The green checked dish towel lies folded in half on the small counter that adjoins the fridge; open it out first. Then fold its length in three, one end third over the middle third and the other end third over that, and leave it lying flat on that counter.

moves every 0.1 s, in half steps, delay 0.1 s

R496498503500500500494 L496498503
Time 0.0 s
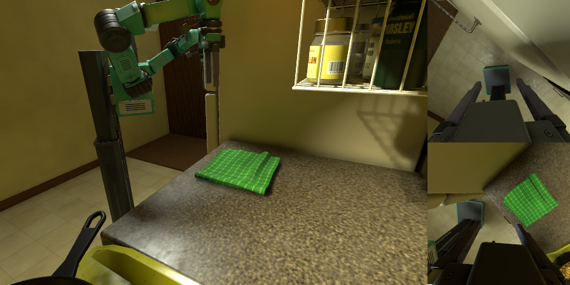C522 R497524443500600500527500404080e425483438 L489543539500600500527500404080e446495599

R508508497504504497500
R525522492509510493484 L498498500
R540538486513518490500
R552552480514524488490
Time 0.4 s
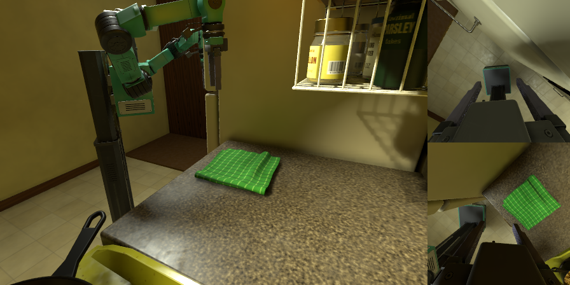C522 R502529442504600506520505402064e427486436 L489543539500600500527500404080e446495599

R557558479512526486500
R555560479510530486491
R550564480506532489500e519512493
R546566481500534490490e518504499
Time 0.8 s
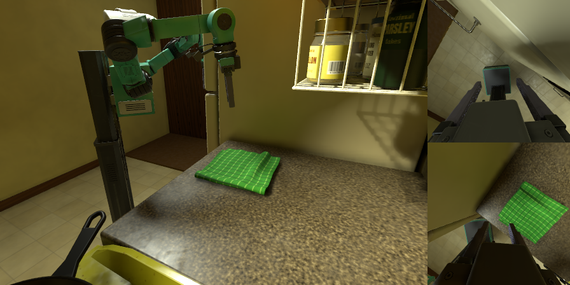C522 R513541437513598512502512401045e430490433 L489543539500600500527500404080e446495599

R543568479494534489500e518504501
R541572479492534489490e521504503
R537572480492532487500e521502503
R535572480492530487494e521500505
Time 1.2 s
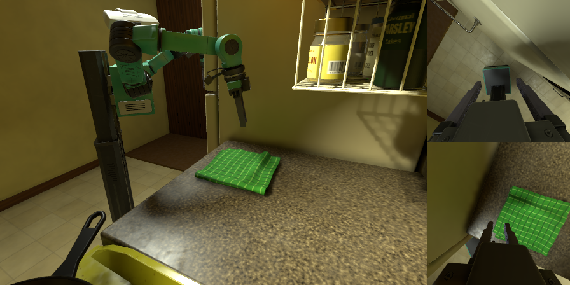C522 R524559432523597503475509404025e436491433 L489543539500600500527500404080e446495599

R530564483492524487500
R522550488492518487500
R513530494495512491500
R504510497
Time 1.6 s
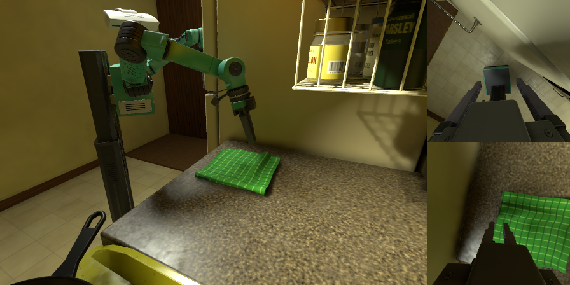C522 R529570429529595495462507408019e439491434 L489543539500600500527500404080e446495599

R498500500
hold
hold
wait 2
R496494503
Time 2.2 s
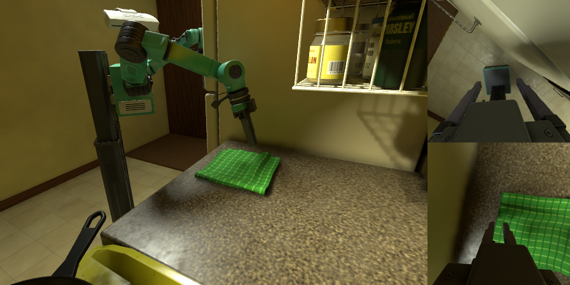C522 R530571429530595494461507408019e440491434 L489543539500600500527500404080e446495599

hold
hold
hold
hold
R496502501498502500500
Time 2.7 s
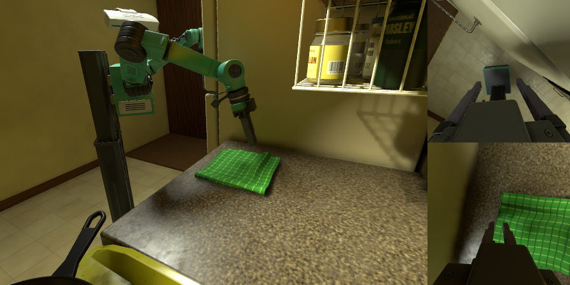C522 R530571429531595494461507408019e440491435 L489543539500600500527500404080e446495599

R496506503
R498508502496500501500
R498510502
R496508503498500500500
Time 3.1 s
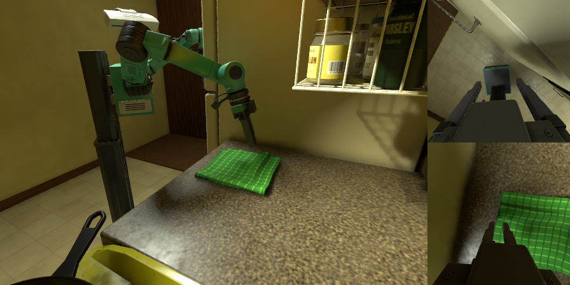C522 R530573429530595492461504408019e441491435 L489543539500600500527500404080e446495599

R496508503498502500500
R498508502496502501500
R498508502
R498508502496500499500
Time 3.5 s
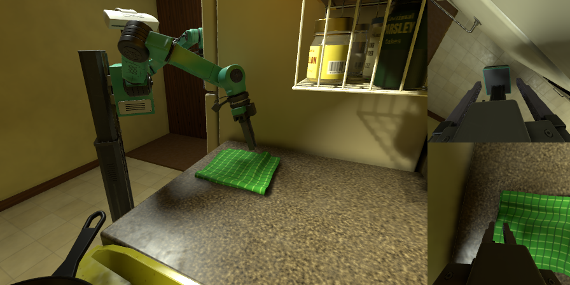C522 R530575429529595490460502408019e442491436 L489543539500600500527500404080e446495599

R496510501
R496510501498500500500
R496508503
R498508502498500500500
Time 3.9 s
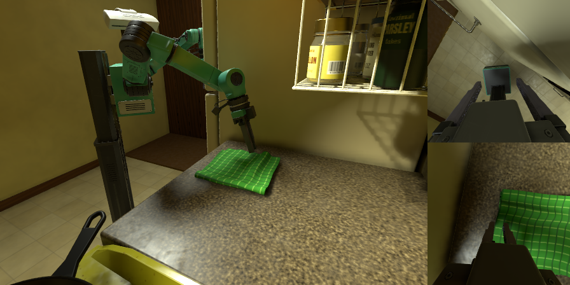C522 R530578429529595488460501408019e443491436 L489543539500600500527500404080e446495599

R498508500e511500506
R498508500
R498508502
R496510503
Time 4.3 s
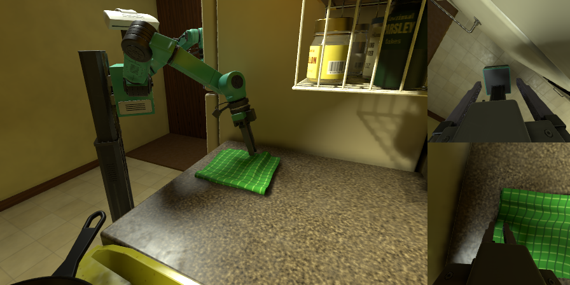C522 R530580429529595487460500408019e444491437 L489543539500600500527500404080e446495599

R496510501
R496510501
R498498500
hold
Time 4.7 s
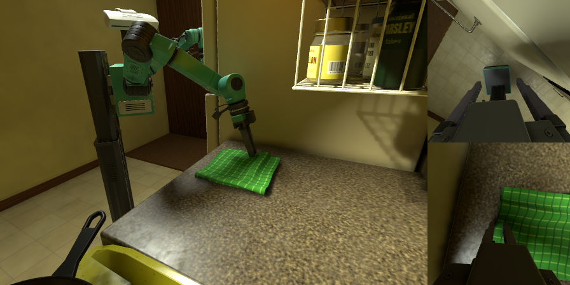C522 R530581429530595487460500408019e445491437 L489543539500600500527500404080e446495599

hold
hold
hold
hold
R496502503
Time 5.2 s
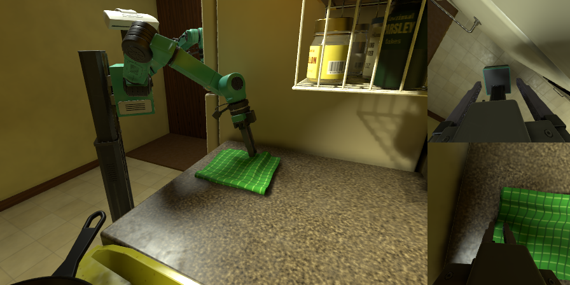C522 R530581429529595487460500408019e445491437 L489543539500600500527500404080e446495599

R496502503500500500493
hold
hold
R498502500
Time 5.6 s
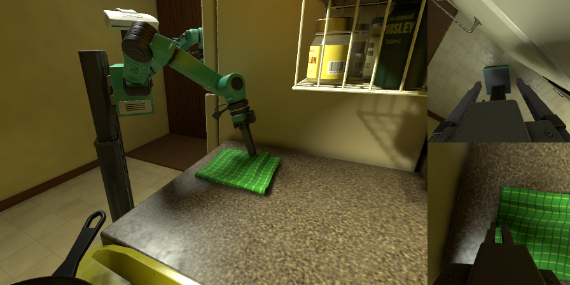C522 R530581429529595487460500408012e445491437 L489543539500600500527500404080e446495599

R498502500500500500494
R498502500500502500494
hold
hold
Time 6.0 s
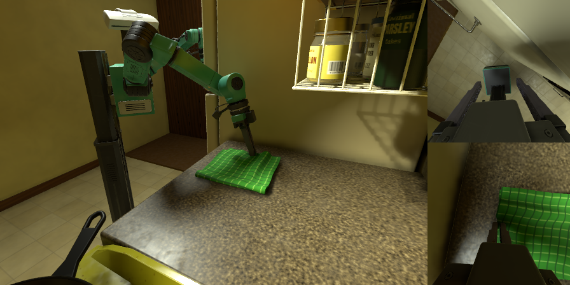C522 R530581429529595487459500409005e445491437 L489543539500600500527500404080e446495599

hold
R496502501502500500490
hold
hold
R498502500
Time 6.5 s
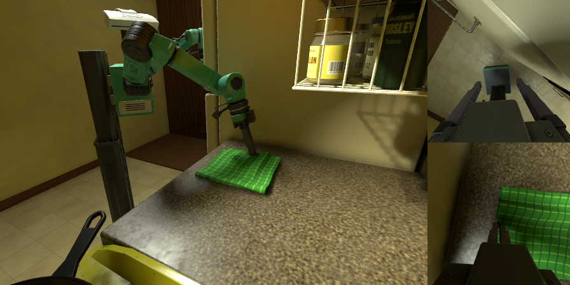C522 R530581429530595487459500409004e445491437 L489543539500600500527500404080e446495599

R496486499
R493468493502500500500
R487456484503500495500
R482452476505500493500
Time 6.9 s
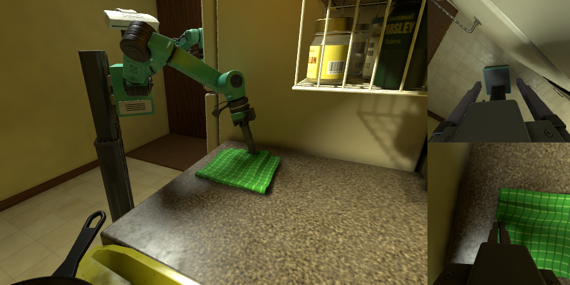C522 R529578428530595488459501409003e443491436 L489543539500600500527500404080e446495599

R482460472507502491500
R484472474507502491500
R490486485
hold
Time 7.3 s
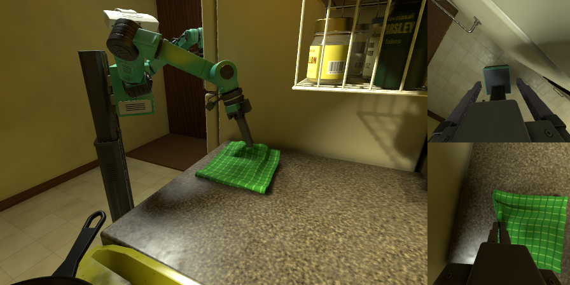C522 R526570423536593492459508409003e434490434 L489543539500600500527500404080e446495599

hold
hold
hold
hold
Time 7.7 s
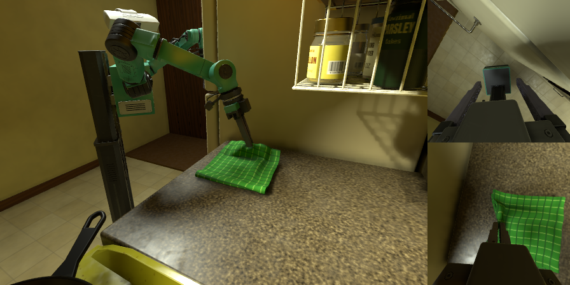C522 R526569422536593492459508409003e434489434 L489543539500600500527500404080e446495599

hold
hold
hold
hold
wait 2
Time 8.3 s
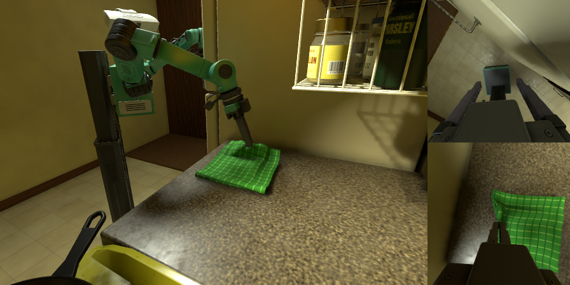C522 R526569422536593492459508409003e434489434 L489543539500600500527500404080e446495599

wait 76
R504512514499500504500
R512526526495500509500
R515540532491498509500e549504513
R515546532493498507500
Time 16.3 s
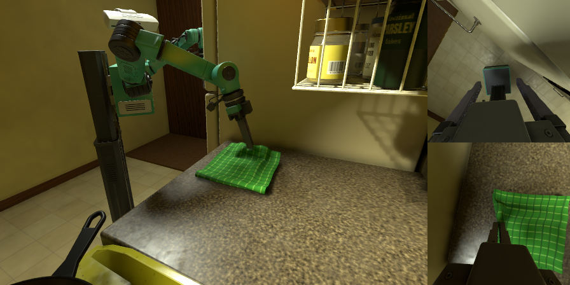C522 R527572425532594491458505409003e438490435 L489543539500600500527500404080e446495599

R510536523496498503500
R502520510
R497508505
hold
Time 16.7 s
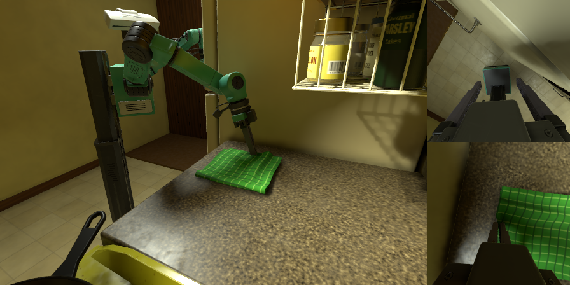C522 R530580429529595488460501409003e444491436 L489543539500600500527500404080e446495599

hold
hold
R498504502501498504511
R501504506501496508521
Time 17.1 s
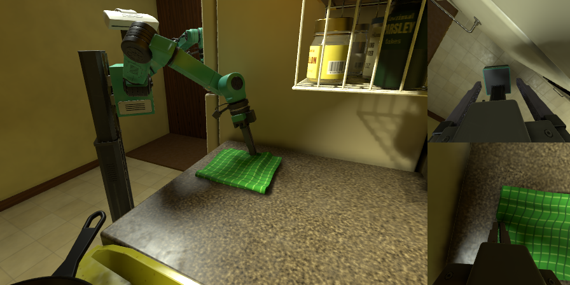C522 R530581430530595488460501409003e444492436 L489543539500600500527500404080e446495599

R503504508
R503500508
R499484506500498500500
R494468503500498500491
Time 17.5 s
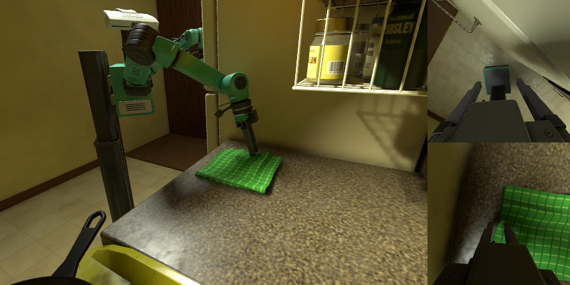C522 R531581431527596488461500408025e446493436 L489543539500600500527500404080e446495599

R492456499
R488454500
R490470500
hold
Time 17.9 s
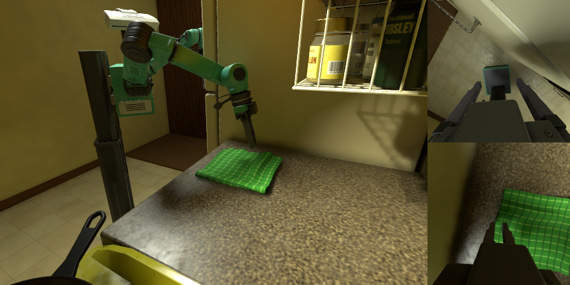C522 R530573431527596489462500408016e443491436 L489543539500600500527500404080e446495599

hold
hold
hold
hold
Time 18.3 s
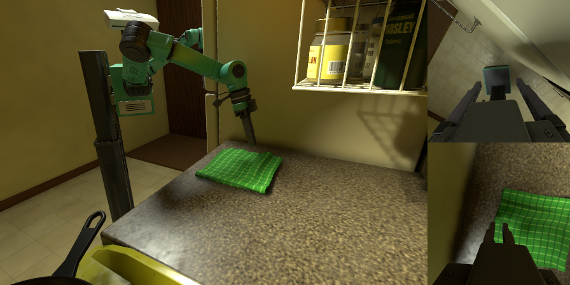C522 R530572431527596489462500408016e442491436 L489543539500600500527500404080e446495599

hold
hold
R499512504500502500500e511498504
R499528508
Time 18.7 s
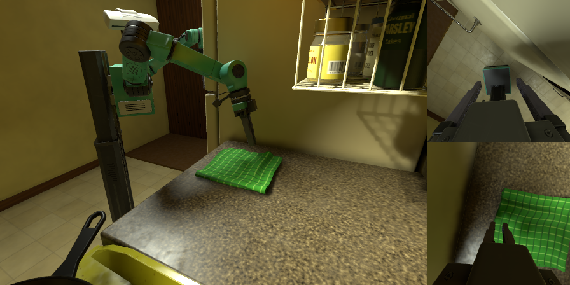C522 R530572431527596489462500408016e442491436 L489543539500600500527500404080e446495599

R499534508500502500500
R497532509502502500500
R497522505
R496512503
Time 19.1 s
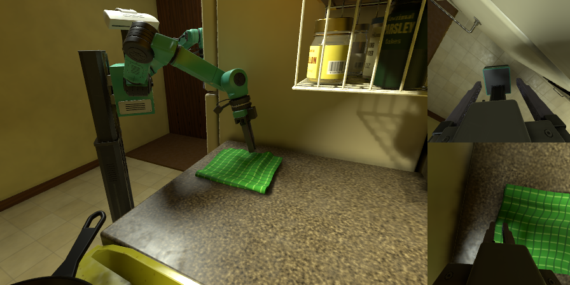C522 R530579432526596489460500408016e445492436 L489543539500600500527500404080e446495599

hold
hold
hold
R498500500500500500497
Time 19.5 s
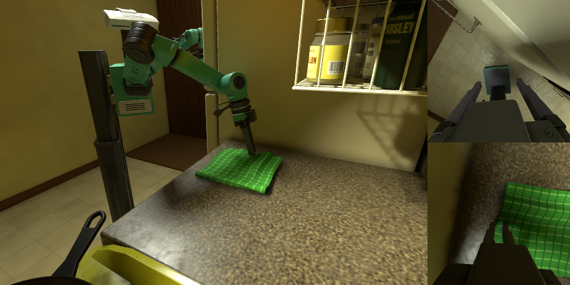C522 R530581432526596489460500408016e446492436 L489543539500600500527500404080e446495599

hold
hold
hold
R498500502500500500494
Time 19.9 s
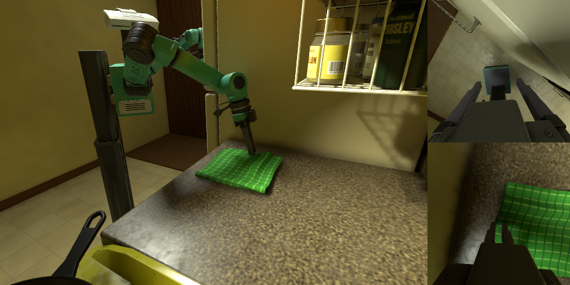C522 R530581432526596489460500408013e446492436 L489543539500600500527500404080e446495599

R498500502500500500494
R498500500500500500495
hold
hold
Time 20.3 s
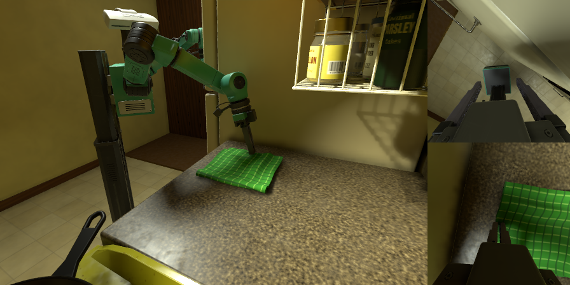C522 R530581432526596489460500408004e446492436 L489543539500600500527500404080e446495599

hold
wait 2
R496492501
R495476497
R490460489503502495500
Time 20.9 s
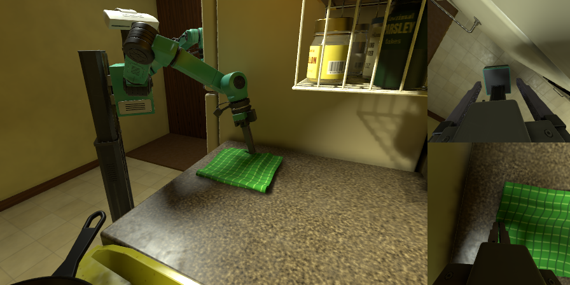C522 R530580432526596489460500408003e446492436 L489543539500600500527500404080e446495599

R485450480505502493500
R482456474507502493500
R482468472507502493500
R487482480505502495500
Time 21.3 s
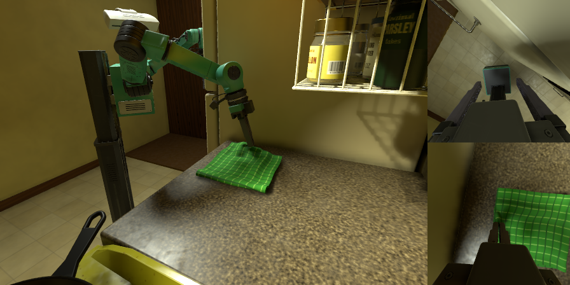C522 R527571428530595492459505409003e438490435 L489543539500600500527500404080e446495599

R493492491
hold
hold
hold
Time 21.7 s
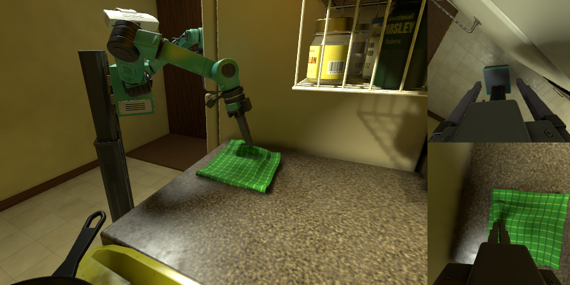C522 R526569425532595494459508409003e435490434 L489543539500600500527500404080e446495599

hold
R484496478505502495500
R473496454511506490500
R461496433516508485500
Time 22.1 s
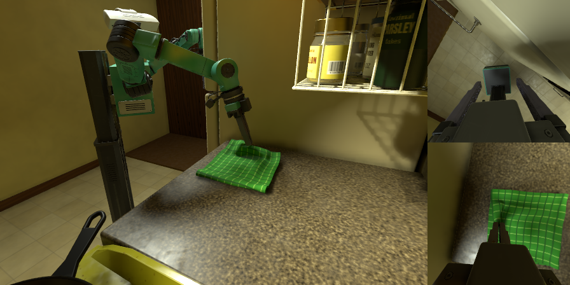C522 R525569423533594495458510410003e434491433 L489543539500600500527500404080e446495599

R453496420516510485500
R450496415512510488500
R450496413507508493500e472518490
R450498413500506498500
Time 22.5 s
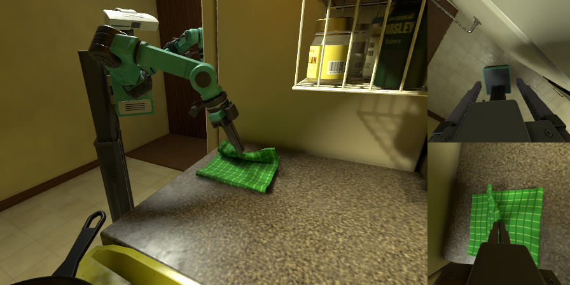C522 R516569406543590503454525415002e423495429 L489543539500600500527500404080e446495599

R450498411494506501500
R449498409492504503500
R447498407490504504500
R447498407490506502500
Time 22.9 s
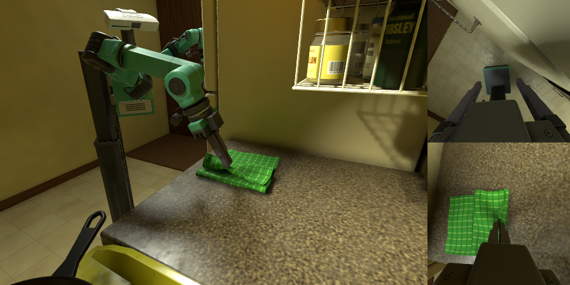C522 R506569386544590500451524416002e419498427 L489543539500600500527500404080e446495599

R447498409490506502500
R449498409490504504500
R449500409488506504500
R452508412484508504500
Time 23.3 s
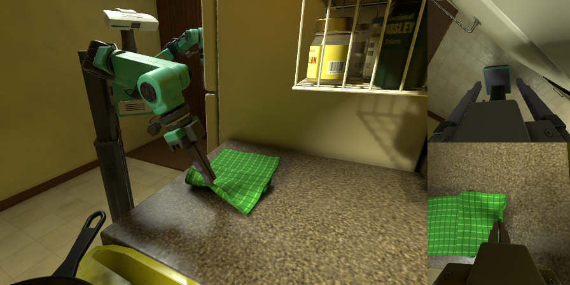C522 R493569363542590492448517416002e421506424 L489543539500600500527500404080e446495599

R455518420478510503500
R459526431474512504500
R465528443470512505500e504490501
R473526456472510504500
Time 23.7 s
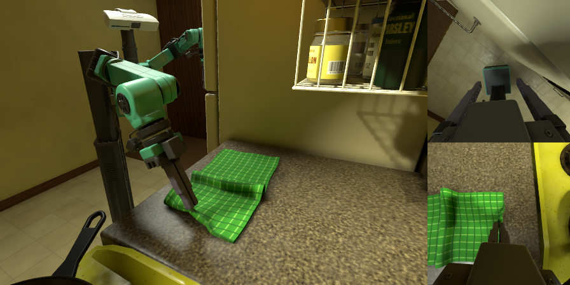C522 R485573347539589478443505418002e422508423 L489543539500600500527500404080e446495599

R481520467478508503512
R489512479
R492502489496502501513
R490496487498502500500
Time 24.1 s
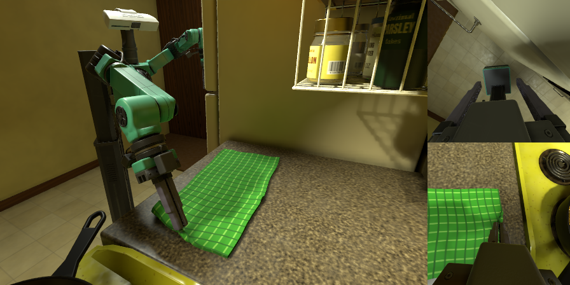C522 R481578340535586463439492421008e423507424 L489543539500600500527500404080e446495599

R487490482
R492474485501502496500
R499460494503504491504
R504464499504506489500
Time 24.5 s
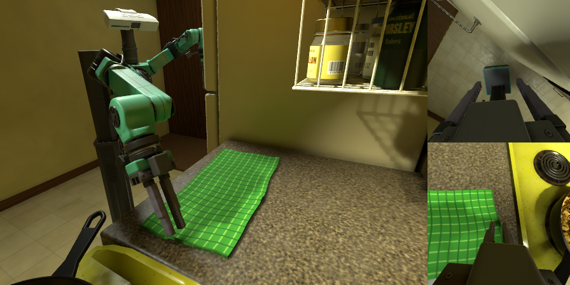C522 R480576336536586463438492422015e424509423 L489543539500600500527500404080e446495599

R509478503506506487500
R507490505505504491500
hold
hold
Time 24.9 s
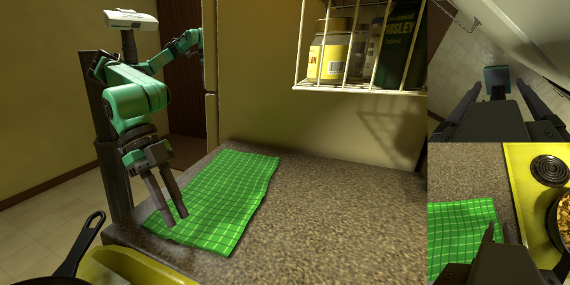C522 R481571336541584465434500425019e423509423 L489543539500600500527500404080e446495599

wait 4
R496498503
hold
hold
R496516503
R494536503500498500500
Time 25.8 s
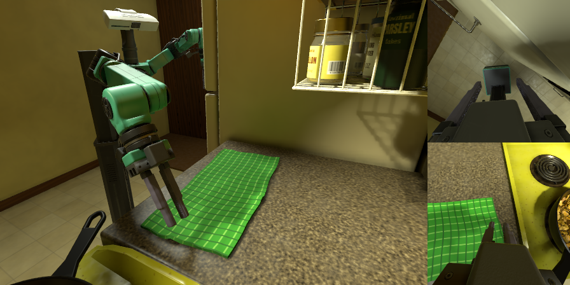C522 R481571336541584465434500425019e423509423 L489543539500600500527500404080e446495599

R496542503500496500500
R496538503
R496528503500498500500
R496516503
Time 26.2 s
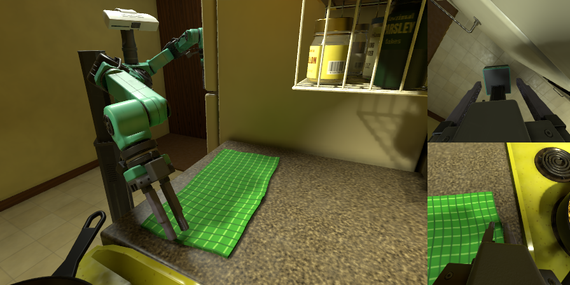C522 R481579336541584465436500424019e423512422 L489543539500600500527500404080e446495599

hold
hold
hold
hold
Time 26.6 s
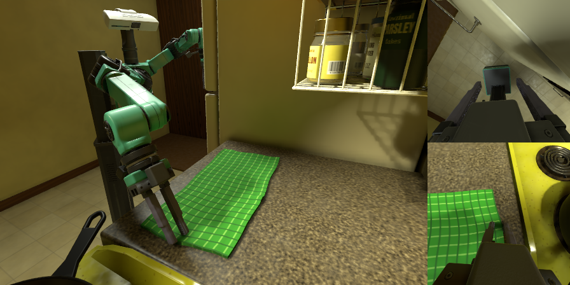C522 R481581336542584465436500423019e424513422 L489543539500600500527500404080e446495599

R498506502500500500492
hold
hold
hold
R498504502502500502494
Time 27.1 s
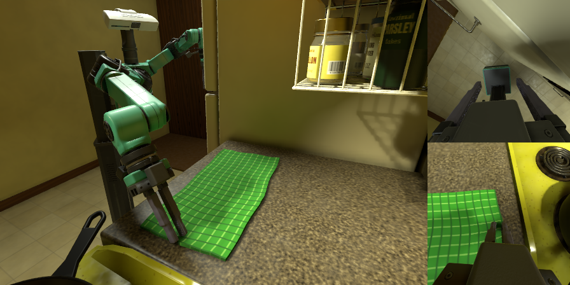C522 R480581336542584465436500423012e423513422 L489543539500600500527500404080e446495599

R498506500502500502494
R498506500
hold
hold
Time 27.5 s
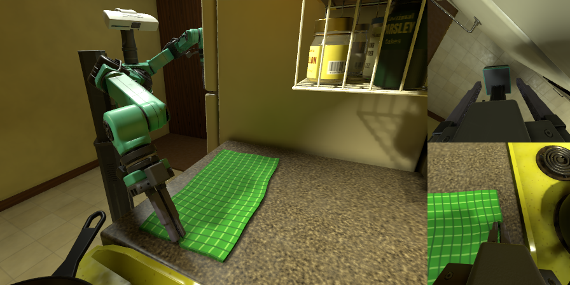C522 R480581336542584465436500423004e423513422 L489543539500600500527500404080e446495599

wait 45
R499496504500500502500
R501478506
R504458512497500505500
R508446525495498509500
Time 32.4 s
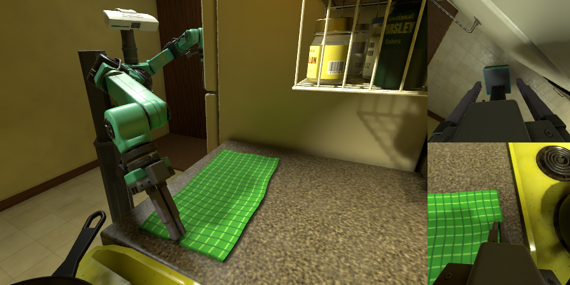C522 R481579336541584465436500423004e423512422 L489543539500600500527500404080e446495599

R511450533494498511500
R513464532492498511500
R512480522493500509500
R506492511499500504500
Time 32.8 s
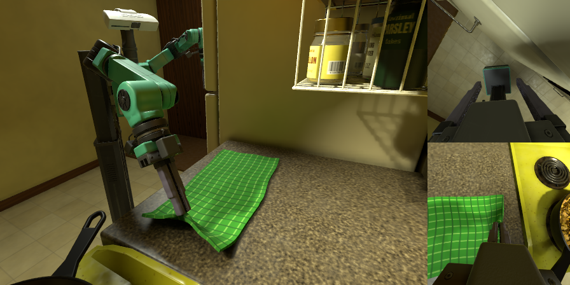C522 R483570342535585461437491423004e421502426 L489543539500600500527500404080e446495599

hold
hold
hold
hold
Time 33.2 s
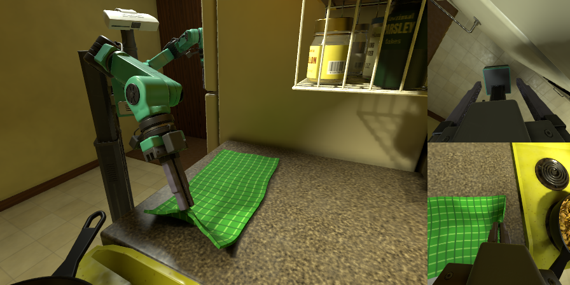C522 R484569343533586461437489423004e422501426 L489543539500600500527500404080e446495599

R507496521495500507500e514476512
R521496543490500516500
R530494562485498523500
R538494575486498524500
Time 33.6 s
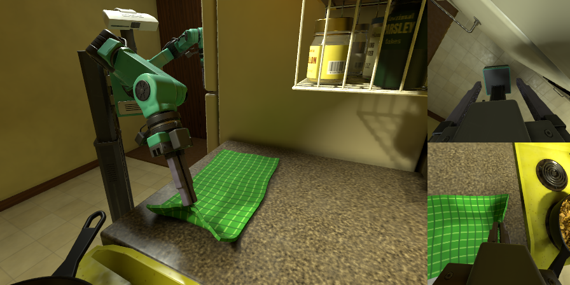C522 R487569348528586458438483423004e424495429 L489543539500600500527500404080e446495599

R541496583489496522500
R541496585494492515500
R544498588503486508500
R544500588510482502500e483506493
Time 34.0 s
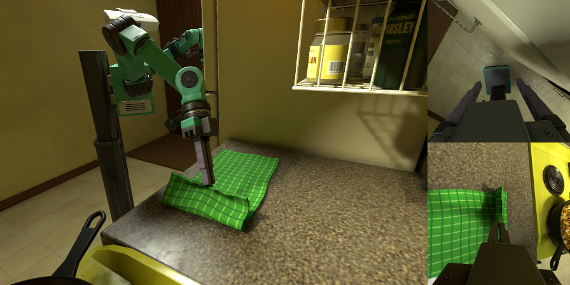C522 R497568368516586451446466423004e433484438 L489543539500600500527500404080e446495599

R541508581512480498500e472520478
R538520573514480498500
R532530564514478498500
R527534557514480498500
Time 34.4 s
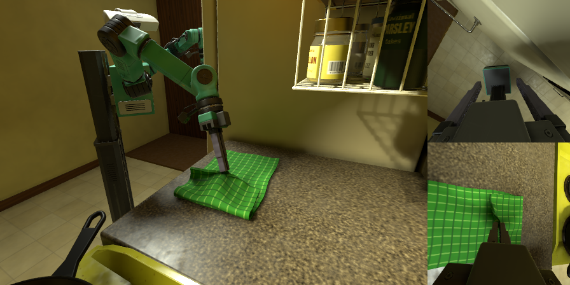C522 R506571385522590462458473413004e430488435 L489543539500600500527500404080e446495599

R521528545512484498500
R515520532508486499500
R507508517
R499502508502498498500
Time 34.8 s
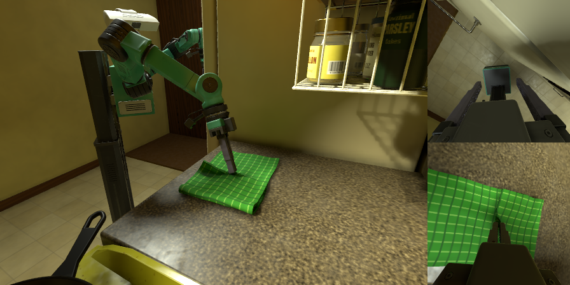C522 R511577393526592470468479408004e430490433 L489543539500600500527500404080e446495599

hold
hold
hold
hold
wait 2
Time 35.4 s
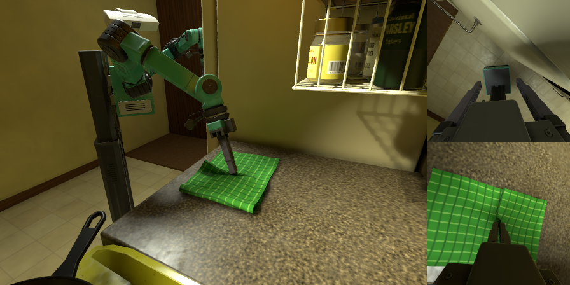C522 R511577393528592471469480407004e430490433 L489543539500600500527500404080e446495599

R498498500502510500500
R498498500504520497500
R498498500505522495500
R498498500505522495510
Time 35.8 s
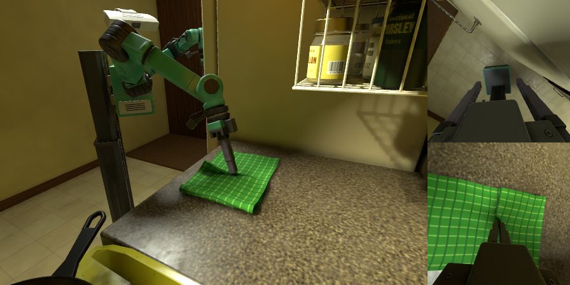C522 R511578393526592471460483410003e431490433 L489543539500600500527500404080e446495599

R499498504504514497500
R499496508502504500512
R504494516500500500500
R510492525500500500503
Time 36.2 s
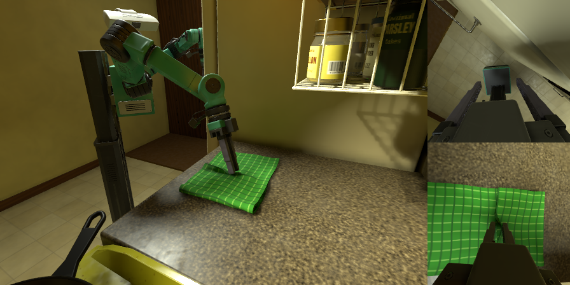C522 R511577394525592471452486413015e432490433 L489543539500600500527500404080e446495599

R518476538502498500500
R526462553506498501500
R537472571512498502500
R545488584517496503500e534516497
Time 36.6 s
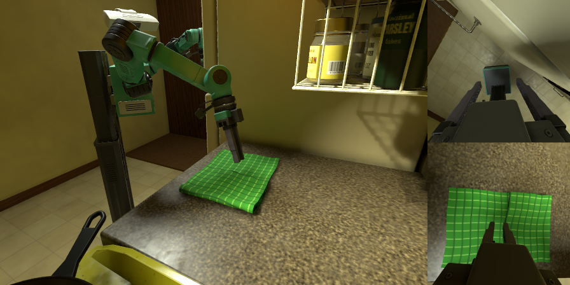C522 R517572404524593474453488413018e433490434 L489543539500600500527500404080e446495599

R550496587517494503500
R547496584514494502500
R537496569512496500500
R524496553510498500500
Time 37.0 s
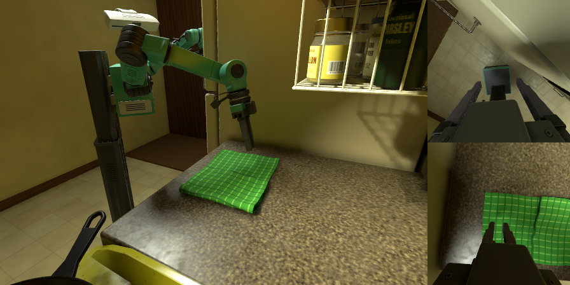C522 R527572422523596485456497410018e440494433 L489543539500600500527500404080e446495599

R511496529
R502498510
hold
hold
hold
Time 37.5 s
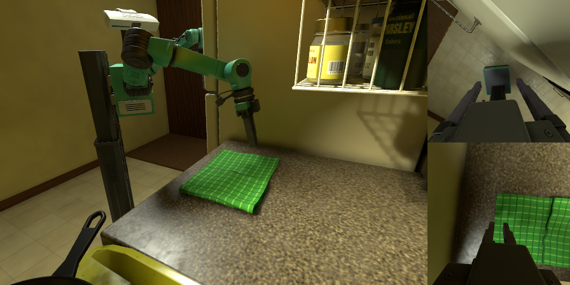C522 R530572427522597489457500410018e444496433 L489543539500600500527500404080e446495599

hold
R498516502500494500500
R498534502500490500500
R498542502500490498500
R498540502500492498500
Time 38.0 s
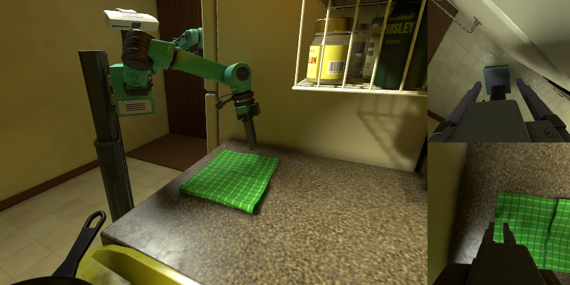C522 R530575427522597490460500408018e444498432 L489543539500600500527500404080e446495599

R496526503
R496514501
hold
R496504501
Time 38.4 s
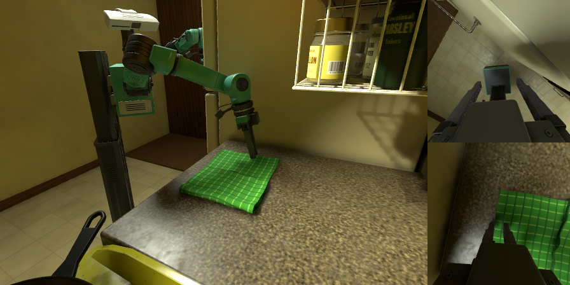C522 R530582427524597491464500407018e445500431 L489543539500600500527500404080e446495599

R498504500500500500493
hold
hold
hold
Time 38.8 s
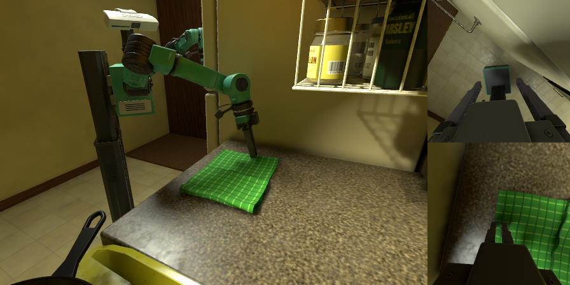C522 R530582427524597490464500407012e445500431 L489543539500600500527500404080e446495599

R496504501500500500494
R496504501500500500494
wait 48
R496502501
R496490499502500502500e501494504
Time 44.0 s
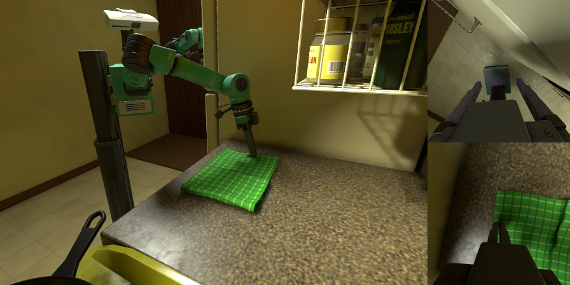C522 R530582427525596490464500407003e445500431 L489543539500600500527500404080e446495599

R493474497
R493456493504502497500
R490444487506504497500
R487446482508504497500
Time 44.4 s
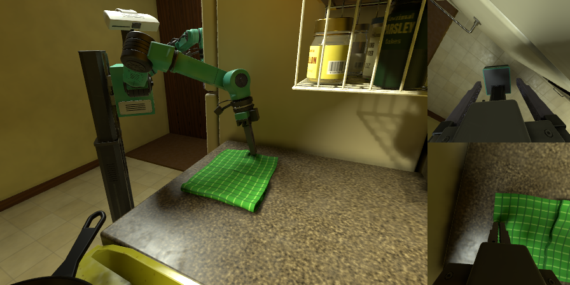C522 R530577426525597492463502407003e443498432 L489543539500600500527500404080e446495599

R487456480508504497500
R489466481508506497500
R492474487506504497500
R493484493
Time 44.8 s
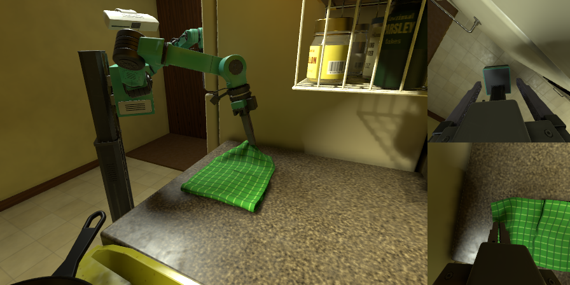C522 R528567422527596497460508409003e438497431 L489543539500600500527500404080e446495599

hold
hold
hold
R487486482506504497500
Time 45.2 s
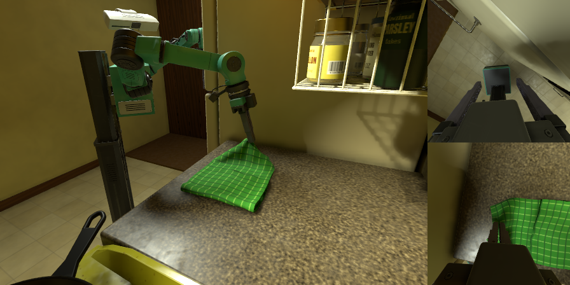C522 R527565421527596498460509409003e437496430 L489543539500600500527500404080e446495599

R478472461513508494500
R469460444519510491500
R463456433521510491500
R460462425517510493500
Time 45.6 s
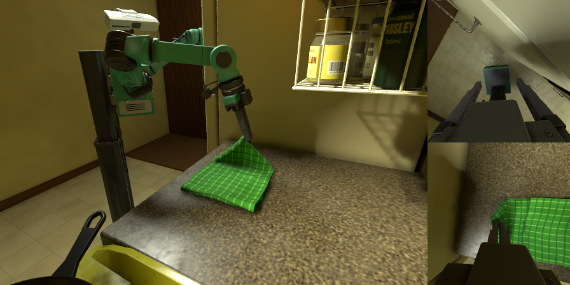C522 R523559411533594506455521413003e432497429 L489543539500600500527500404080e446495599

R460476421514508496500
R459496417504506497500e499512494
R459516415494504501500
R459528417488502502500
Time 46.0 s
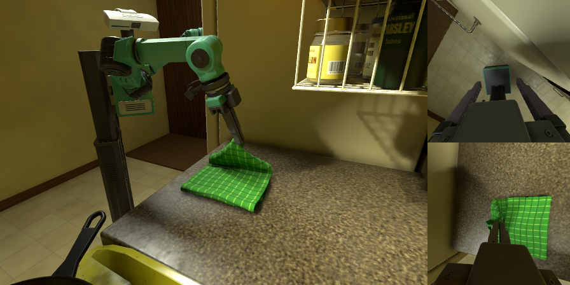C522 R514556393536592511452529417003e429501427 L489543539500600500527500404080e446495599

R460538423488502502500
R466546436486502504500
R474550449486502504500
R479550459486502502500
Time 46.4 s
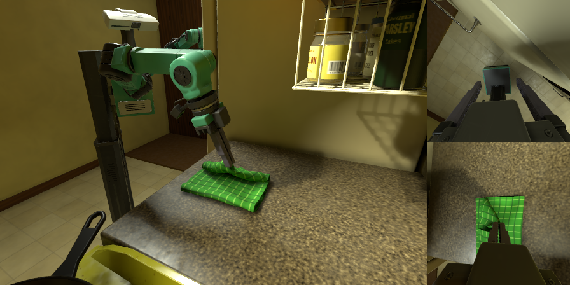C522 R507565377535594503450521416003e430505425 L489543539500600500527500404080e446495599

R480548465486500502500
R481540471488500502500
R486530478492502501500
R492516489
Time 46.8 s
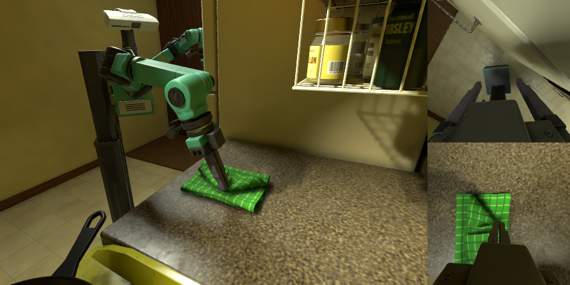C522 R503576369533594495450514415003e430507424 L489543539500600500527500404080e446495599

R496504499498500500500
hold
hold
hold
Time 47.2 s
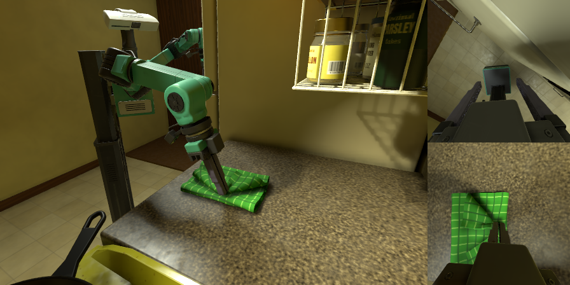C522 R503577369533594494450513415003e430508424 L489543539500600500527500404080e446495599

hold
R496498501502500500511
R493496497502500498513
R490496489
R487490484500500500503
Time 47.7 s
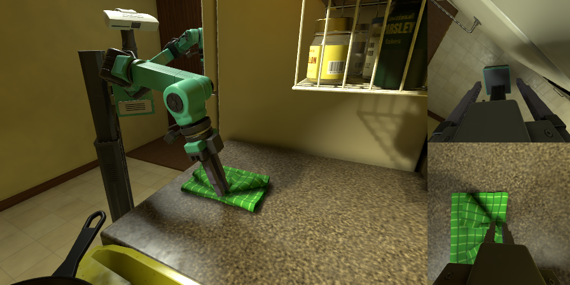C522 R503577368534594495450514415016e430508424 L489543539500600500527500404080e446495599

R494472489500498500500
R504456499498496500500
R514456514496492501500
R520466523494490501500
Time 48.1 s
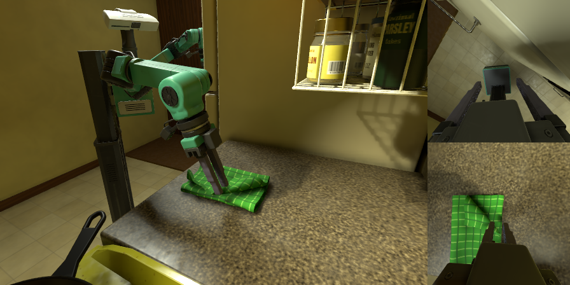C522 R502572366534594495451513414019e431509424 L489543539500600500527500404080e446495599

R513480516496492501500
R503492506
R498500502500500500500
hold
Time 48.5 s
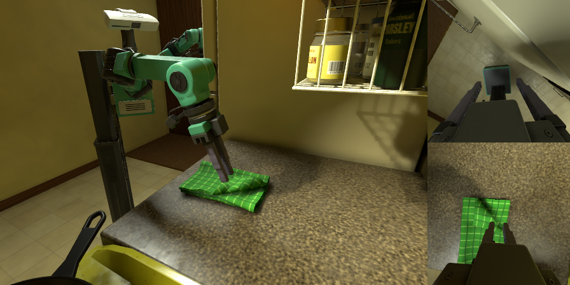C522 R505567369533594494456510411019e432508424 L489543539500600500527500404080e446495599

hold
R509500519496502501500
R524506537492504501500e497476509
R532510548490504502500
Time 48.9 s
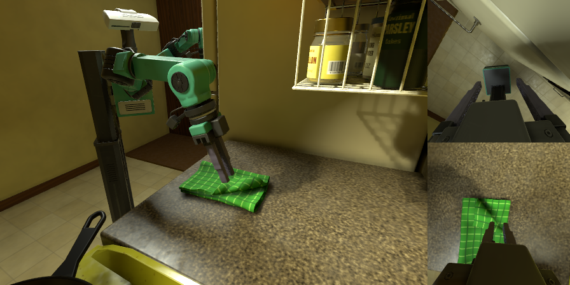C522 R506568370533594493455509411019e431507424 L489543539500600500527500404080e446495599

R533510554490504502497
R528508548490504502497
R522508535492504501500
R511504521
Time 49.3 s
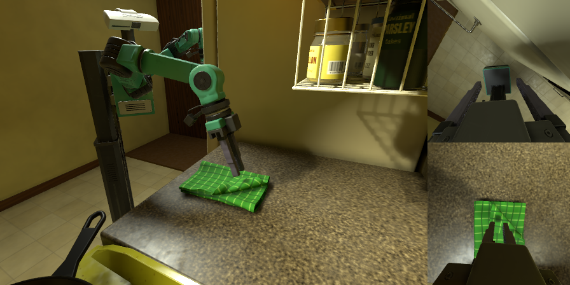C522 R514571380531594485452501412016e431501427 L489543539500600500527500404080e446495599

R501500508
R498496502500500498500
R496496501
R496498501
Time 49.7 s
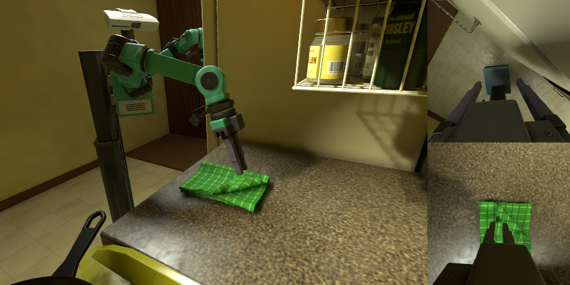C522 R515571383531594482451500413016e432500427 L489543539500600500527500404080e446495599

hold
hold
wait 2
R498496500
hold
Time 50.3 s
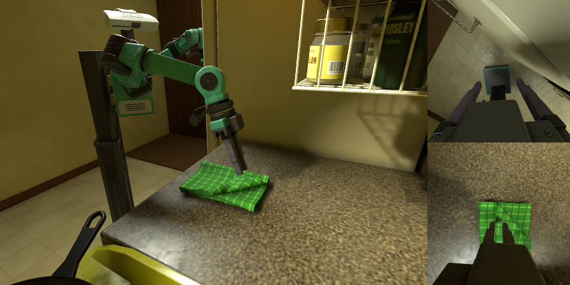C522 R515571382531594483451500413016e432500427 L489543539500600500527500404080e446495599

hold
hold
R496514503497500496500
R496528503497502494500
R498530502497502492500
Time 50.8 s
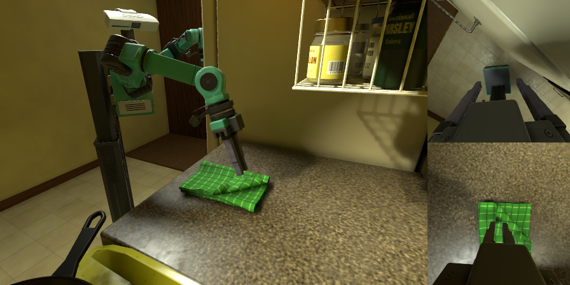C522 R515574383532593482451500413016e431500427 L489543539500600500527500404080e446495599

R498528502497500494500
R498520502497500496500
R496512503
hold
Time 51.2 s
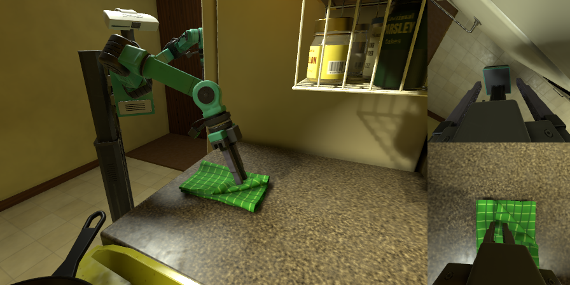C522 R516579383535591480450500413016e431500427 L489543539500600500527500404080e446495599

hold
R498504500
hold
hold
R498508502502500502497
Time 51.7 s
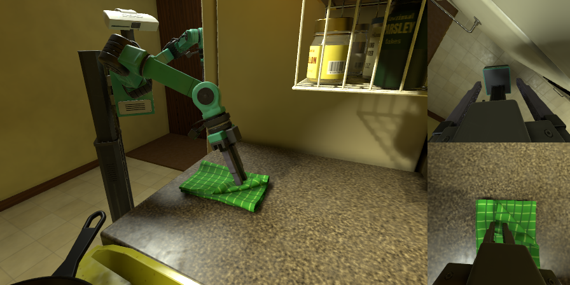C522 R515579383536591479450500413016e431500427 L489543539500600500527500404080e446495599

R498510502502500502492
R498510502502500502492
R498510502500500502495
hold
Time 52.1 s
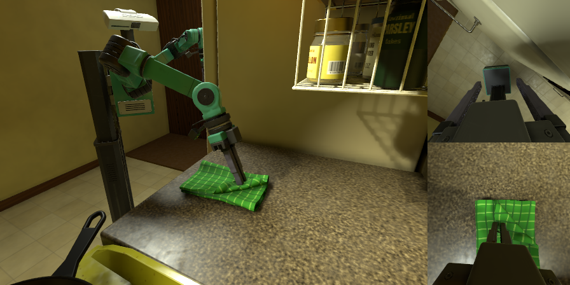C522 R515579383535591480450500413006e432501427 L489543539500600500527500404080e446495599

hold
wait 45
R498506500
R499492494502498502500
R502476486502494500500
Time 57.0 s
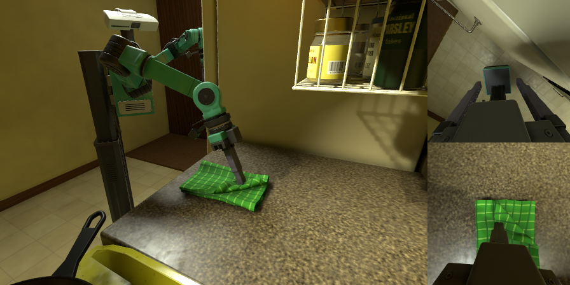C522 R515579382535592480450500413000e432501427 L489543539500600500527500404080e446495599

R502468475500488500500
R502470471498486500500
R500480484
R497490496
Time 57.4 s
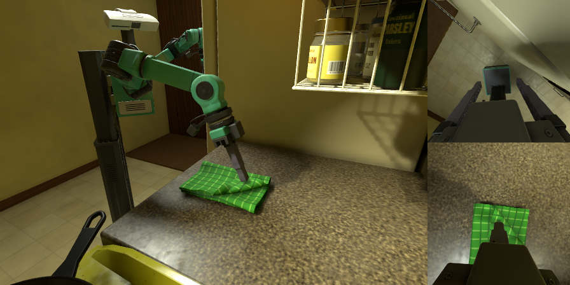C522 R517574377536592483457500410000e432504426 L489543539500600500527500404080e446495599

hold
hold
hold
R498508516500506498520
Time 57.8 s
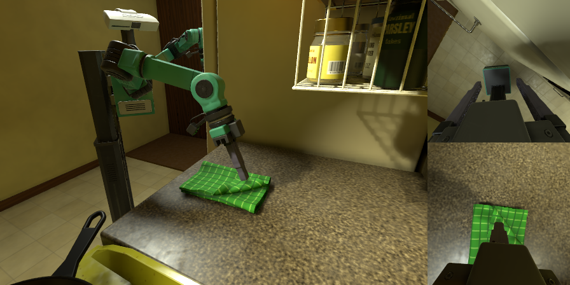C522 R517573377536592482457499410000e432504426 L489543539500600500527500404080e446495599

R501518532499512496500
R498524527
R498528512500504498500
R499524504
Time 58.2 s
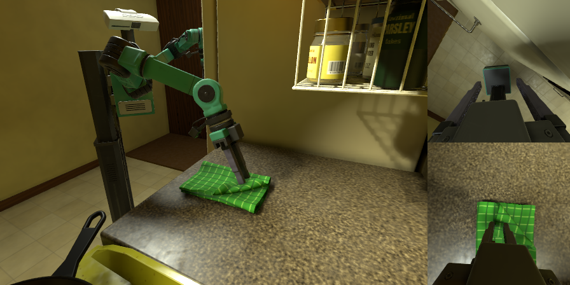C522 R517579381537591480452500412020e431502426 L489543539500600500527500404080e446495599

R498516502
hold
R498510502502500502490
R498510500502500502490
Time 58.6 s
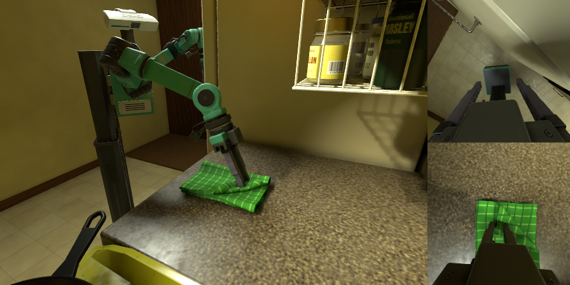C522 R517579381537590479452500412020e432502426 L489543539500600500527500404080e446495599

R496510503502500502490
R496510503
R498510502502500502494
R498510502502500502494
R498510502500500502494
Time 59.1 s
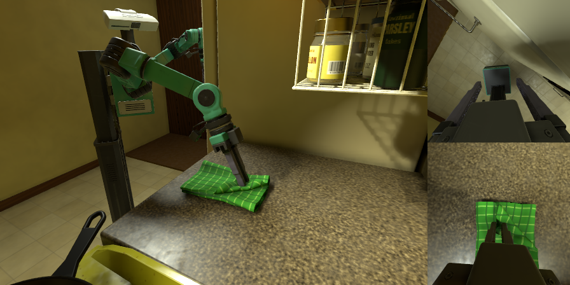C522 R517579381537591479452500413011e432502426 L489543539500600500527500404080e446495599

hold
R498508500502498502500
R497494494502496500500
R500478486500494500500
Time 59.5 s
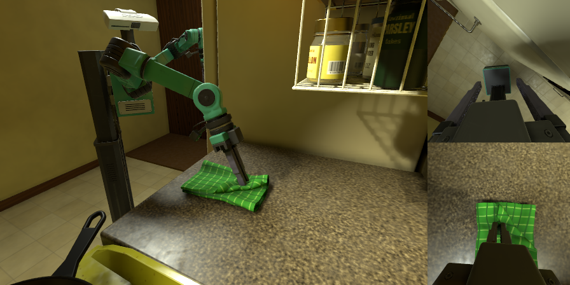C522 R517579381537591480452500412006e432502426 L489543539500600500527500404080e446495599

R502470475500490500490
R502470473500486500500
R498480484
R497490496
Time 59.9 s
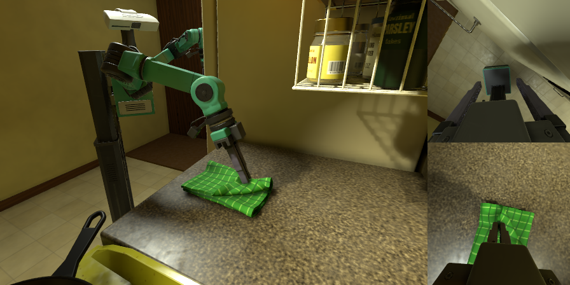C522 R518574376538591483459500409004e432505425 L489543539500600500527500404080e446495599

hold
hold
hold
hold
R496506513500504500500
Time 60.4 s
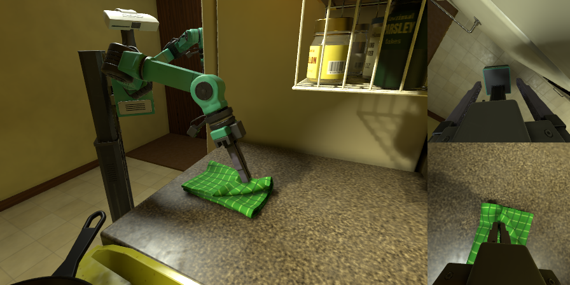C522 R518574376538591483459500409004e432505425 L489543539500600500527500404080e446495599

R493514523500508500500
R492520528500510500500
R494522527502510500500
R495520517
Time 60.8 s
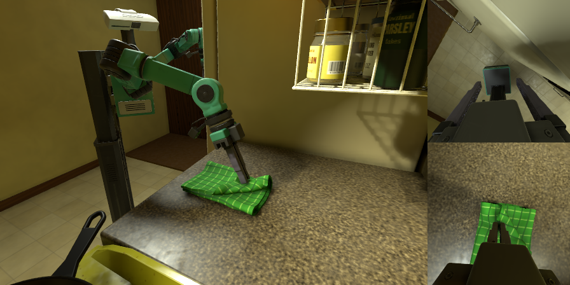C522 R517577379537591480454499411004e431503426 L489543539500600500527500404080e446495599

R497512509500502500510
R499508506
R499506508502500502520
R502506510
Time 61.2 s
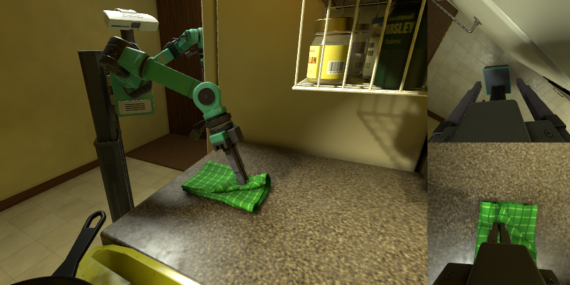C522 R517579382537590479452499412008e431501426 L489543539500600500527500404080e446495599

R501500508502500500504
R499488508
R495474505
R490464502
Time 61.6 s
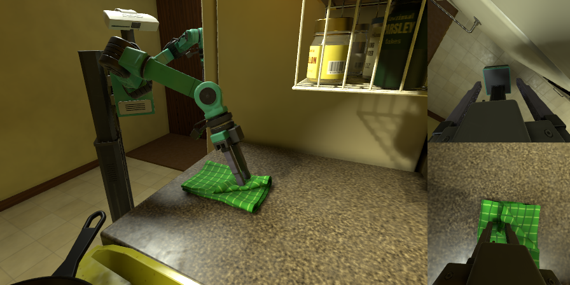C522 R517578383537591480452500412028e431501427 L489543539500600500527500404080e446495599

R490462502
R492474501
hold
R498496500
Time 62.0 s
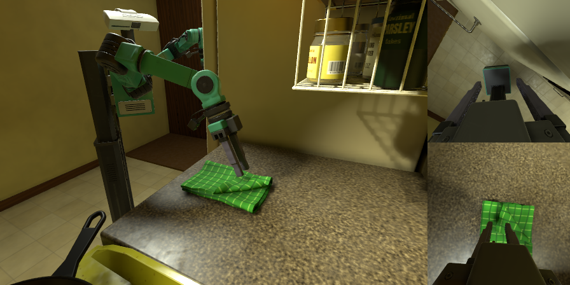C522 R516572383537591480452500412028e429499427 L489543539500600500527500404080e446495599

hold
hold
hold
R498510500506504497500 L496498503
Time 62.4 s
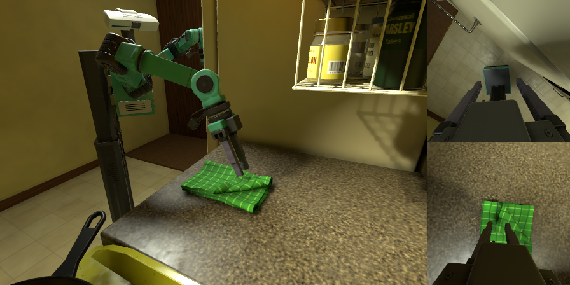C522 R516572383537591480452501412028e429499427 L489543539500600500527500404080e446495599

R500522500511508494500
R500528500514508496500
R498526500510506496500
R498522502
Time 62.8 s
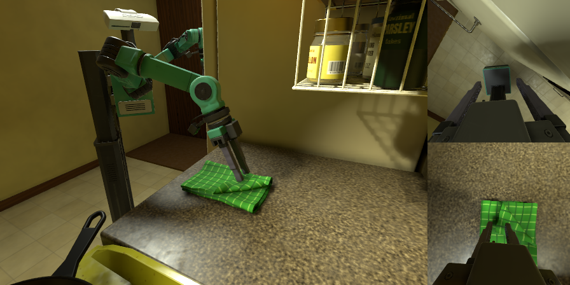C522 R516576383538591485448508415028e430502426 L489543539500600500527500404080e446495599

R496512503
R496506503
hold
hold
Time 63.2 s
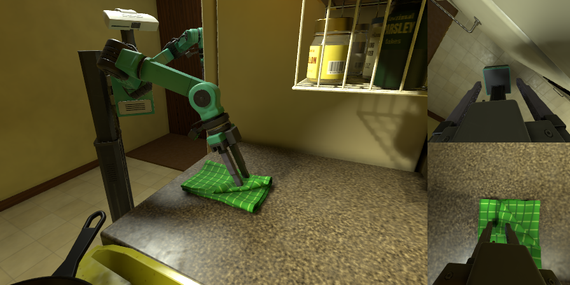C522 R516579383539591486447509416028e430503426 L489543539500600500527500404080e446495599

hold
R496504499502500500490
R495504495502500500490
R493504493502500502490
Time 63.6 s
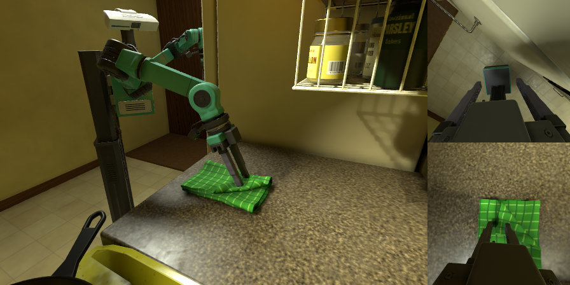C522 R516579383540591486447510416026e430503426 L489543539500600500527500404080e446495599

R493502495500500502494
R493500497
R495498497
hold
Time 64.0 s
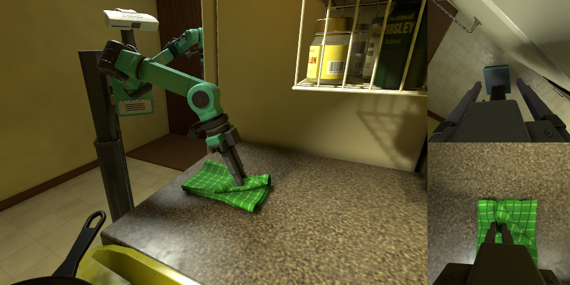C522 R516579381539591486447510416012e430504425 L489543539500600500527500404080e446495599

hold
hold
R496500501500500500494
R496500501500500500494
R496500501500500500494
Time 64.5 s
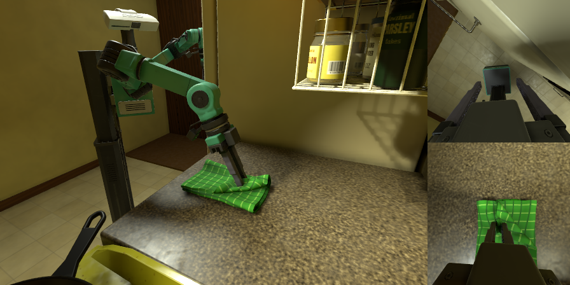C522 R515579381539591486447510416007e430504425 L489543539500600500527500404080e446495599

hold
R498500502
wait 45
R497494496
R500484490
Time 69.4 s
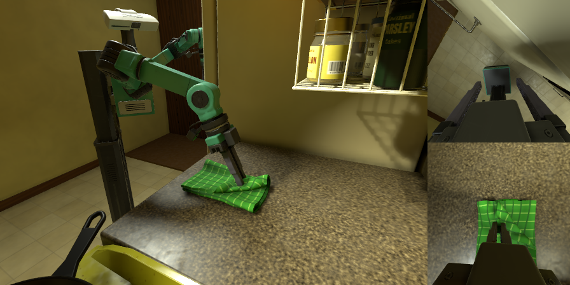C522 R515579381539591486447510416007e430504425 L489543539500600500527500404080e446495599

R502478484
R503478481
R502484486
R499490494
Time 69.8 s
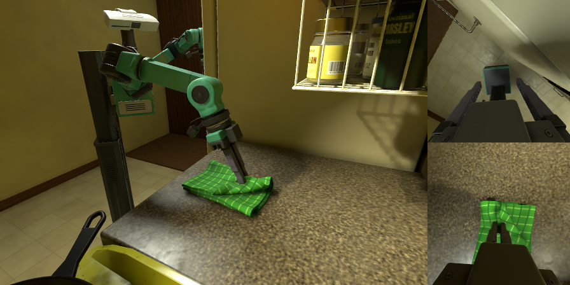C522 R516575377539591487447510416007e431506425 L489543539500600500527500404080e446495599

R498494500
hold
hold
R494506513498500500500
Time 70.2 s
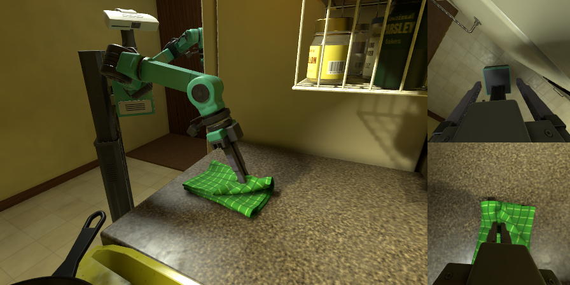C522 R517574377539591486447510416007e431506425 L489543539500600500527500404080e446495599

R492514524496500503500e497482507
R492516524491498505500e504478510
R495516519487496508500
R496514515491496505500
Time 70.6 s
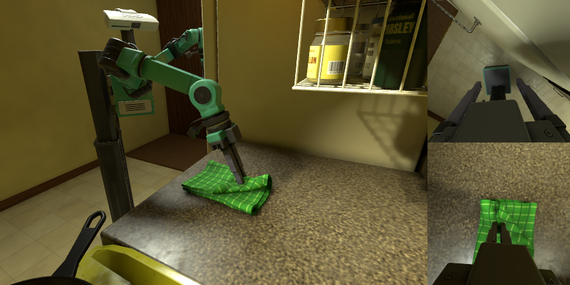C522 R515578380536591482448504415007e431502426 L489543539500600500527500404080e446495599

R497512509494498503509
R499508506
R501506508500500500516
R504504512
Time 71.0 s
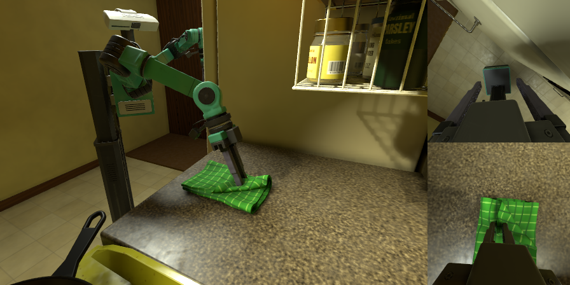C522 R516579382535591479449500414029e432501427 L489543539500600500527500404080e446495599

R504500514
R504488514500500502500
R502474510498500502500
R499464508493500507500
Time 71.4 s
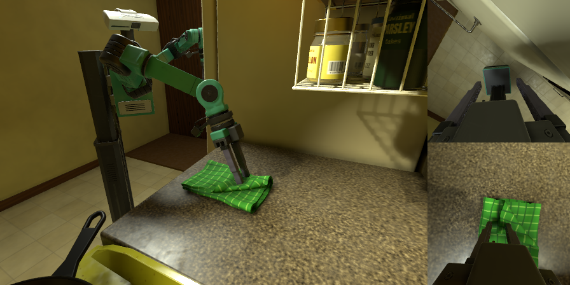C522 R517578384534592478449499414030e432500427 L489543539500600500527500404080e446496599

R497462507485500510500
R497470507485500510500
R499476504489500510500
R498488502495500505500
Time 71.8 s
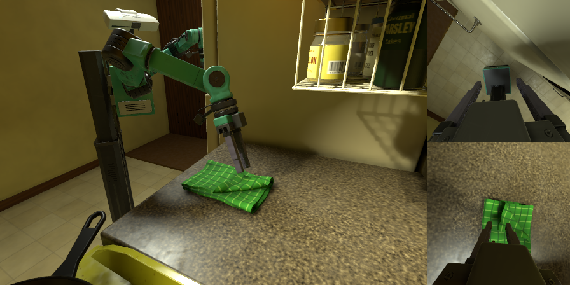C522 R517571386527591470449487415030e433496429 L489543539500600500527500404080e446496599

R498496500
hold
hold
R498498502493502507500
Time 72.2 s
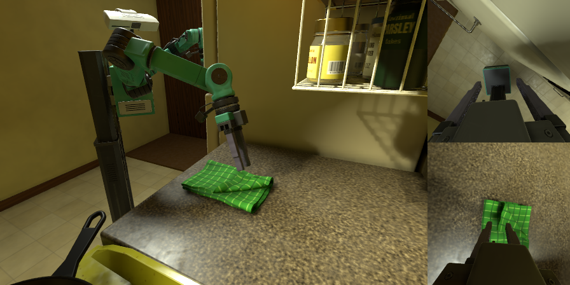C522 R517570385526591469449486415030e433496430 L489543539500600500527500404080e446495599

R500500502486502514497
R502502502483502521500
R502502502479502523500
R502502500478502526500e553508514
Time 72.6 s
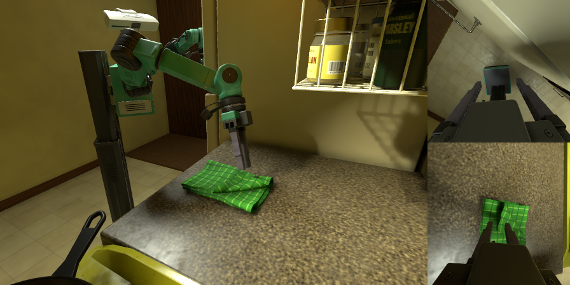C522 R518571386514590459451471418027e438496431 L489543539500600500527500404080e446495599

R502500500478502526500
R500498500476502526500
R500498500476502526496
R502498500478502526500
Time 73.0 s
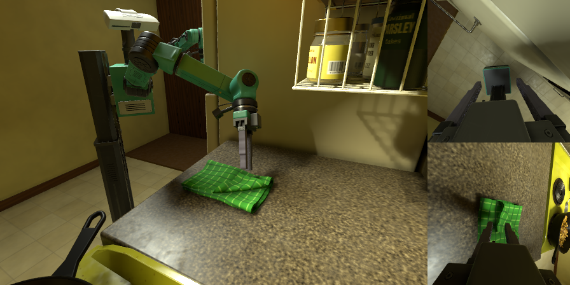C522 R518571385496582443458447426027e450498434 L489543539500600500527500404080e446495599

R502500502478502526495
R502500502480502525500
R503498504479502523500
R500496502483500519500
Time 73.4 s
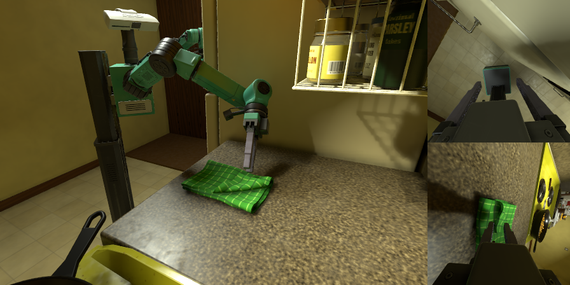C522 R520572385479570431469429437022e462502441 L489543539500600500527500404080e446495599

R500496502488500514500
R498498502493500507500
hold
R496496501500500500500
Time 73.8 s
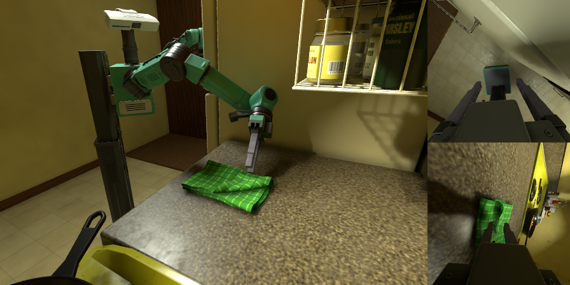C522 R520572386473562426476421443022e469506446 L489543539500600500527500404080e446495599

hold
hold
R495508495500500500497
R494516487500500500495
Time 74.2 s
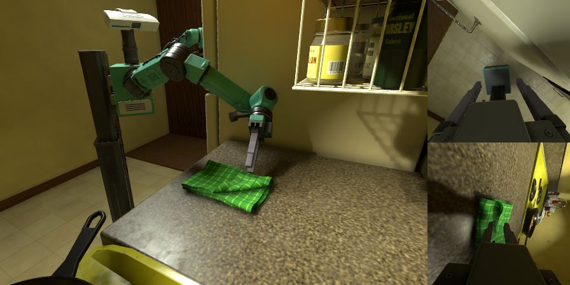C522 R520572385473562426475422443022e469506446 L489543539500600500527500404080e446495599

R491514483
R490510485
R490506487
R490502489
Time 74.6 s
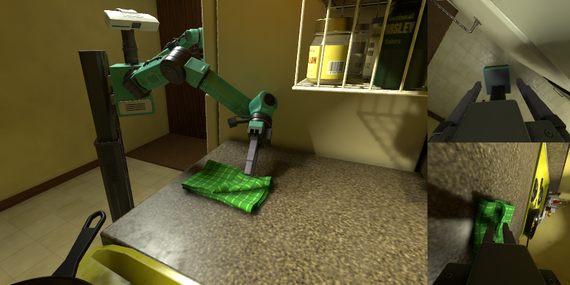C522 R519575382473562426476422443017e469508445 L489543539500600500527500404080e446495599

R491500491
R493500493
hold
R496498501
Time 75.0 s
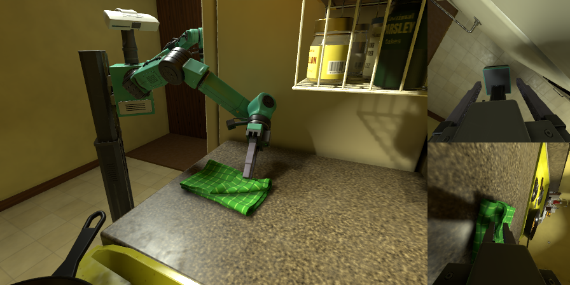C522 R518576380473562426476422443017e468509444 L489543539500600500527500404080e446495599

hold
hold
R499490506502500498503
R500482510505500495505
R497478509517502489500
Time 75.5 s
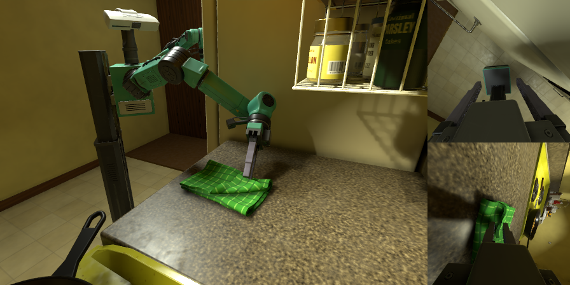C522 R518575380474563427475422442017e468508444 L489543539500600500527500404080e446495599

R493480505526502484506
R490488504529502479500
R492496501529504477500e463492473
R494500501527504478500
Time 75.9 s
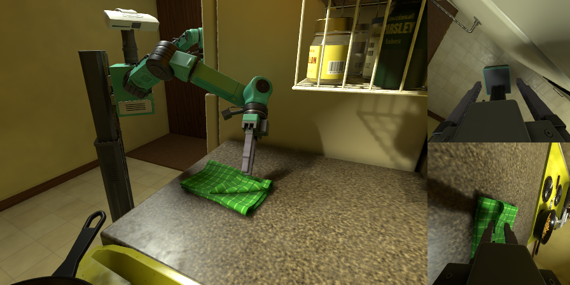C522 R518572381482579441465439429023e460505438 L489543539500600500527500404080e446495599

R494500501527504478500
R494498501527504478500
R494498501527504478500
R494498503527504478500
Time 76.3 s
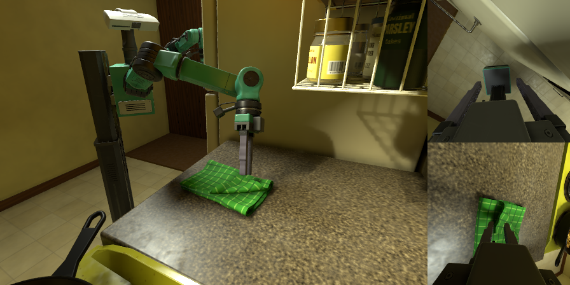C522 R517572381495591459454462420023e452505432 L489543539500600500527500404080e446495599

R494498503527504478500
R494498503527504478500
R496498503525504478500
R496496503520504483500
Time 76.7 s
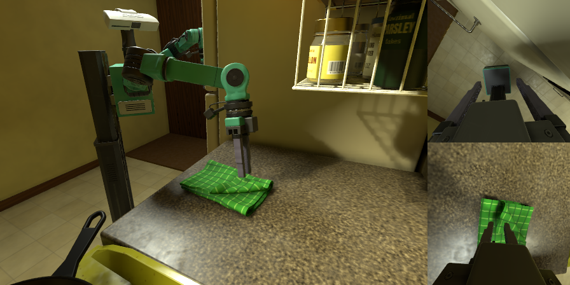C522 R517573381511597479447488416023e444508428 L489543539500600500527500404080e446495599

R496496501514502488500
R496496503509502493500
hold
hold
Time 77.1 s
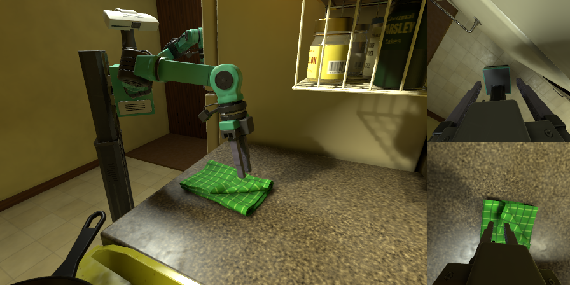C522 R517572381519598488445500416023e441509426 L489543539500600500527500404080e446495599

R494498501
hold
hold
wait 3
R497498505
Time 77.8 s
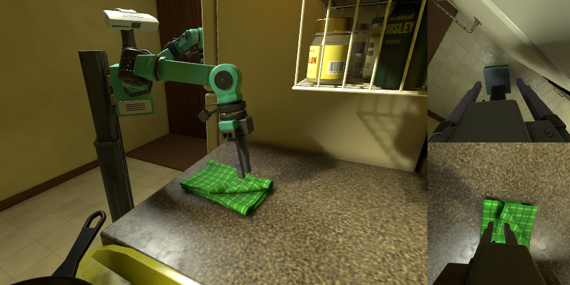C522 R517572381518598488445500417023e441509426 L489543539500600500527500404080e446495599

hold
hold
hold
R496500503500506500500
R494504501500512500500
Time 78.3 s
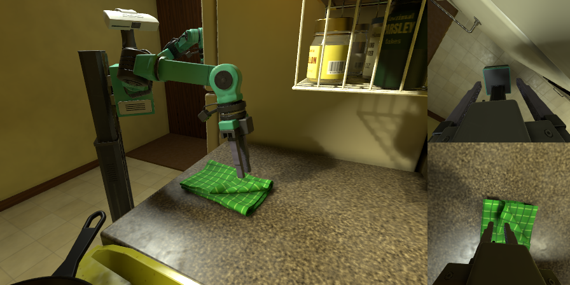C522 R517572381518598488445500417023e441508426 L489543539500600500527500404080e446495599

R492506501500516500500
R492510501500516500500
R492512501500510500500
R496510503500504500500
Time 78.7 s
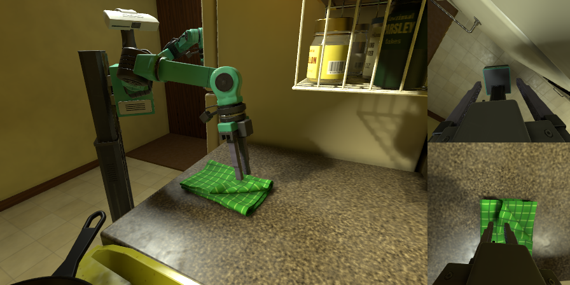C522 R516574381517598486436500423023e441508426 L489543539500600500527500404080e446495599

R498508502
R496506501498500500495
R494502499
R491498497500500500490
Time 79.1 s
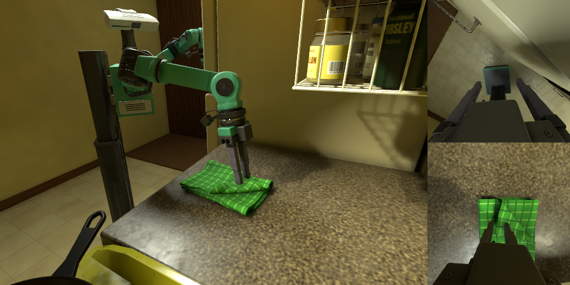C522 R516577381516598486435500424023e441509426 L489543539500600500527500404080e446495599

R491498497
R494498499
R494498499
R493498497
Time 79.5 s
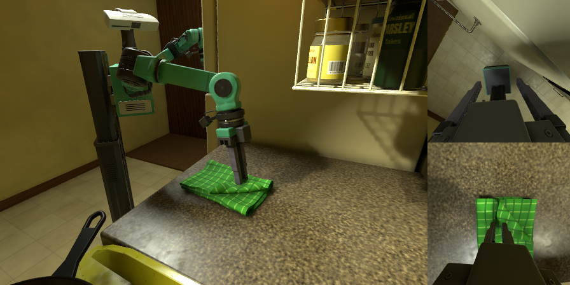C522 R515577380516598486435500424013e441509426 L489543539500600500527500404080e446495599

hold
hold
hold
R496498503500500500493
R496498503500500500493
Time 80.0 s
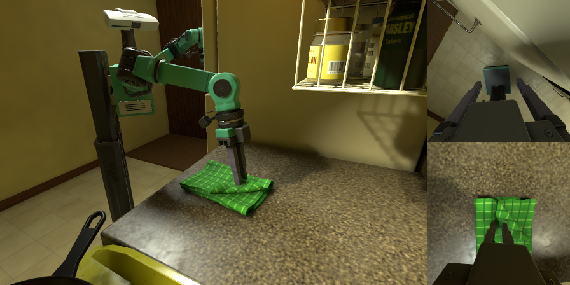C522 R515577379516598486435500424013e441509426 L489543539500600500527500404080e446495599

R496498503500500500494
hold
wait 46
R496494501
R497490496
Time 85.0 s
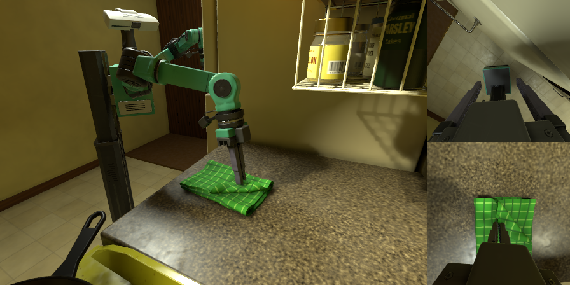C522 R514577379516598486435500424003e441509426 L489543539500600500527500404080e446495599

R499486494
R499488494
R497490494
hold
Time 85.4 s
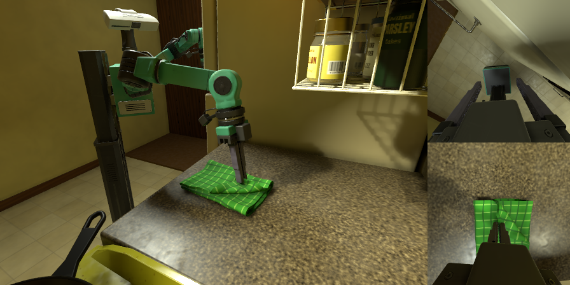C522 R515575378516598486435500424003e442510426 L489543539500600500527500404080e446495599

hold
hold
R497490496497492496500
R498486486495484495500
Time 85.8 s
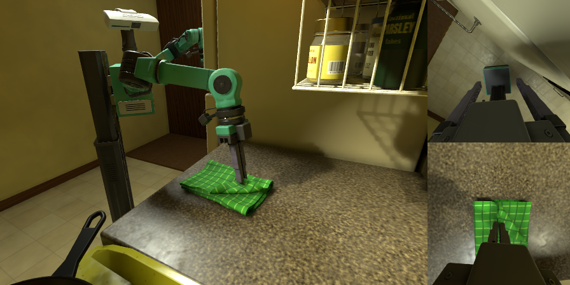C522 R515575377516598486435500424003e442510426 L489543539500600500527500404080e446495599

R495484481495478493500
R495484479493472493500
R497490478491470493500
R497496478489472492500
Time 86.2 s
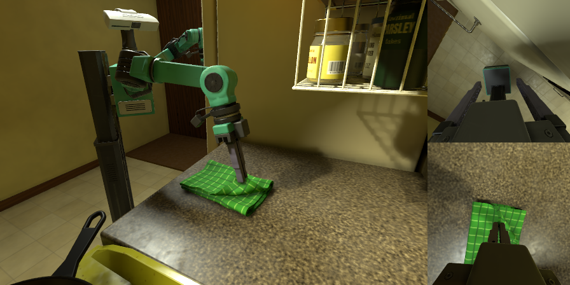C522 R515572372524596485451499413003e440509425 L489543539500600500527500404080e446495599

R497498478487472492500
R495498479487470492500
R495504481489470492500
R495508481489472492500
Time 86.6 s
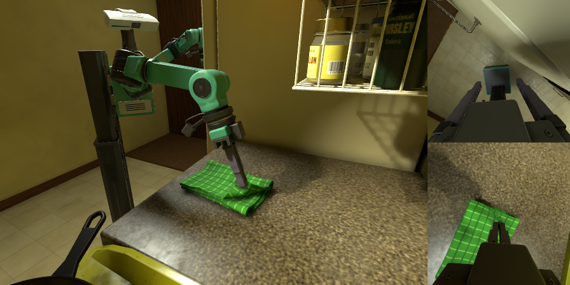C522 R514572367533593483471493405003e437509425 L489543539500600500527500404080e446495599

R495510481489474492500
R495510483491476491500
R494508487491480491500
R495506491493486493500
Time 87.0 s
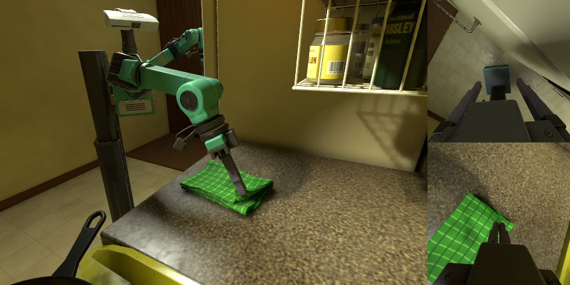C522 R514575363543589484489487401003e435511424 L489543539500600500527500404080e446495599

R495500497495492497500
R498498500
hold
hold
hold
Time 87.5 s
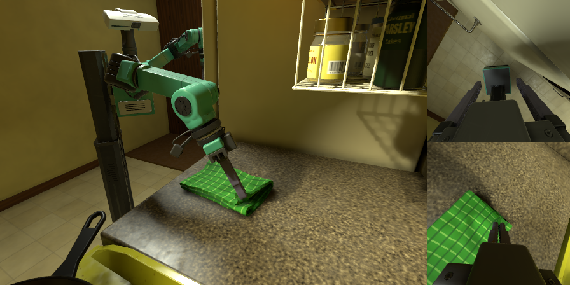C522 R514576362545588483494484401003e434511423 L489543539500600500527500404080e446495599

R496498501499494504500
R496498499493486507500
R498498498489480510500
R499496496488476512500
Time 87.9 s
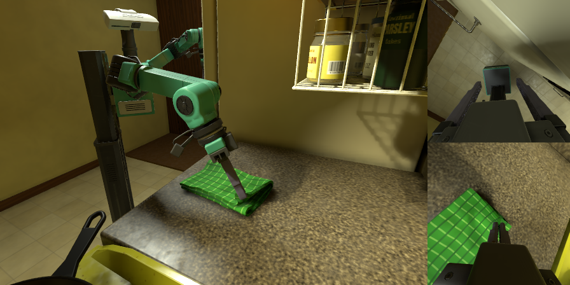C522 R514576361543589484501481402003e435512423 L489543539500600500527500404080e446495599

R501496496488474512500
R499498496488474512500
R497498494486476514500
R497498494488478512511
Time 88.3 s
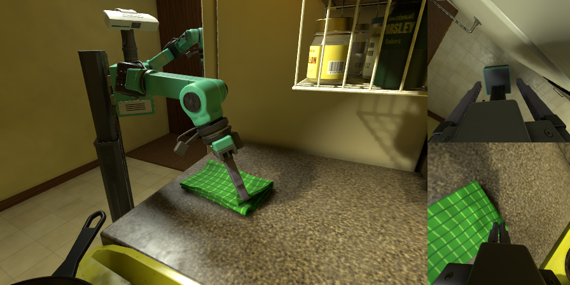C522 R514575360536591483525472407003e440518423 L489543539500600500527500404080e446495599

R499498496493486507500
R499496494496496503512
R500496486493500497500
R503494481491502493505
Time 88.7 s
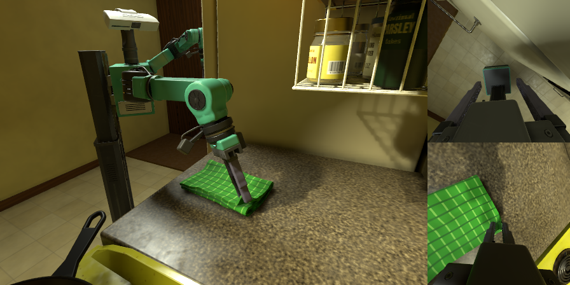C522 R515575358535592481532470410015e442521424 L489543539500600500527500404080e446495599

R502478486495510491500
R497464494500518490504
R490460504505520491500
R487464510507516495500
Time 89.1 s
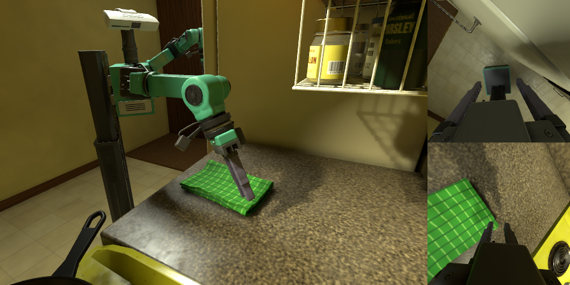C522 R515571355538589476521466408024e441519424 L489543539500600500527500404080e446495599

R491478509504510497500
hold
hold
hold
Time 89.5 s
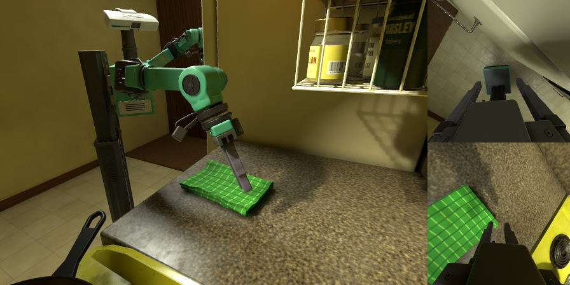C522 R514567356538589476515468406024e438515424 L489543539500600500527500404080e446495599

R493494517503492506503e503494504
R487492536505484509507
R486490551506480513500
R483488559507476517505
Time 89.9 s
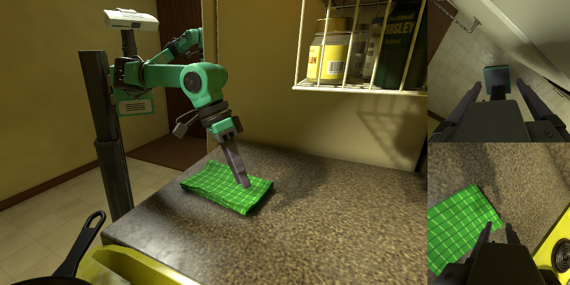C522 R513566361535591481524471407031e438513424 L489543539500600500527500404080e446495599

R483486561507474519500
R483488561507472519505
R483492561507472517500
R483494561507472517504
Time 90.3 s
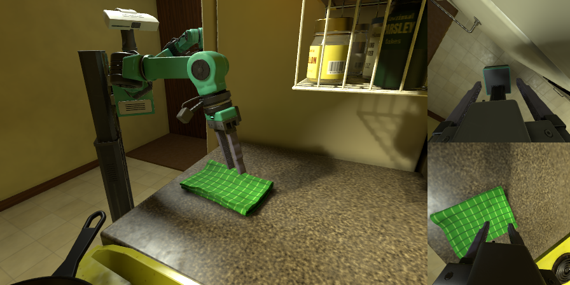C522 R510564375524597492547481414041e435509424 L489543539500600500527500404080e446495599

R483500559505470517500
R487504557503470518505
R488506554502470516500
R488510554502470516504e505494503
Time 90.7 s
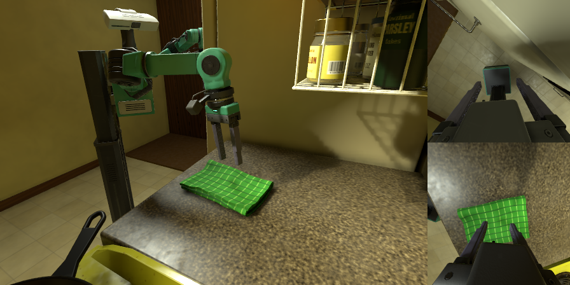C522 R508565386513599497565489425050e434508424 L489543539500600500527500404080e446495599

R488510550500472514500
R489508548500474514500
R490504538502480512500
R492504530501484508500
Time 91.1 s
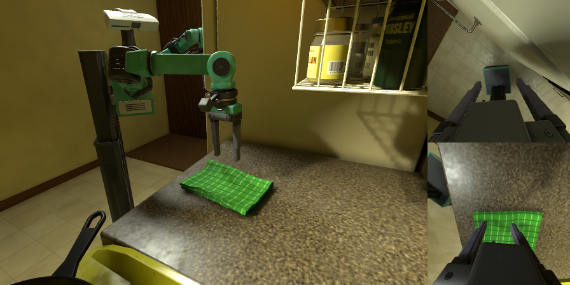C522 R506567396503600499580497440054e434507425 L489543539500600500527500404080e446495599

R495502517
R495498507500498502503
hold
hold
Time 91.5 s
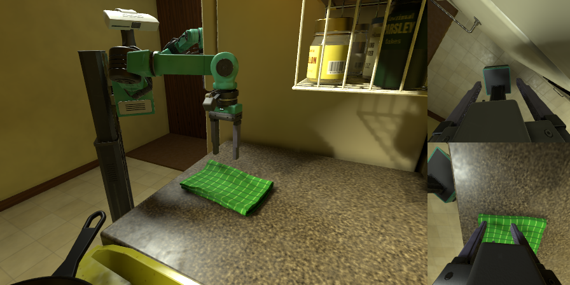C522 R505568399500600499583500444056e435507425 L489543539500600500527500404080e446495599

R498498500
hold
hold
R495510497
R493522493
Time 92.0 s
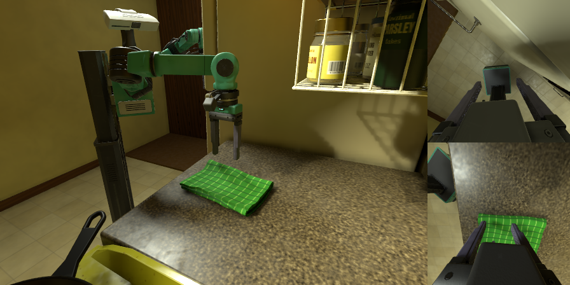C522 R505568399500600500583500444057e435507425 L489543539500600500527500404080e446495599

R491528493
R493530497
R498530502
R499528506
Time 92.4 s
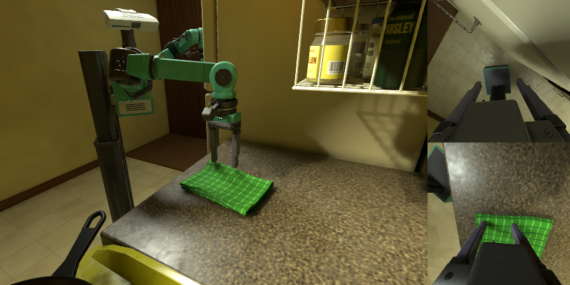C522 R504574397500600500583500444057e435508425 L489543539500600500527500404080e446495599

R499524506500500500497
R499518504
R498512502
R498508502
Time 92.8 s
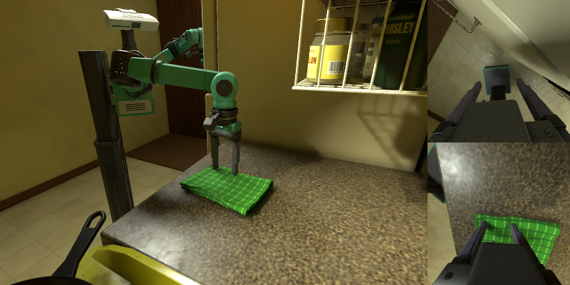C522 R505579398499600500583500444054e435509424 L489543539500600500527500404080e446495599

R498506502
hold
hold
R498490502500500498503
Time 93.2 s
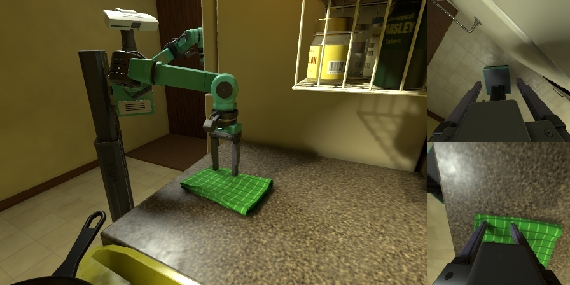C522 R505580398500600500583500444054e436510424 L489543539500600500527500404080e446495599

R498474500502498498504
R493456497
R489444494500500500504
R487446494
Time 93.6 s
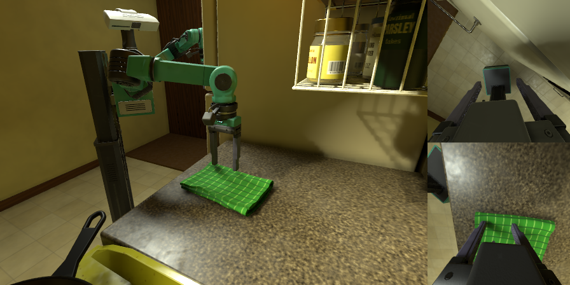C522 R505574397500600500583500445060e435508424 L489543539500600500527500404080e446495599

R487456494
R491474495
hold
hold
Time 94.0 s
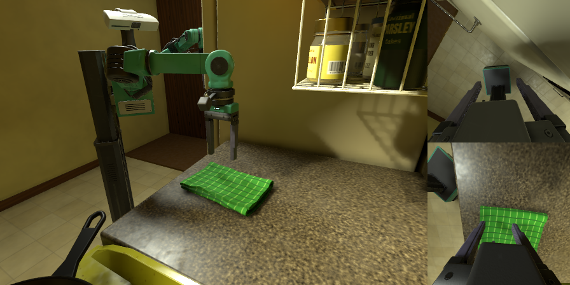C522 R503566396500600500583500445060e433506425 L489543539500600500527500404080e446495599

hold
R479480495500504500504
R460460488500508500511
R444446480500512500500
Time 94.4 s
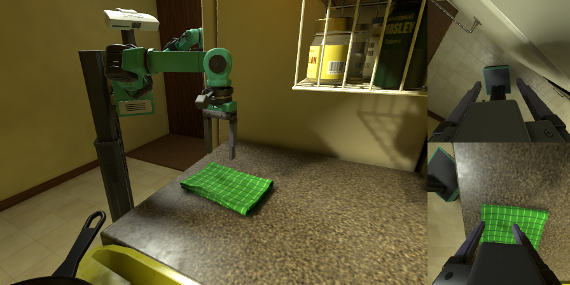C522 R500564395500600500582500443071e432505425 L489543539500600500527500404080e446495599

R433442472500516500503e463466512
R426444465500516500500
R425450461500516500500
R425456457500518502500
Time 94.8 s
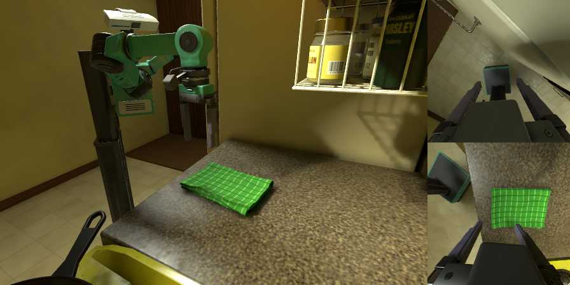C522 R484551387501600500574499433074e421498428 L489543539500600500527500404080e446495599

R422462453500518502505
R424466453500516502500
R430466456500514502500
R442472466498512500500
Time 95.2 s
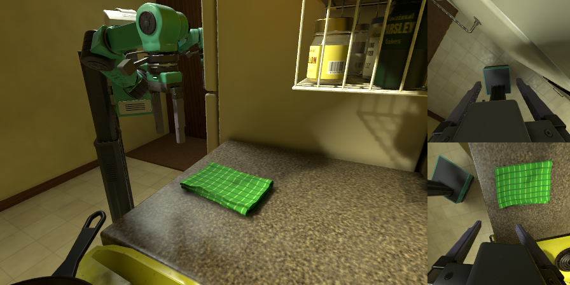C522 R470544378500600501566500425079e417497428 L489543539500600500527500404080e446495599

R456480476498510500500
R476488488
R491494497
R498498500
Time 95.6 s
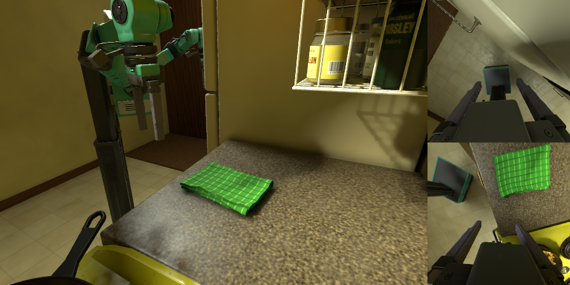C522 R463541373501600500562500421079e415496429 L489543539500600500527500404080e446495599

hold
hold
R496498503
hold
hold
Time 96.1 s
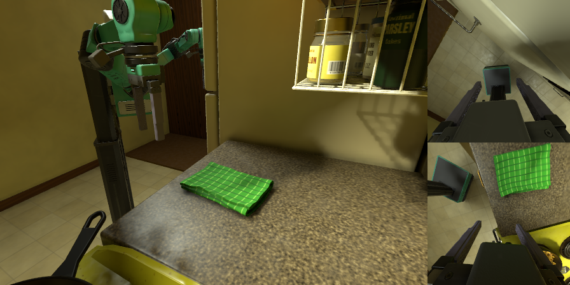C522 R463541373500600500562500421079e415496429 L489543539500600500527500404080e446495599

hold
hold
hold
hold
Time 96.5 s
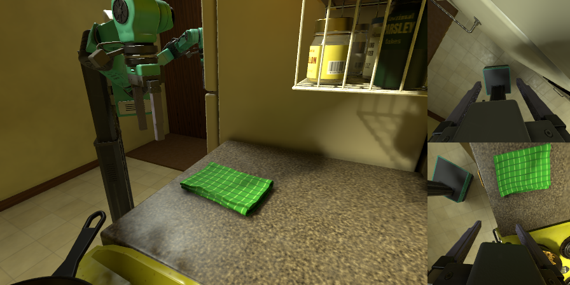C522 R463541373500600500562500421079e416496429 L489543539500600500527500404080e446495599

hold
hold
hold
hold
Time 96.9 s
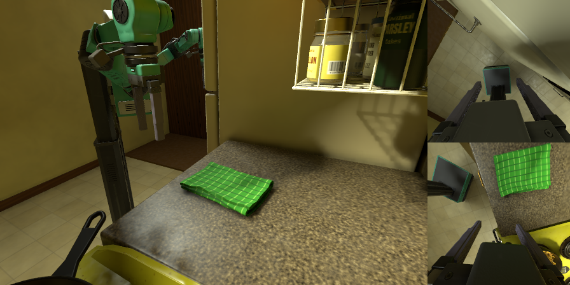C522 R463541373500600500562500421079e416496429 L489543539500600500527500404080e446495599

done
